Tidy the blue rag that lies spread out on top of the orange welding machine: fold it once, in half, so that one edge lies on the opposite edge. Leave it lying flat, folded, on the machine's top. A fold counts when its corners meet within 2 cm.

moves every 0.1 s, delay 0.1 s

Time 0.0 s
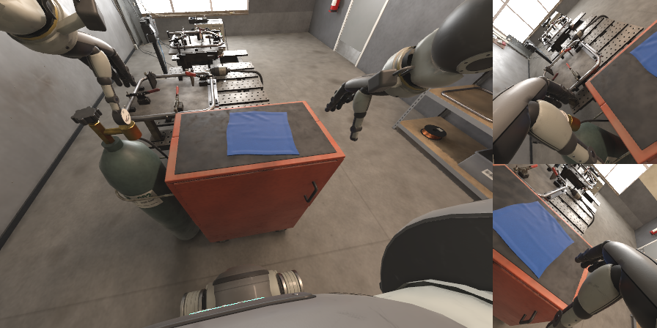C552 R551555324500600500483500599081t513490603i518589604m503589605r489590602l476588586e621493259 L440542328500600500517500401081t513510603i518411604m503411605r489410602l476412586e382534269

hold
Rm500499500
Ri498500500m500484499r500491501l500498501
Ri496500500m500463488r500464495l502480506
Ri496500500m501453468r502446473l505455497
Ri497500500m502465463r502457456l506449473
Rl503468461
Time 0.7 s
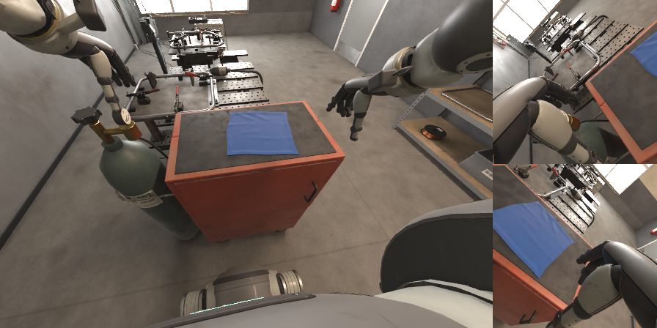C552 R551555324500600500483500599064t513490603i514589604m504544584r490542587l479553589e621493259 L440542328500600500517500401081t513510603i518411604m503411605r489410602l476412586e382534269

Rm501496489l502490471
Rm500499495l500500486
Rm500500496r500500496
Rr500501497l500501498 Lm500501500
Rr500501497l500500499 Li498500500m500516499r500509501l500502501
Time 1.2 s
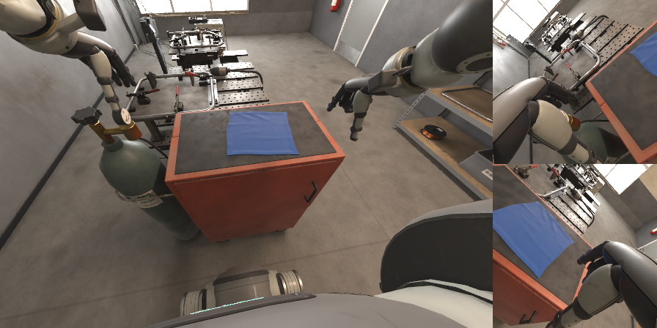C552 R551555324500600500483500599061t513489603i513589604m505536563r491533557l482532551e621493259 L440542328500600500517500401081t513510603i518411604m503411605r489410602l476412586e382534269

Li496500500m500537488r500536496l502520506
Li496500500m501547468r502554473l505545497
Li497500500m502535463r502544457l506551473
Lr502520462l504532460
Lm501504489l501510469
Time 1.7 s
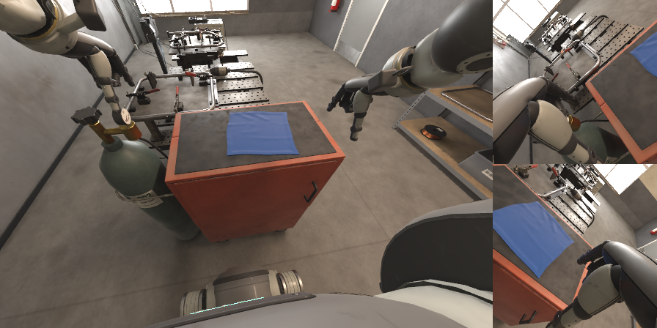C552 R551555324500600500483500599061t513489603i513589604m505536563r491534556l482533550e621493259 L440542328500600500517500401061t513510603i513411604m505462572r491467569l482465573e382534269

Lm500501495l500500488
Lm500500496r500499496l500500496
R498501503500497500500t500502501i500498501 L506501502500504500500t500498501i500502501
R494503508500492500500t500508502i500493502m500500499r500500499l501500499 L515503506500510500500t500492502i500507502m500500498r500500497l501500498
R491506514500486500500t500501500i500499500r501500500l501500500 L524507510500517500500t500499500i500501500r500500499l500500499
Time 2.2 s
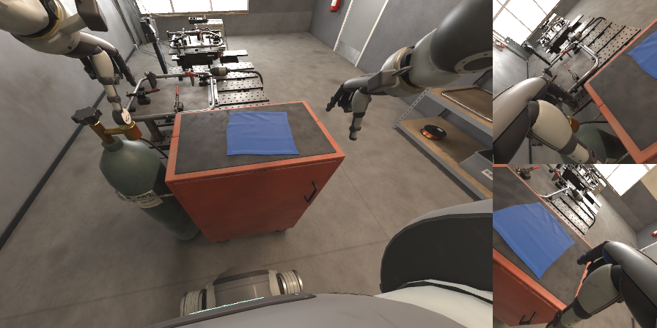C552 R551556325500600500480500598059t513490604i513588604m505536563r491534555l482533550e621493259 L442542328500600500513500401059t513510604i513412604m505464563r491466556l482468551e382534270

R490509518500482500500t500503500i500498500 L531511512500521500500t500497500i500502500
R488511519500480500500t500502500i500498499 L535515513500524500500t500498500i500502499
R487514519500479500500t500504501i500498500r499500500 L537518513500527500500t500496501i500502500
R487517519500477501500t500506501i500500499m500500501r499500500 L537520514500528500500t500494501i500500499
R488519519500476501500t500507500i500502498 L536523514500528499500t500493500i500498498
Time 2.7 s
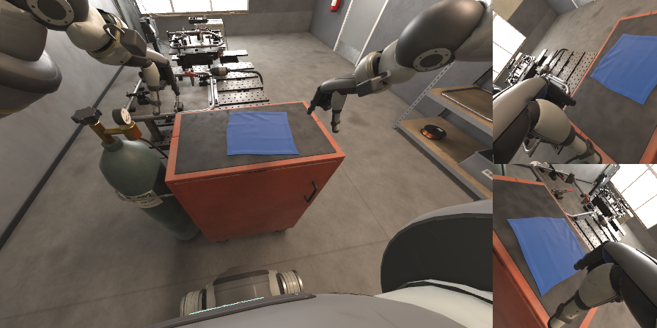C552 R545561334501600499447501585049t513496605i513577607m505536562r492534555l482532550e617492268 L459549335499600500470500405049t513504605i513423607m505464562r492466555l482468550e389540277

R490521518501476500500t500508499i500500498 L534526513500528499500t500492499i500500498
R490522516501476500500t500504499i500498499 L532528512500528500500t500496499i500502499
R490524514500476501500t500510500i500490500m500500498r500500499l500500499 L531530512501528500500t500490500i500510500m500500499r500500499l501499499
R492525513500476501500t499500500i500499500m500500499r501500500 L530532511500528499500t499500500i500501500m500499500r500500501l501500500
R494526511501477500500t500502500i500498500r500500501 L527534510500528499500t500498500i500502500r500500501
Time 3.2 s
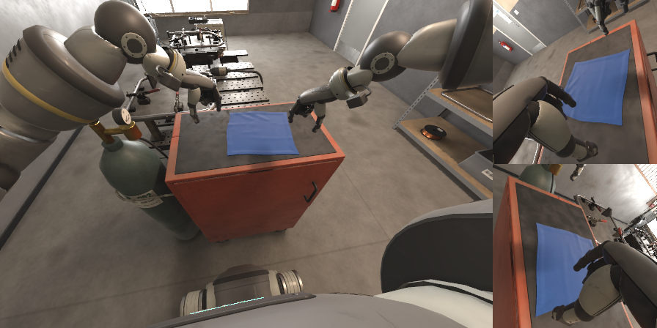C552 R539573343500600499416500554034t513508605i513572606m505536562r491534555l482533550e613498282 L477564341500600500426500432034t513492605i513428606m505464562r492466555l482467549e399549285

R494526509501477500500t500502499i500498499m500500501r500500501 L524535509500528500500t500498499i500502499m500500501l500500501
R495525507500478500500t500507500i499492500l500500501 L521536508501527500500t500493500i500508500
R497524506500479500500t500503500i500490500 L518536507501525500500t500499500e520513508
R498522504501482500500t500504500i500495500 L513534505500523500500t500488499i500511499m500500499r500500498l500500499e517511507
R498519502501485500500t500503500i500495500 L509530503500520500500t499500500i500501500m500500499r500500499l500500499e516510505
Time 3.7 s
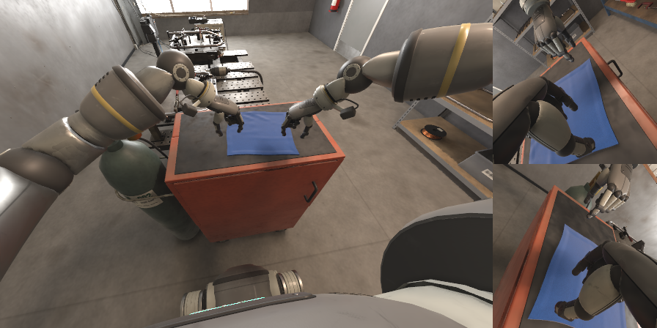C552 R536587347500600499402500517026t513512605i513565606m505536562r492534556l482532550e610512293 L489583346500600500403500475028t513489605i513434606m505463563r492466556l482467550e410557290

R498517501500489500500t500503500i500496500e492508510 L506526502500514500500t500498500i500502500m501500500l501500500e512510502
R499516501500493500500t500504500e492504509 L503522501501507500500t500501500i500501500m500500501l500500501e507509499
R500512500500496500500i500496499e495501506 L501516500t501485497i501516496m500500499r500500499l500500499e502507498
Rt500509499i501491498m500500499r500500498l500500499 L500507500t500499500i499502500m499500500r500500501l500500501
R500501500t500501500i499500500m500501500r500500499 Lt500499500i499500500l501500500
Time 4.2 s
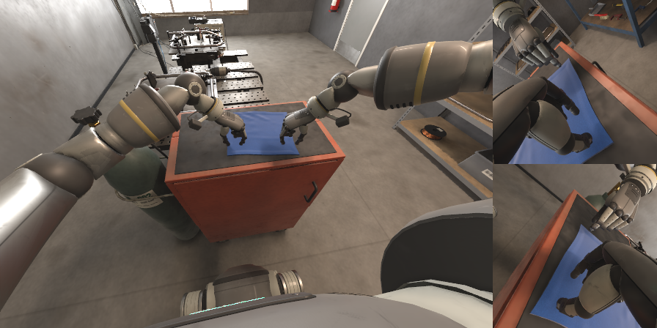C552 R536594347500600500400500502019t513517604i513559605m505536562r492534556l482532550e606516298 L491594346500600500400500492012t513479603i513445604m505463562r492466555l482467549e416562291

Rt499500500m500501500 Lt500504501i499494501m500500501r500500501l500500501
Ri499505501m500500501r500500501
R501505499500501500500t500499500l500500501 L501504500500498500500
R502512498500502500500 L501511500499495500500
R503515497500502500500 L501515499499494500500
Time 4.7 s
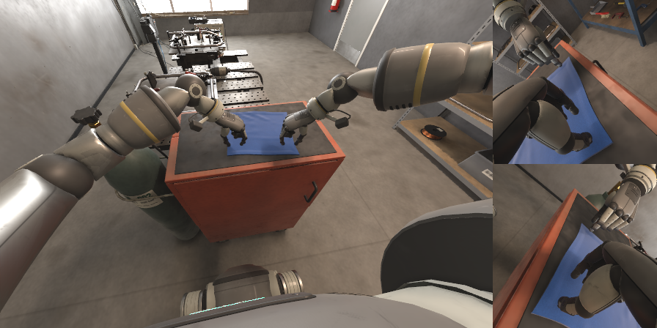C552 R536596347500600500400500503018t512518604i512561606m505537563r492534556l482532550e606516298 L491596346500600500400500490018t513482604i512440605m505463563r492467556l482467550e415562291

R502514498501502500500 L501514500500495500500
R502511498 L501510500
R501508499e499501501 L500508500500499500500
Re497498502 L500505500
R500501501
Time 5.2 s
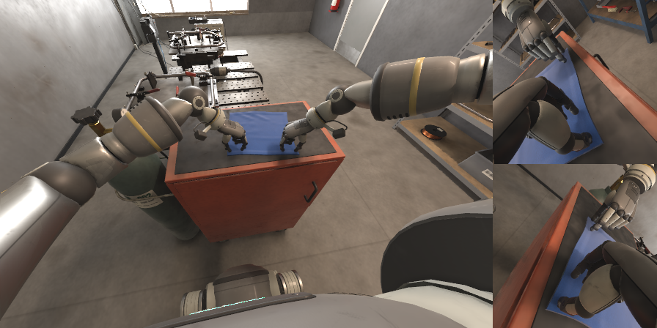C552 R537602346500600500400500505018t513518604i512561606m505537563r492534556l482532550e606519299 L491602346500600500401500484018t513482604i512440605m505463563r492467556l482467550e415566289

hold
hold
hold
R499501500 L500501500
R500502500 L500502500
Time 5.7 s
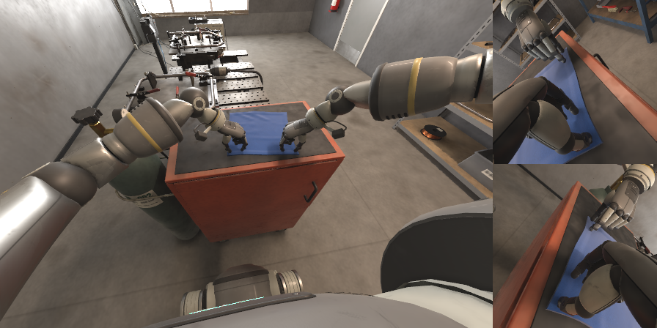C552 R537602347500600500400500505018t513518604i512561606m505537563r492534556l482532550e606518299 L492602347500600500401500484018t513482604i512440605m505463563r492467556l482467550e416566289

R500503500
R500504500i500499500 L500502500i500499500
R499504500t500504500i500496500 L501503500t500496500i500502500
R498503500i500495499m500500499r500500499l501500499 L503503501t500497500i500501500
R497504500t501509498i501491498m500500498r500500498l501501498 L504503501t501493499i501505500m500500498r500500498l501500499
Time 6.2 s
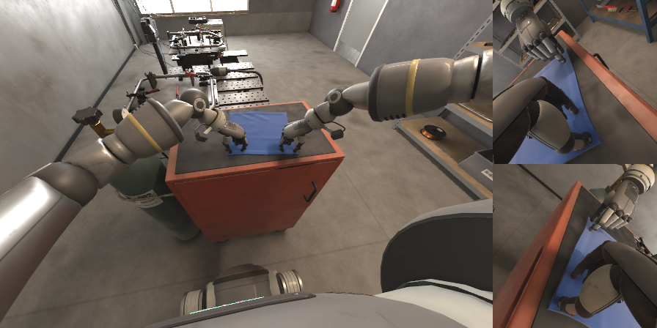C552 R536603347500600501400500506015t513520604i513558605m505537563r492534556l482532550e605519300 L492603347500600500401500484015t513480604i513441605m505463562r492467556l482467550e416566289

R496504500t501512497i502488497m500500497r500500497 L504503501t501489497i502509498m500500497l501500498
R496503500m500500497l501500498 L504503501t501489497i501510498r500500497
R497503500m500500497r500500498l500500498 L504503501i501508498m500500497l501500498
R497503500t500504500i500495499m500500497r500500498 L503503501t500496500i500506499r500500498l501500498
R496503499r500500498l500500498 L503503501t500497500i500505499m500500497r500500498
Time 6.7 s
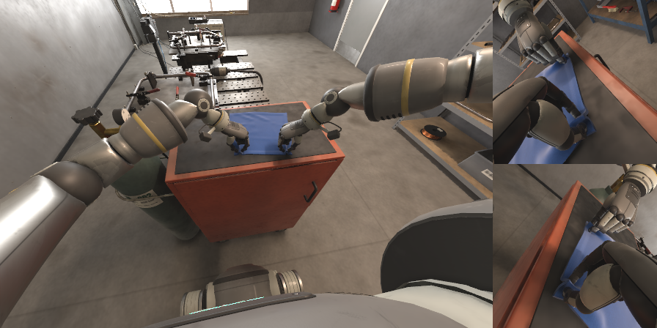C552 R534603347500600501400500505000t513530602i514548603m505537558r492534552l482533547e604519301 L494603347500600500401500484000t514469601i514450603m505463559r492467553l483467548e417567290

R497504499t500504499i500496499m500500497r500500498 Lt500497500r500500498l500500498
Rt501505499i501495499r500500498l500501498 Lt500496499i500504499m500500497r500500498l500500498
R500504500m500500498r500500498 Lt500495499i501504499r500500498l500500498
Rt501506499m500500498r500500498l500501498 Li501505499m500500498r500500498l500500498
Ri501495499m500501498r500501498 Lm500499498r500499498
Rl500501498 Lt500495499l500499499
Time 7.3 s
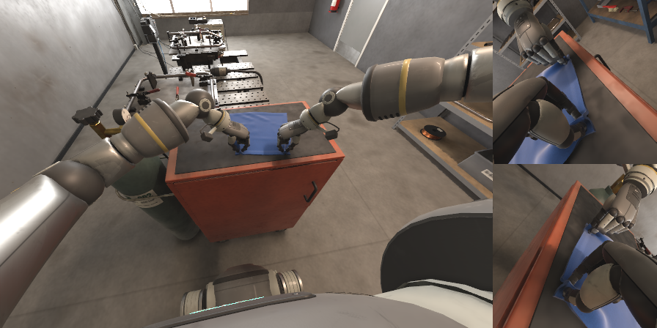C552 R533603347500600501400500506000t513531603i514546603m505537554r492534549l482534544e603519302 L495603347500600500401500484000t513468602i514452603m505463554r492467549l482467544e418567290

Rt501507498i501494498 Ll500499499
R500499501499502500500t501508498r499501499 L501497501500499500500t500494499i500506499r500499499
R499490502499505500500 L502488502500496500500i501506498l500499499
R498479506499508500500i501493498r500501499 L502478507500494500500t500493498i501507498
R498471511499510500500 L501470512500493500500r499499499
R497470518500511500500r500501500 L502470519500492500500i501507498
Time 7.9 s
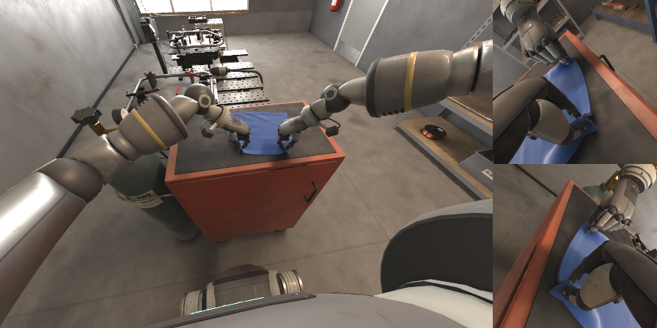C552 R533599348500600500401500512000t513532603i515546604m505538553r491535547l482535543e603515300 L495598348500600500402500479000t513468603i514452604m505462553r492465548l482465543e418564291

R497473526500512500500t501509497i501492497 L502473527500491500500t501493498
R497478530500511500500 L501478529500491500500r500499500
R497484528500510500500 L500484528500492500500t501492497i501508497
R498491520500507500500 L500490520501495500500
R499496509 L500496509
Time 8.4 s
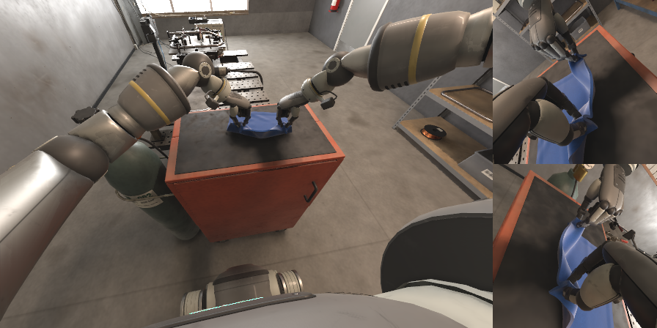C552 R531586361500600499405500532000t513531603i515546604m505538553r491536547l482535542e599508302 L496585361500600499407500464000t513467603i514452604m505462553r491464547l482465543e424556297

L500500502
hold
hold
hold
hold
R499498512500503500500 L499498511499496500500
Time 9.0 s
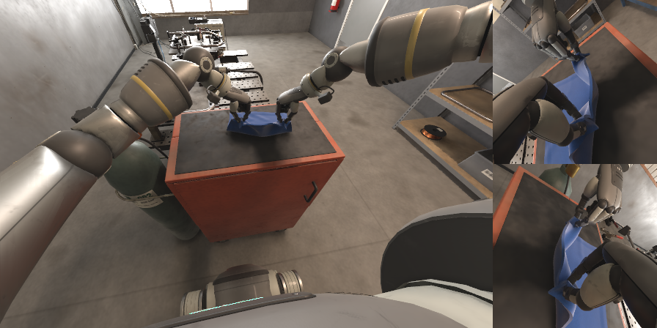C552 R531585363500600499406500534000t513531603i515546604m505538553r491536547l482535542e598508303 L496584364500600500407500463000t513467603i514453604m505462553r491464547l482465543e425555298

R498496524501507500500 L499497522499493501500
R498500533501509500500 L499500531500492501500
R499505534500511500500 L498506534500492500500
R500511532500512500500 L497511533500491500500
R500516529500512500500 L497517529500490500500
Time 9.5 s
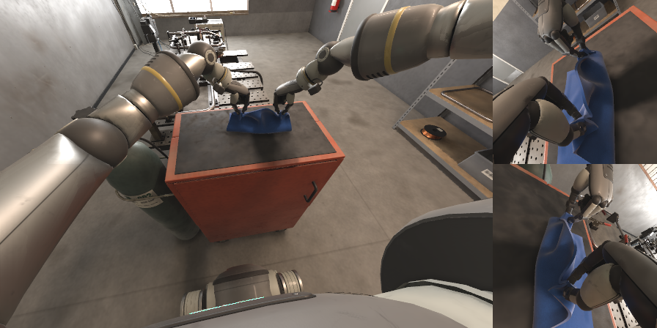C552 R531585377500600500412500548000t512531603i515546604m505538553r491536547l482535542e592509308 L495585377500600499413499452000t512467603i514453604m505462553r491464547l482465543e433552302

R501521522500511500500 L498522521501491500500
R501523515501510500500 L498523515501492500500
R501521508501508500500i500492497 L498521508501494500500
R502516504500506500500 L498516504500495500500
R501509501500504500500 L499509501
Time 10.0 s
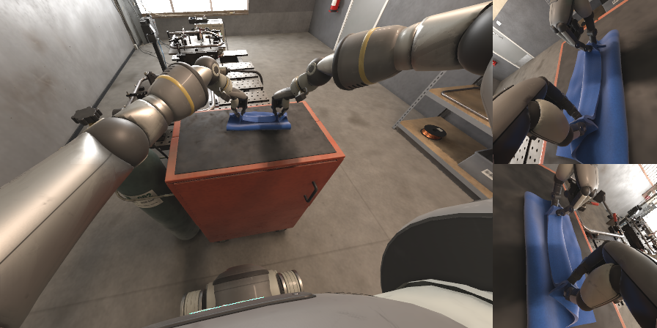C552 R531596386500600500422500563000t512532603i514546604m505538553r491536547l482535542e584515313 L494596386500600500420500440000t512467603i514453604m505462553r491464547l482465543e443553303

hold
hold
hold
R500495501 L500495501
R500489501 L500488502
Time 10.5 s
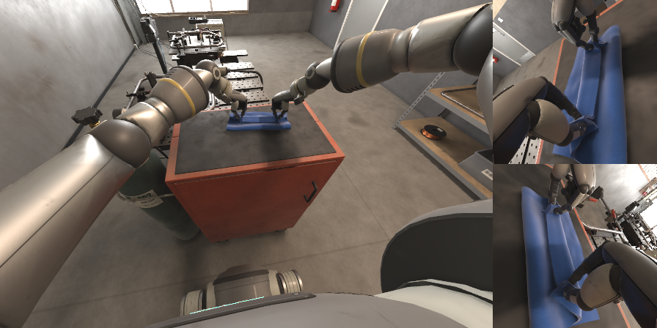C552 R531597386500600500424500565000t511531603i514546604m505538553r491536547l482535542e584515314 L494597386500600499421500438000t512467603i514453604m505462553r491464547l482465543e443554303

R500486501 L500485501
R500488501 L500488500e496492502
R500493501 L500494501e496495502
L500498501e498498501
hold
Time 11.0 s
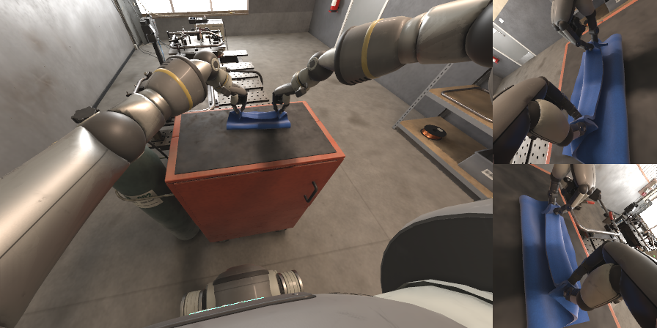C552 R531591386500600500424500565000t511532603i514546604m505538553r491536547l482535542e584512313 L494592386500600499421500438000t512467603i514453604m505462553r491464547l482465543e442550304

hold
hold
hold
R502498499493500499500 L499498500496500500500
R503495498486500499500 L497494499491500500500
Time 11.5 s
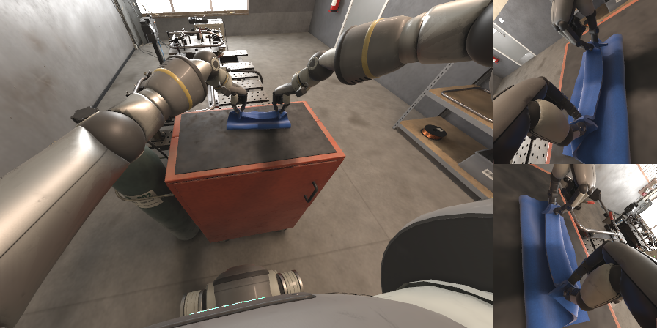C552 R531591386500600499424500565000t511531603i514546604m505538553r491536547l482535542e584512313 L494591386500600499421499438000t512467603i514453604m505462553r491464547l482465543e442550304

R503493498482500500500e491511506 L497492499489500500500
R503494498483500500500e491514506 L497494499490500500500
R502496498489500500500 L498496500494500500500
R501498499
hold
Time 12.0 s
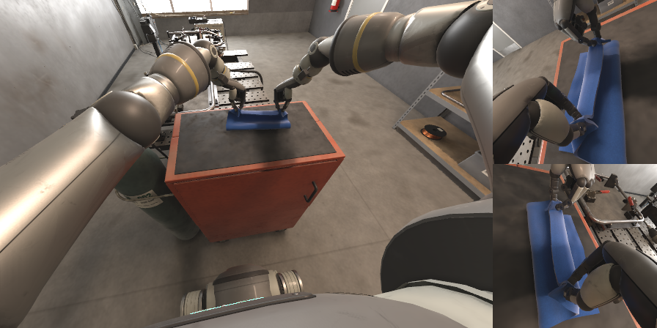C552 R533589385500597474424517562000t511531603i514546604m505538553r491536547l482535542e580517316 L492589386500599484421490439000t512467603i514453604m505462553r491464547l482465543e452543306

hold
hold
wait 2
R503500501t502508498i501493498l500500501 L497500502t501493498i501507498
R505500502t502503499i500498499m500499503r500499503l500500502 L495500504t501498500i500502500m500501503r500501503l500500502e503493501
R507499503502501500500t501494501i499507501m500500505r500498507l501498505 L494498504501499500500t500507501i499494501m500500505r500502507l501502506e497494501
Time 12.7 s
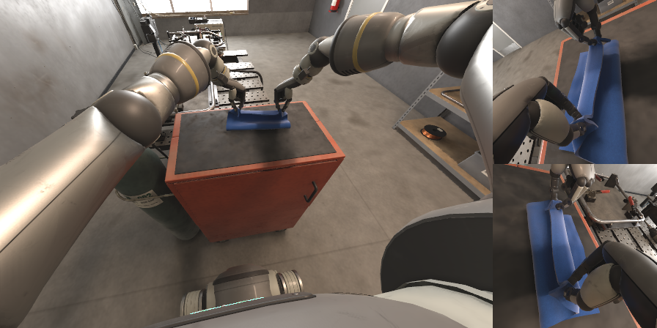C552 R533589385500597474424517562000t511532603i514546604m505538553r491536547l482535543e580517316 L492589386500599484421490439000t512467603i514452604m505462553r491464547l482465543e453542306

R507497505503502500500t501496501i499505501m500499506r500499505l501498506 L491497504502497501500t500506502i499496501m500501506r500501505e490498500
R507493505505503500500t501492501i499508501l500499503 L492493504503495501500t500510501i499493500l500501503e483500499
R506489504507504499500t501497500i500503500m500500502r500500502l500500501 L493490503504494501500t501503500i500498500m500500502r500500502l500500501
R508483502509505499500t501495500i500504500m500500502l500500501 L492483501505493500500t501505500i500496500m500500502l500500502
R509475498510506499500t500499500i500501500 L490476498506492500500t500501500i500499500
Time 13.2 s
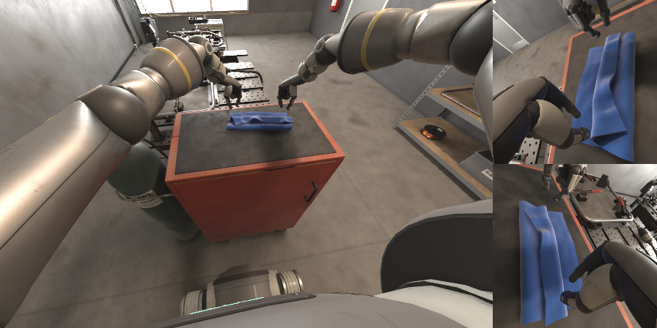C552 R537586387500598481427512567008t512525604i513554605m505536559r492535553l482533548e583514314 L488586388500599488425492434009t512476604i513446605m506464559r492465553l482467548e446541306

R513469491510506499500t500496500i500504500m500500502r500500501 L487470492507492501500t500504500i500496500m500500502r500500501
R516466486510506499500t500498500i500502500m500500502l500500501e521465475 L485467486506492501500t500502500i500499500m500500502
R518469481507505500500t500495500i500505500 L483469481504494500500t500505500i500496500r500501501
R517473478504503500500t500499500i500501500 L484473478503496500500t500502500i500499500e463489488
R514481480502501500500t500496500i500504500 L487480480t500504500i500495500
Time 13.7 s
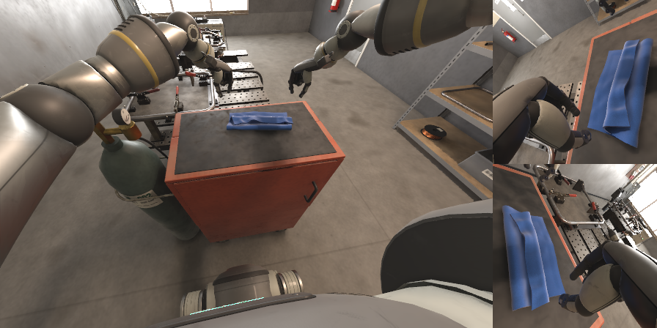C552 R544570382500600498434501575013t513521604i513558605m506536562r492534555l482533550e594499302 L481570383500600499435499424014t513479604i513442605m506464562r492466555l482467550e425538302

R510487484t500493500i500506500 L490487484t500506500i500493500
R506495492t500490500i499510500 L494494491t500510500i500490500
Rt500489500i499511500 Lt500511500i500489500
R500500500t500489500i500511500 Lt500512500i500489500
Rt500489500i500511500 Lt500512500i500489500
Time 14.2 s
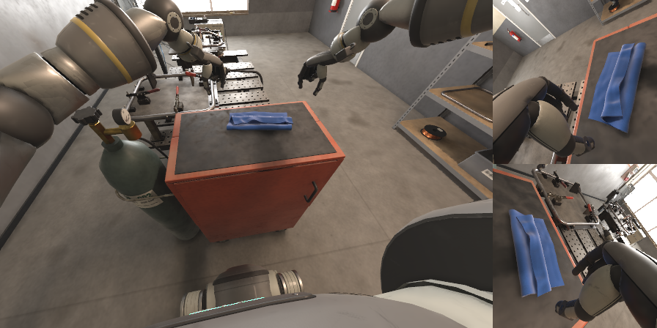C552 R549564376500600500435500576029t512511604i512568606m506536562r492534555l482533550e600494295 L477564377500600500437500423030t513490604i513431605m506464562r492467556l482467550e415535298

Rt500488500i500511500 Lt500512500i500489500
Rt500488500i500511499 Lt500511499i500490499
Rt500489499i500509498 Lt500510498i500491498
Lt500506499
hold
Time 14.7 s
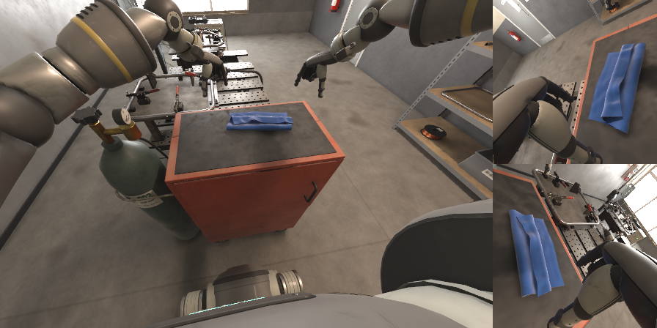C552 R549564376500600500435500576058t512491604i512587604m506536562r492534555l482533550e600494295 L477564377500600500436500423058t513508603i513413604m506464562r492467556l482467550e415535298

hold
hold
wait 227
R500507501503501502500t500503501i500498501 L509506501504496498500t500497501i500504502
R499516502507503505500t500506501i500493501 L518513501508492496500i500509503
R499525502510504507500t500505502i500493502 L526519501512490494500t500491502i500515503m500500498r500499498l500500499
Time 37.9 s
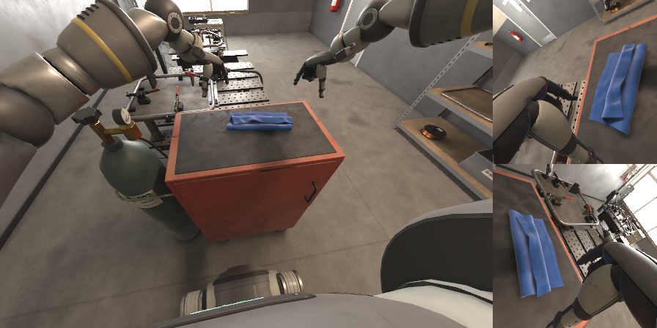C552 R548565376499600502435498576060t512490603i512588604m506536562r492534555l482533550e601495295 L478565377501600502438502421060t512510603i513412604m506464562r492467556l482467550e415536298

R498529502512504509500t500509502i500491502m500500499r500500499l501500499 L530521501514488493500t500499500i500505500m499500500r500499500l501500500
R497532503513504510500t500503500i500498500m499500500r500499501l501500500 L533524501515486492500t500497500i500503499
R497532504514505511500t500505500i500496500 L534526502516486492500t500496500i500502499m500500501r500500501
R498531504513505510500t500506499i500495499e486505515 L532527503516486492500t500492500i500507500
R498528504512504509500t500509499i500491499 L528526504515487492500t500490500i500510500
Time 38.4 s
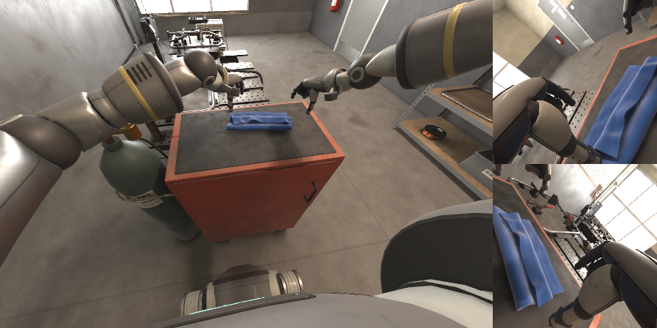C552 R547580378484596524444471578046t513499605i512579606m505536562r492534556l482533550e599498298 L494577379510596528459529414047t513503605i513423606m505464562r492466555l483467550e418549297

R500525505510503507500t500502500i500501500m501500500 L524524505512490494500t500490500i500511500
R500521505507503505500t500506500i500494500m501500499r500501499 L520523506509492496500t500490500i500509500
R499518506504502503500t500501500i500498500m501500500 L513522507506495497500t500491500i500504500e519518497
R499515505t500503500 L508520506t500496500i500502500
R500509503i500499500 L503512504t500498500i500507499m500500499r500500499l500500499
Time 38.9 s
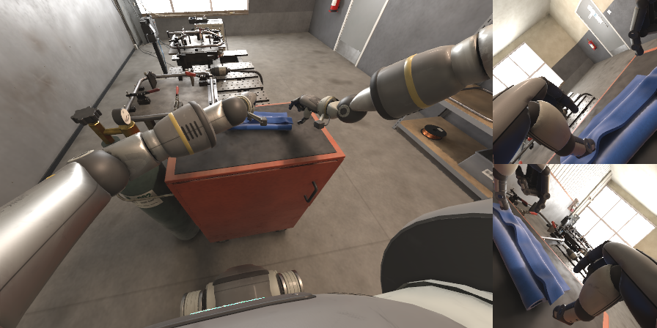C552 R546594382475588540453453575033t512508605i512570605m506536562r492534555l482533550e596509304 L506590382513587548478550416025t512487605i513437606m505464562r492466556l483467550e431566295

R500503501t501508500i501491500m500500499r500500499l500500499 Lt500501500i500501500m500499500r500501500l499500500
Rt500499500i500499500m499500500r500500501l500499500 Lt500498500
Rt500501500i500499500 L500500500t500496500m500500501
R499501501t500498500i500504500r500500501l500500501
R497506503 L501505502l501500500
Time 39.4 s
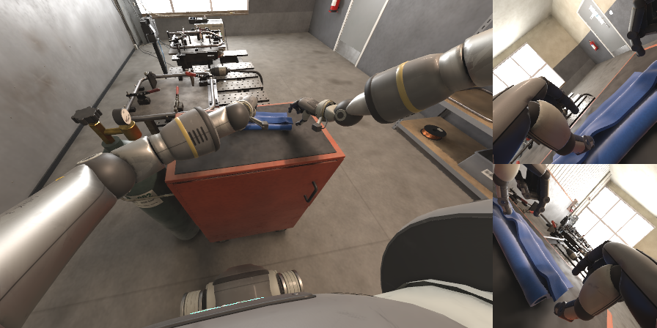C552 R546595382475588540453453575029t513510605i513567605m505536562r492534556l482532550e596509305 L507592383513587548478550416022t513485605i513438606m505463562r492467556l482467550e432567295

R494510505 L501510505500499501500
R493510507500499500500 L501512507
R494507507 L502509508
R496503506 L501505507r500499500
R497500505 L501502507
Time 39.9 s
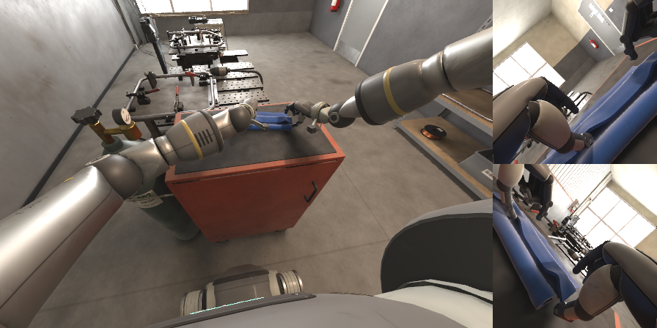C552 R543599385475588539452453574030t513510605i513569605m505536562r492534556l482533550e593512308 L508596385512587548478550416020t513483605i513438606m505463563r492467556l482467550e435568295

R498500503
hold
hold
hold
hold
R501497502 L499501503501500499500
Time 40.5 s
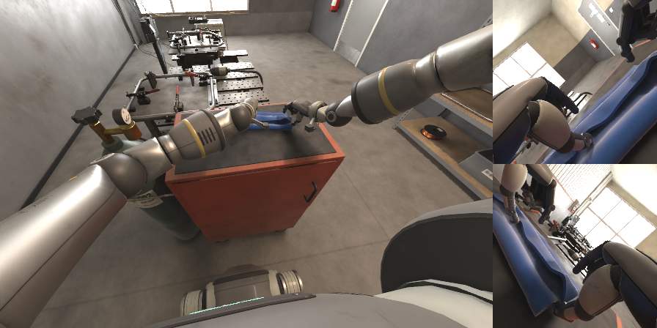C552 R542599386475588539452453574030t513510605i513569605m505536562r492534556l482533550e592513309 L508597387512587548478550416020t513483605i513438606m505463563r492466556l482467550e437568296

R500494505500501500500 L499501506
R498494508 L498500508
R497495509 L498499509
R496497511 L497500509
R496498511 L498500508
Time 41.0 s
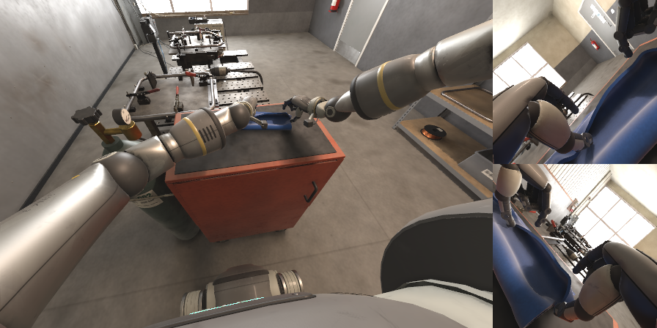C552 R542597390475588540453453575030t513510605i513569605m505536562r492534556l482533550e591512309 L507597391513586549479551416020t513483605i513438606m505463563r492466556l482467550e438567296

R498500508 L498500506
R500500503
L500500500
hold
hold
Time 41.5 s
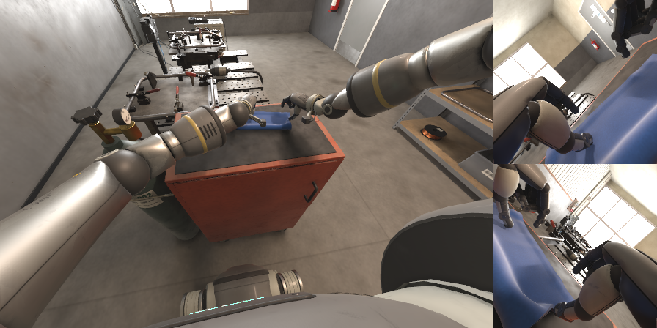C552 R541596392475588540453453575030t513510605i513569605m505536562r492534556l482533550e589513311 L507597393513586549479551416020t513483605i513438606m505463563r492466556l482467550e439567297

R500500500
hold
L500499500
R503498497 L500495499
R507495494 L500490497499501500500
R507490495498499498500 L497485497497503501500
R504486498495498497500t500498500i500502500 L493480497494506503500t500501500e485475508
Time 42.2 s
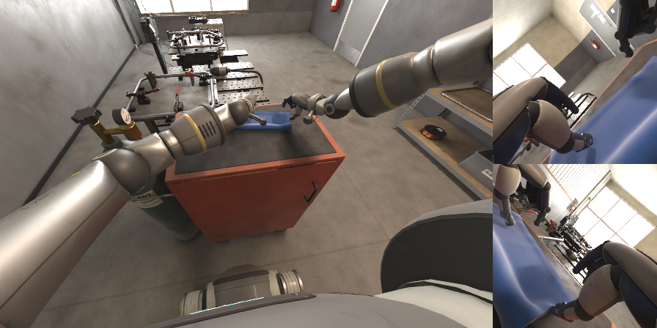C552 R542595391475588540453453575030t513510605i513569605m505536562r492534556l482533550e591512309 L507595392513587548479550416020t513483605i513438606m505463563r492466556l482467550e438566297

R503481499493497495500t500495500i500505500 L486477497491508505500t500504500i500496500e479466509
R503480497492497494500t500491500i500508500 L483474494490509505500t500508500i500492500e477463508
R502480495492497494500t500489500i500510500e528514483 L482477493490509505500t500510500i500490500e479469504
R505482495493498495500t500489500i500511500e532526481 L483482493491508504500t500511500i500489500e484475502
R509483496494499495500t500489499i500510499e522517486 L485486493492507504500t500512500i500489500e486479500
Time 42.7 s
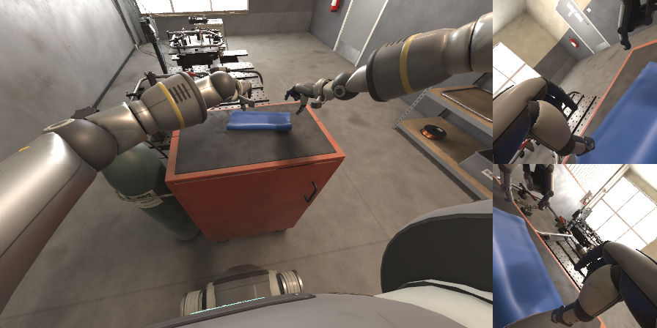C552 R544586389481594527445467577043t513501605i513577606m505536562r492534556l482533550e599511304 L500583389511593534463536414030t513490605i513431606m505463563r492466556l482467550e428550301

R505481494493497495500t500492498i500508498e509500492 L484484492492507504500t500512500i500489500
R504478490491496493500e503488494 L476482490489509505500t500511499i500489499
R505476487490496492500e501483494 L472480487487511506500t500509498i500491498
R506478486490497493500e500484495 L473480486488511506500
R505481487491497494500 L475483487489510505500t500504499
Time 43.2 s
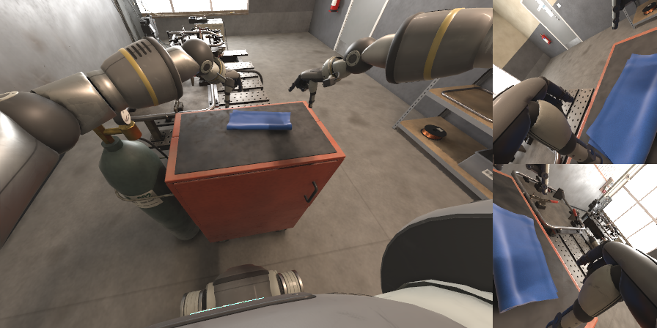C552 R548575384492599513439485578060t513490603i513588604m505536562r492534556l482533550e605510298 L489575383506599515448516416056t512507604i513414605m505463563r492466556l482467550e420539300

R504484490492497495500 L478487490490508504500
R503488493494498496500 L484491492492507503500
R502494496497499497500 L492495495
L498498499499501501500
hold
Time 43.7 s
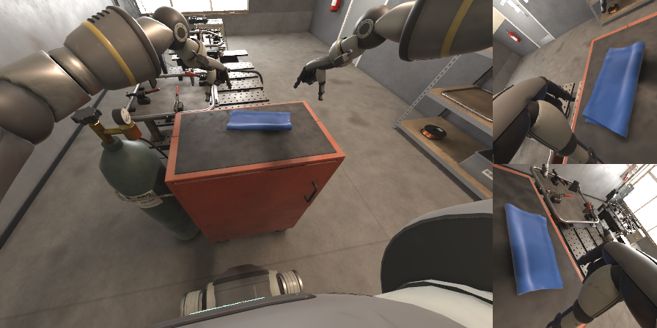C552 R550568379500600501435499576060t512490603i513588604m505536562r492534556l482533550e604506297 L479568378501600500436500423061t512511603i513411604m505463563r492466556l482467550e416534299

R500500500
L500500500
hold
hold
hold
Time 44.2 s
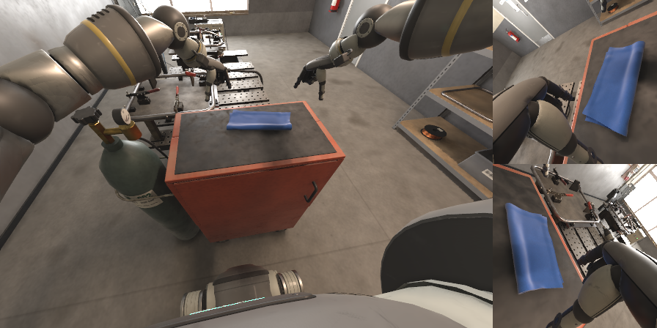C552 R550568379500600500435500576060t512490603i513588604m505536562r492534556l482533550e604506297 L478568378500600500436500423061t512511603i513411604m505463563r492466556l482467550e416533299

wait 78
R500511508 L500510508500499500500
R501522515 L501521516500497500500
R501532521 L502532522500496500500
R502535523 L502535525501496500500
R501537522500500500500e481519520 L502537523501496501500
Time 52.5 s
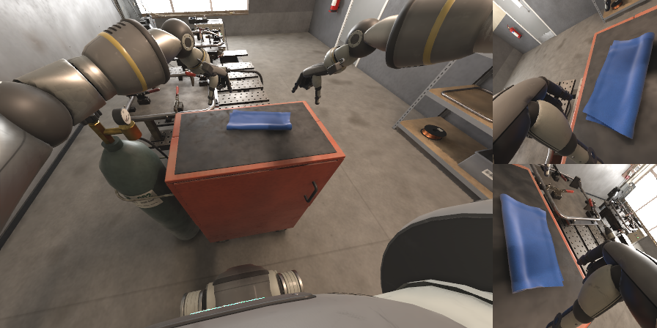C552 R550576384500600500435500576060t512490603i513588604m505536562r492534556l482533550e601510301 L479576384500600499439500421061t512511603i513411604m505463563r492466556l482467550e421537301

R501536520e481520518 L501536520500496501500
R501533516e482516515 L501534517500497500500
R501530511e481508513 L501529512
R501523506500500500500e482501511 L501523507501499500500
R500518503e486499507 L500517504
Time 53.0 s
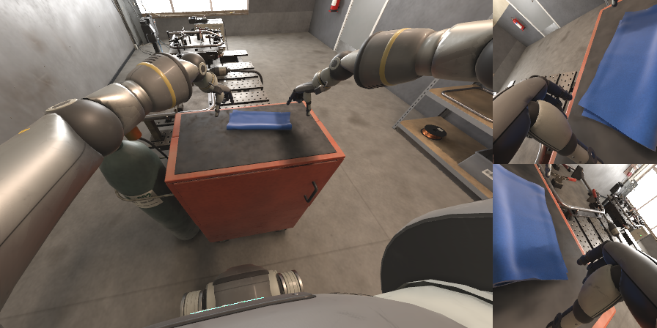C552 R551595394500600500435500576060t512490603i513588604m505536562r492534556l482533550e591519310 L480595394500600499443500418061t512511603i513411604m505463563r492466556l482467550e436545304

R501510502e492499504 L500511501
hold
hold
R499499499
hold
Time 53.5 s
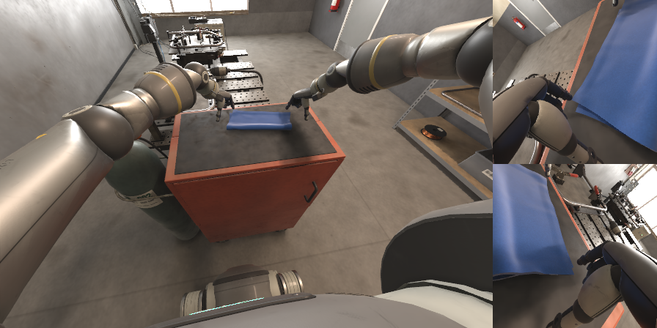C552 R551599394500600500435500576060t512490603i513588604m505536562r492534556l482533550e587519313 L480599394500600500444500417061t512511603i513411604m505463563r492466556l482467550e438547304

hold
hold
hold
R500500500
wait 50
R500503499 L501504500
R501506498e498500501 L502507500
R501507498e497500501 L502508500
R500505500e497499500 L500506500
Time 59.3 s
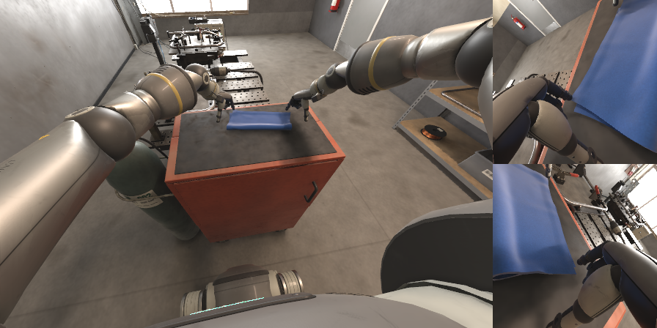C552 R551601394500600499435500576060t512490603i513588604m505536562r492534556l482533550e587519313 L480601394500600500444500417061t512511603i513411604m505463563r492466556l482467550e439548304

L498504500
L497502500
L495500499
L493499498
L492500498
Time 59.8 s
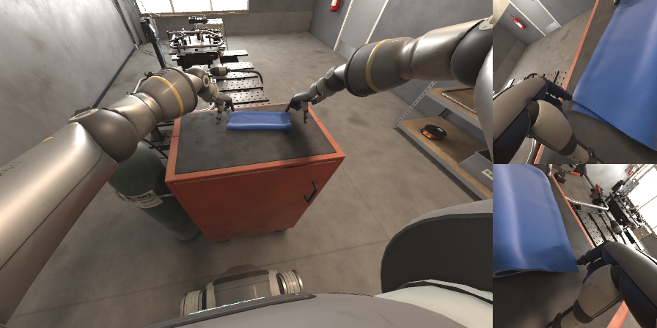C552 R551602394500600500435500576060t512490603i513588604m505536562r492534556l482533550e586519313 L479602394500600500444500417061t512511603i513411604m505463563r492466556l482467550e438549303

L493500498
L495500498
L496499499
hold
hold
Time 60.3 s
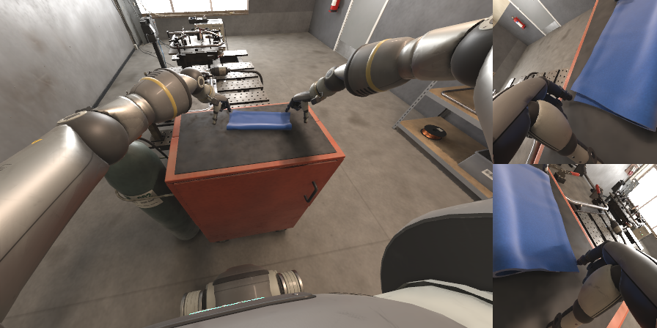C552 R551602394500600500435500576060t512490603i513588604m505536562r492534556l482533550e586519313 L476602394500600500444500417061t512511603i513411604m505463563r492466556l482467550e435549303

L500500500
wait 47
L502496500
L504492501
R500501500 L508493502
L512497502
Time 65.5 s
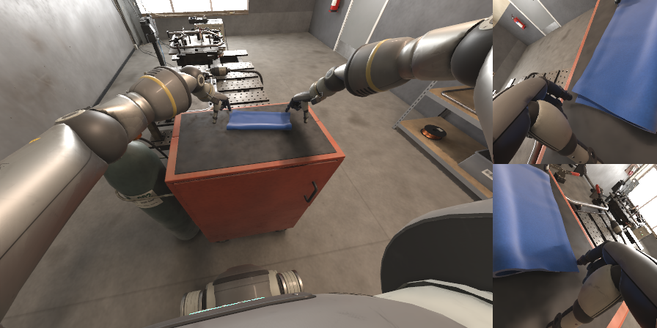C552 R551602394500600500435500576060t512490603i513588604m505536562r492534556l482533550e586519313 L476601394500600500444500417061t512511603i513411604m505463563r492466556l482467550e435548303

L512501502
L508504502
L504508500
R500501500 L501509500
R500501500 L500506500
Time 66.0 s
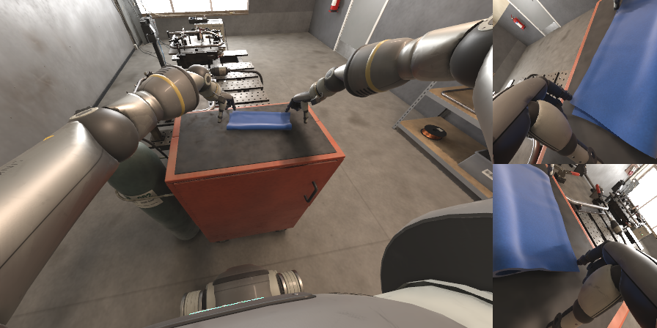C552 R551602394500600500435500576060t512490603i513588604m505536562r492534556l482533550e586519313 L481602394500600500444500417061t512511603i513411604m505463563r492466556l482467550e440549304

L500502500
hold
hold
Li500501500
hold
hold
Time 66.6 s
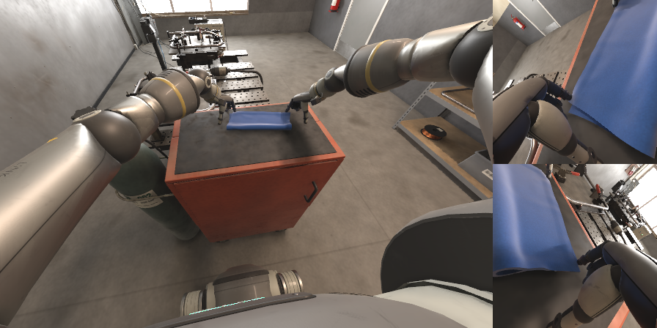C552 R551603394500600500435500576060t512490603i513588604m505536562r492534556l482533550e586519313 L481603394500600500444500417061t512511603i513411604m505463563r492466556l482467550e440550304

hold
R500501500 L498501500
L496501500
R500501500 L495501499
L493501498
R500501500 L492501498
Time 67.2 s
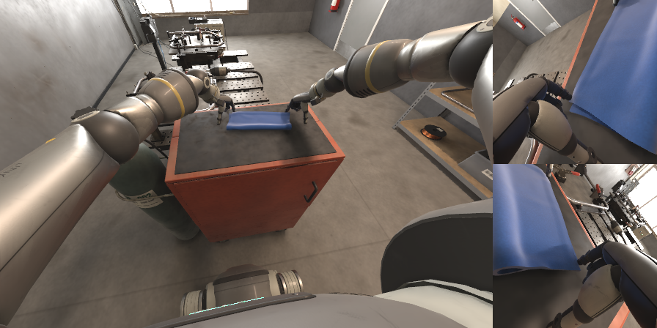C552 R551603394500600500435500576060t512490603i513588604m505536562r492534556l482533550e586520313 L480603394500600500444500417061t512511603i513411603m505463563r492466556l482467550e439550303

L492501498
L495501498i500502500
L496501499i500503501
Li500504501
Li500505502
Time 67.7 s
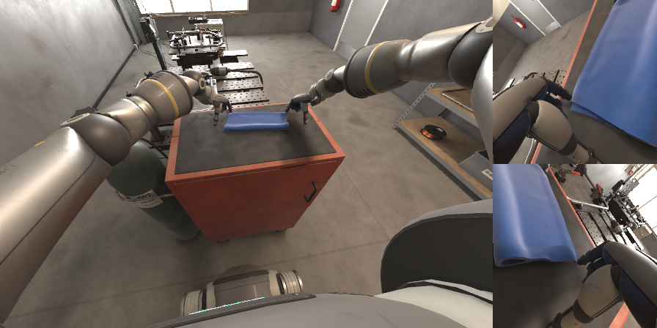C552 R551603394500600500435500576060t512490603i513588604m505536562r492534556l482533550e586520314 L476604393500600501444500417061t512511603i513411603m505463563r492466556l482467550e435550303

Li500506502
Re496496502 Li500506502
Li500506501
Li501505501
Li501505501
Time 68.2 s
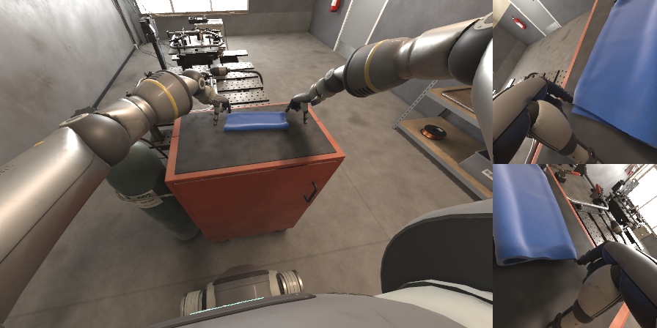C552 R551603394500600500435500576060t512490603i513588604m505536562r492534556l482533550e585519314 L477603393500600501444501417058t512511603i513417605m505463563r492466556l482467550e435550303

hold
Li500504501
hold
Li500504501
hold
Li501504501
hold
hold
hold
hold
Li500502500
hold
hold
hold
hold
hold
Li500503501
hold
hold
hold
hold
Li500502500
hold
Li500501500
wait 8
Li500502500
Li500502501
hold
hold
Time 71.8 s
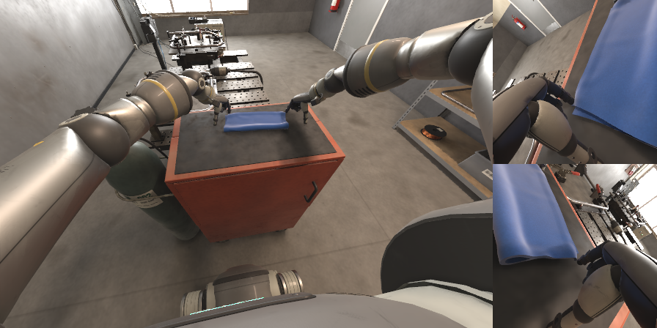C552 R551603394500600500435500576060t512490603i513588604m505536562r492534556l482533550e585519314 L477603393500600501444501417057t513511603i513420606m505463563r492466556l482467550e435550303

Li500502500
Li500501500
Li500500499
hold
Li500499500
Li500500501
Li500501501
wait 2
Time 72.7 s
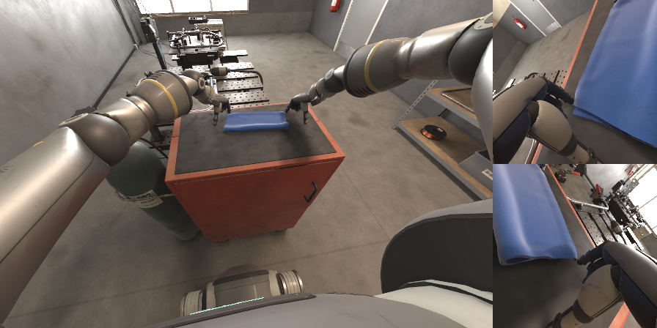C552 R551603394500600500435500576060t512490603i513588604m505536562r492534556l482533550e585519314 L476603393500600501444501417057t513511603i513419606m505463563r492466556l482467550e435550303

R500498500 L500500500i501500500
R501494500 L500496500t500497501
R502490501 L500491500499498500500t500494502i500501500
R502487500e505495496 L500487500500495500500t500489503i499505501m500500499r500500499l500500499
R502486498e507494495 L503488503501491500500t500497500i499499499r500501500l499500500
R503485497e509494494 L508491507501487500500t500496500i500501499l500500501
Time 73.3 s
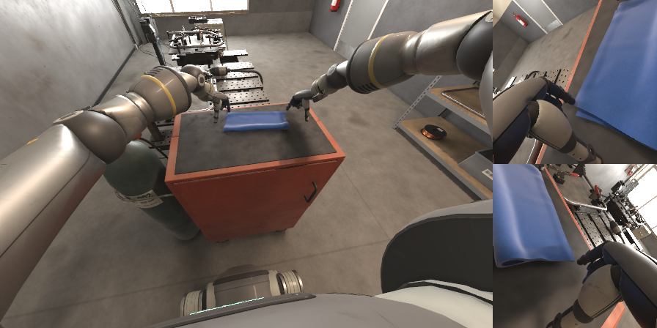C552 R552599394500600500435500576060t512490603i513588604m505536562r492534556l482533550e586516313 L477600393500600500447500415051t513505605i513421606m505463563r492466555l482467550e434549302

R502486496e509493494 L513495511501485499500t500495499i500504499l500500501
R502487496e508492494 L514495513501484499500t500492500i500508500m500500501
R501489495e506493495 L513498511501485500500t500490500i500510500r500499500
R501491496e505495496 L511501510501487500500t500490500i500511500
R501495497e505498496 L508503509501491500500t500491500i500511500
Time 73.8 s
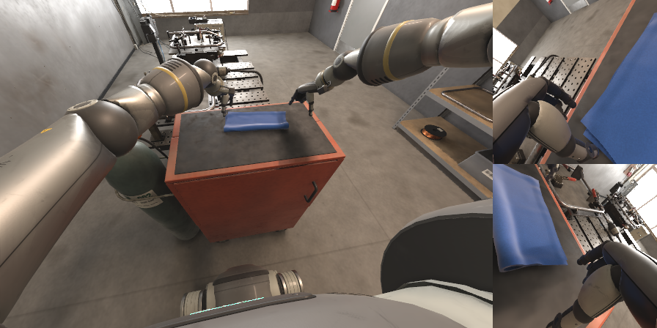C552 R553592392500600500435500576060t512490603i513588604m505536562r492534556l482533550e590513310 L482597398501600502471502404037t513495605i513429606m505463562r492467556l482467551e442545305

R501497499e504500497 L506503506500495500500t500492500i500504500
R500498499e502501499 L504502503500497500500t500497500i500501500
Lt500498499i500507499m500500499r500500499l500500499
Lt500500499i500502500r500501500
Lt500497500i500501500
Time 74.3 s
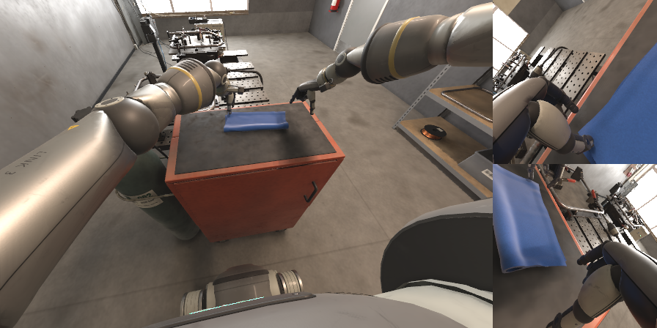C552 R553590391500600500435500576060t512490603i513588604m505536562r492534556l482533550e592512309 L485598401501600503480503402022t513485605i513438605m505463563r492466555l482467550e450545305

Lt500495499i500503499r499500500
Lt500500501i500499500m500500501r500499500
Lt500501500i500499500
Lt500500501
Lt500499500
hold
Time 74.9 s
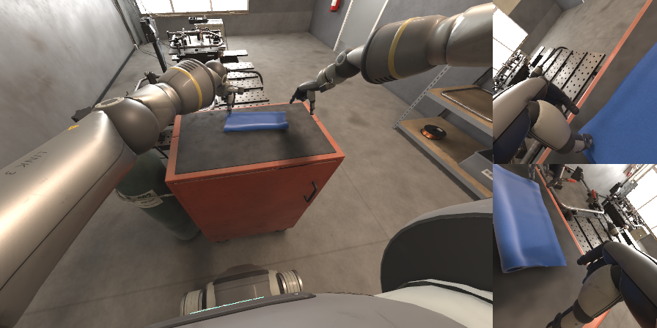C552 R553590391500600500435500576060t512490603i513588604m505536562r492534556l482533550e592512309 L485598401501600503480503402019t513483605i513439605m505464563r492466555l482467550e450545305

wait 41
L500506500501500500500
L500511500
L500512500
L500509500t500498500i500501500
L500505498
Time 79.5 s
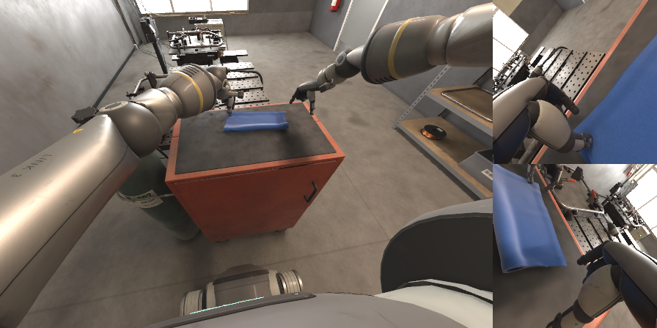C552 R553590391500600500435500576060t512490603i513588604m505536562r492534556l482533550e592512309 L485601402501600503480504402019t513483605i513439605m505464563r492466555l482467550e451547305

L499503496t500493499i500505499m500500499r500500499
L498502495t501499500i500501500r500501500
L498500495t501497500i500503500
L499499496t500496501i500505501
L499499496t500497500i500504500m500500501
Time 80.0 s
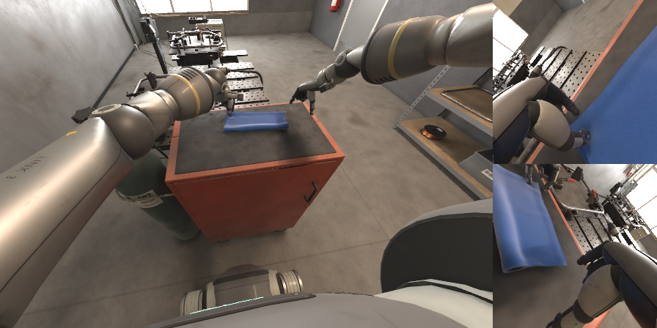C552 R553590391500600500435500576060t512490603i513588604m505536562r492534556l482533550e592513309 L485602400501600504480504402012t513477604i513442605m506464562r492467555l482467550e447548305

L499499497t500497500i500505500
L499499498t500496500i500506500
L500498499
L500498499t500497500i501506500
L500494498t500496500i501507500
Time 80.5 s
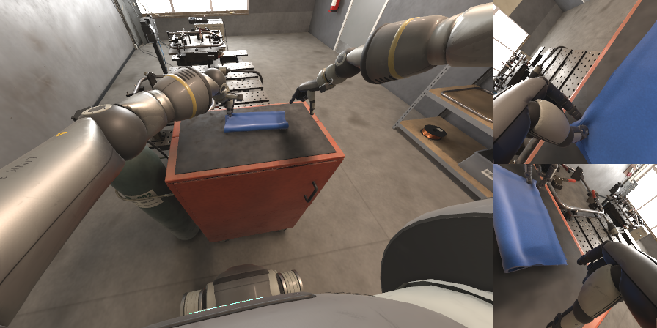C552 R553590391500600500435500576060t512490603i513588604m505536562r492534556l482533550e592512309 L484601398501600503480504402003t513472604i513450606m506464563r492467555l482467550e444547305

L499490497500501500500t500495500i501507499
L497488496i501507499
L497490495t500495500i501506498
L498494496t500494499
Lt500492499i501506498
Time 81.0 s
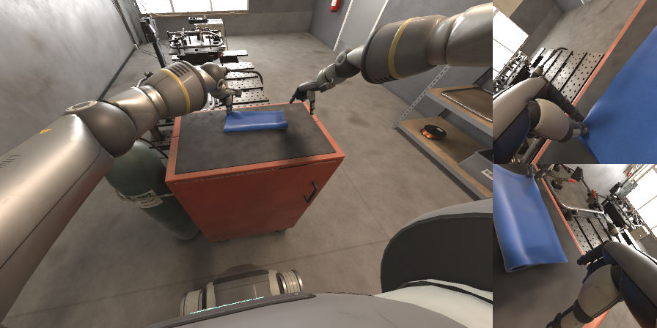C552 R553590391500600500435500576060t512490603i513588604m505536562r492534556l482533550e592512309 L484597397501600504480504402000t513469605i514455606m506464563r492467555l482467550e439546304

Lt500494498i500504499
Lt501489496i502509497m500500498r500499499
Lt502484494i503515494m500500497r500500497l501500498
Lt502483493i503517493
Lt501484494m500500497
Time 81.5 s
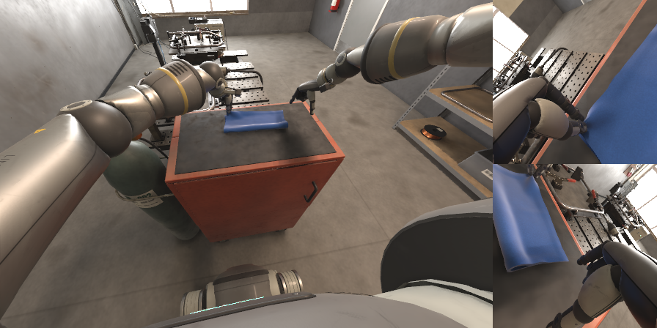C552 R553590391500600500435500576060t512490603i513588604m505536562r492534556l482533550e592512309 L483596396501600504480504402000t513466605i516455606m506463561r492466554l482467549e438545304

Li500514494m500500497r500500498l501500498
Lr500500498
Lt504487495m500500497r500500498l500500498
Lt504487495i502513494r500500498l500500498
Lt504489496i502511495m500500497r500500498
Lt504487495i501513494r500499498l500499499
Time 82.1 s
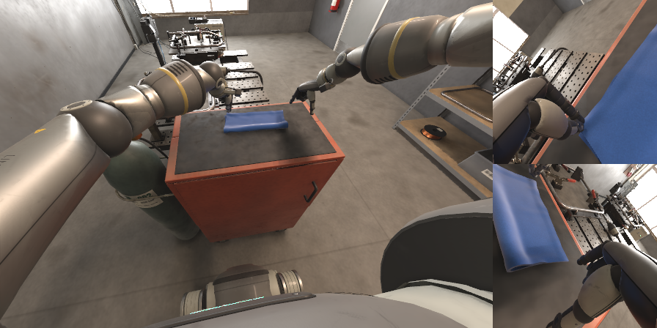C552 R553590391500600500435500576060t512490603i513588604m505536562r492534556l482533550e592512309 L483596396501600504480504402000t510464604i515459605m506463556r492467551l483467546e438545304

Lt504487495m500499498l500499499
Li501513494l500499499
Lm500499499r499499499l500499499
hold
Ll500499499
Lr500499499
hold
Lr500499499
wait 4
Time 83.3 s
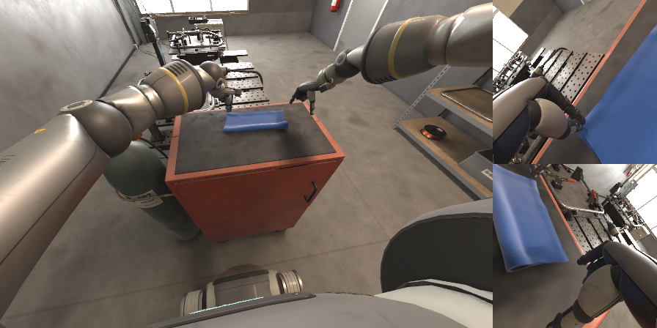C552 R553590391500600500435500576060t512490603i513588604m505536562r492534556l482533550e592512309 L483596396501600504480504402000t508462603i515459605m506462553r492464547l482465543e438545304

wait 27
R500493499 L499490499500503500500t505492497i500509496
R499485498 L498481497500507500500t504512503i498488503m500501503r500501502l500500502
R499480496 L496474493500510500500t502537503i497462502m500500506r500502505l501502504e483486499
R499480494 L495473488499511500500t502545500i497454499m500501508l501502506e478486498
R499478493 L493471484499512501500t502536497i499465496e474487496
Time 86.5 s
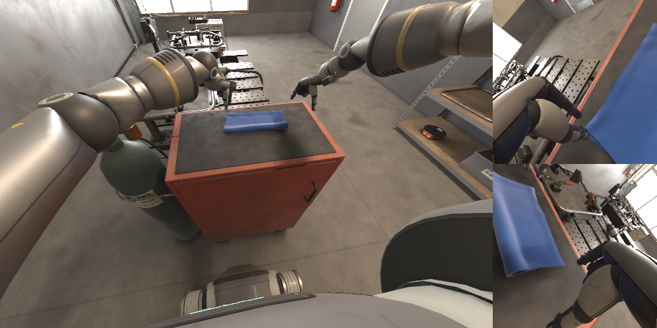C552 R553584390500600500435500576060t512490603i513588604m505536562r492534556l482533550e593509307 L482588394501600503469504405022t510483607i512436608m506463557r492466550l482466546e434542304

R499477491e509487489 L491472481498513501500i502484496r500500502e473489493
R498477489e510487488 L489472479499514500500m500500502r500500502e473489492
R498481487 L490475477499514500500i501498499l500500501
R498483487 L490478479499512500500i500499500r500500502
R498485487500501500500 L491481481498510500500
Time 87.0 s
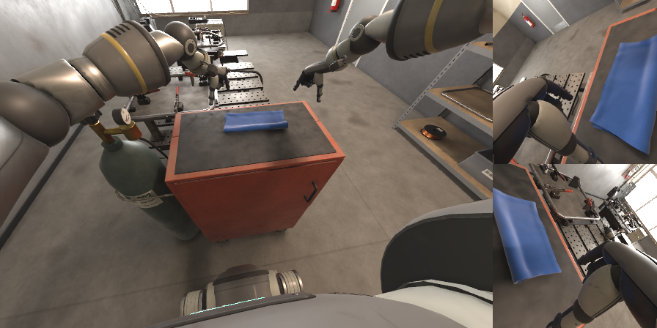C552 R552573384500600500435500576060t512490603i513588604m505536562r492534556l482533550e596501302 L477573383500600502447502415060t512510603i513411604m506463562r492466554l482467549e420536300

R498487488 L492484483499509500500
R499489489 L493487485499508500500r500500501
R499494493 L496493491
hold
hold
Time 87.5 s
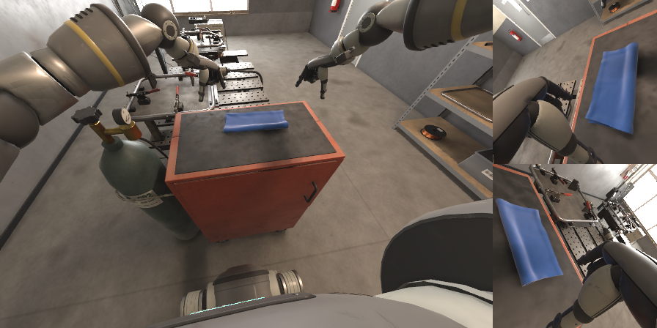C552 R551567379500600500436500576060t512490603i513588604m505536562r492534556l482533550e599495297 L474567376500600500437500422061t512510603i513411604m506463563r492466555l482467550e412534297

hold
R500499500
hold
R500500500
hold
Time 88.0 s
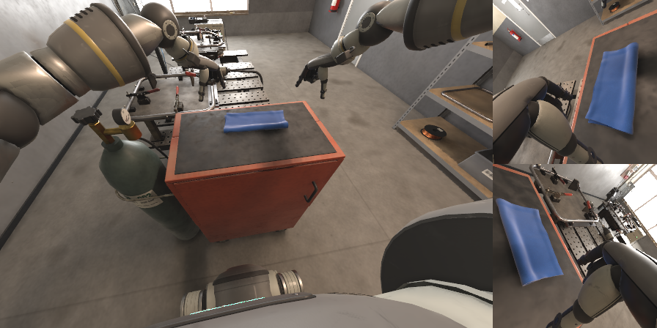C552 R551567379500600500435500576060t512490603i513588604m505536562r492534556l482533550e599495297 L474567376500600500437500422061t512510603i513411604m506463563r492466556l482467550e412534297

hold
hold
hold
hold
hold
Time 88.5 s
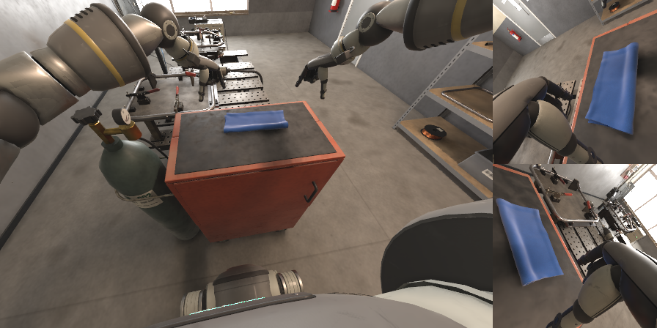C552 R551567379500600500435500576060t512490603i513588604m505536562r492534556l482533550e599495297 L474567376500600500437500422061t512510603i513411604m506463563r492466556l482467550e412534297

hold
hold
hold
hold
hold
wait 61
done
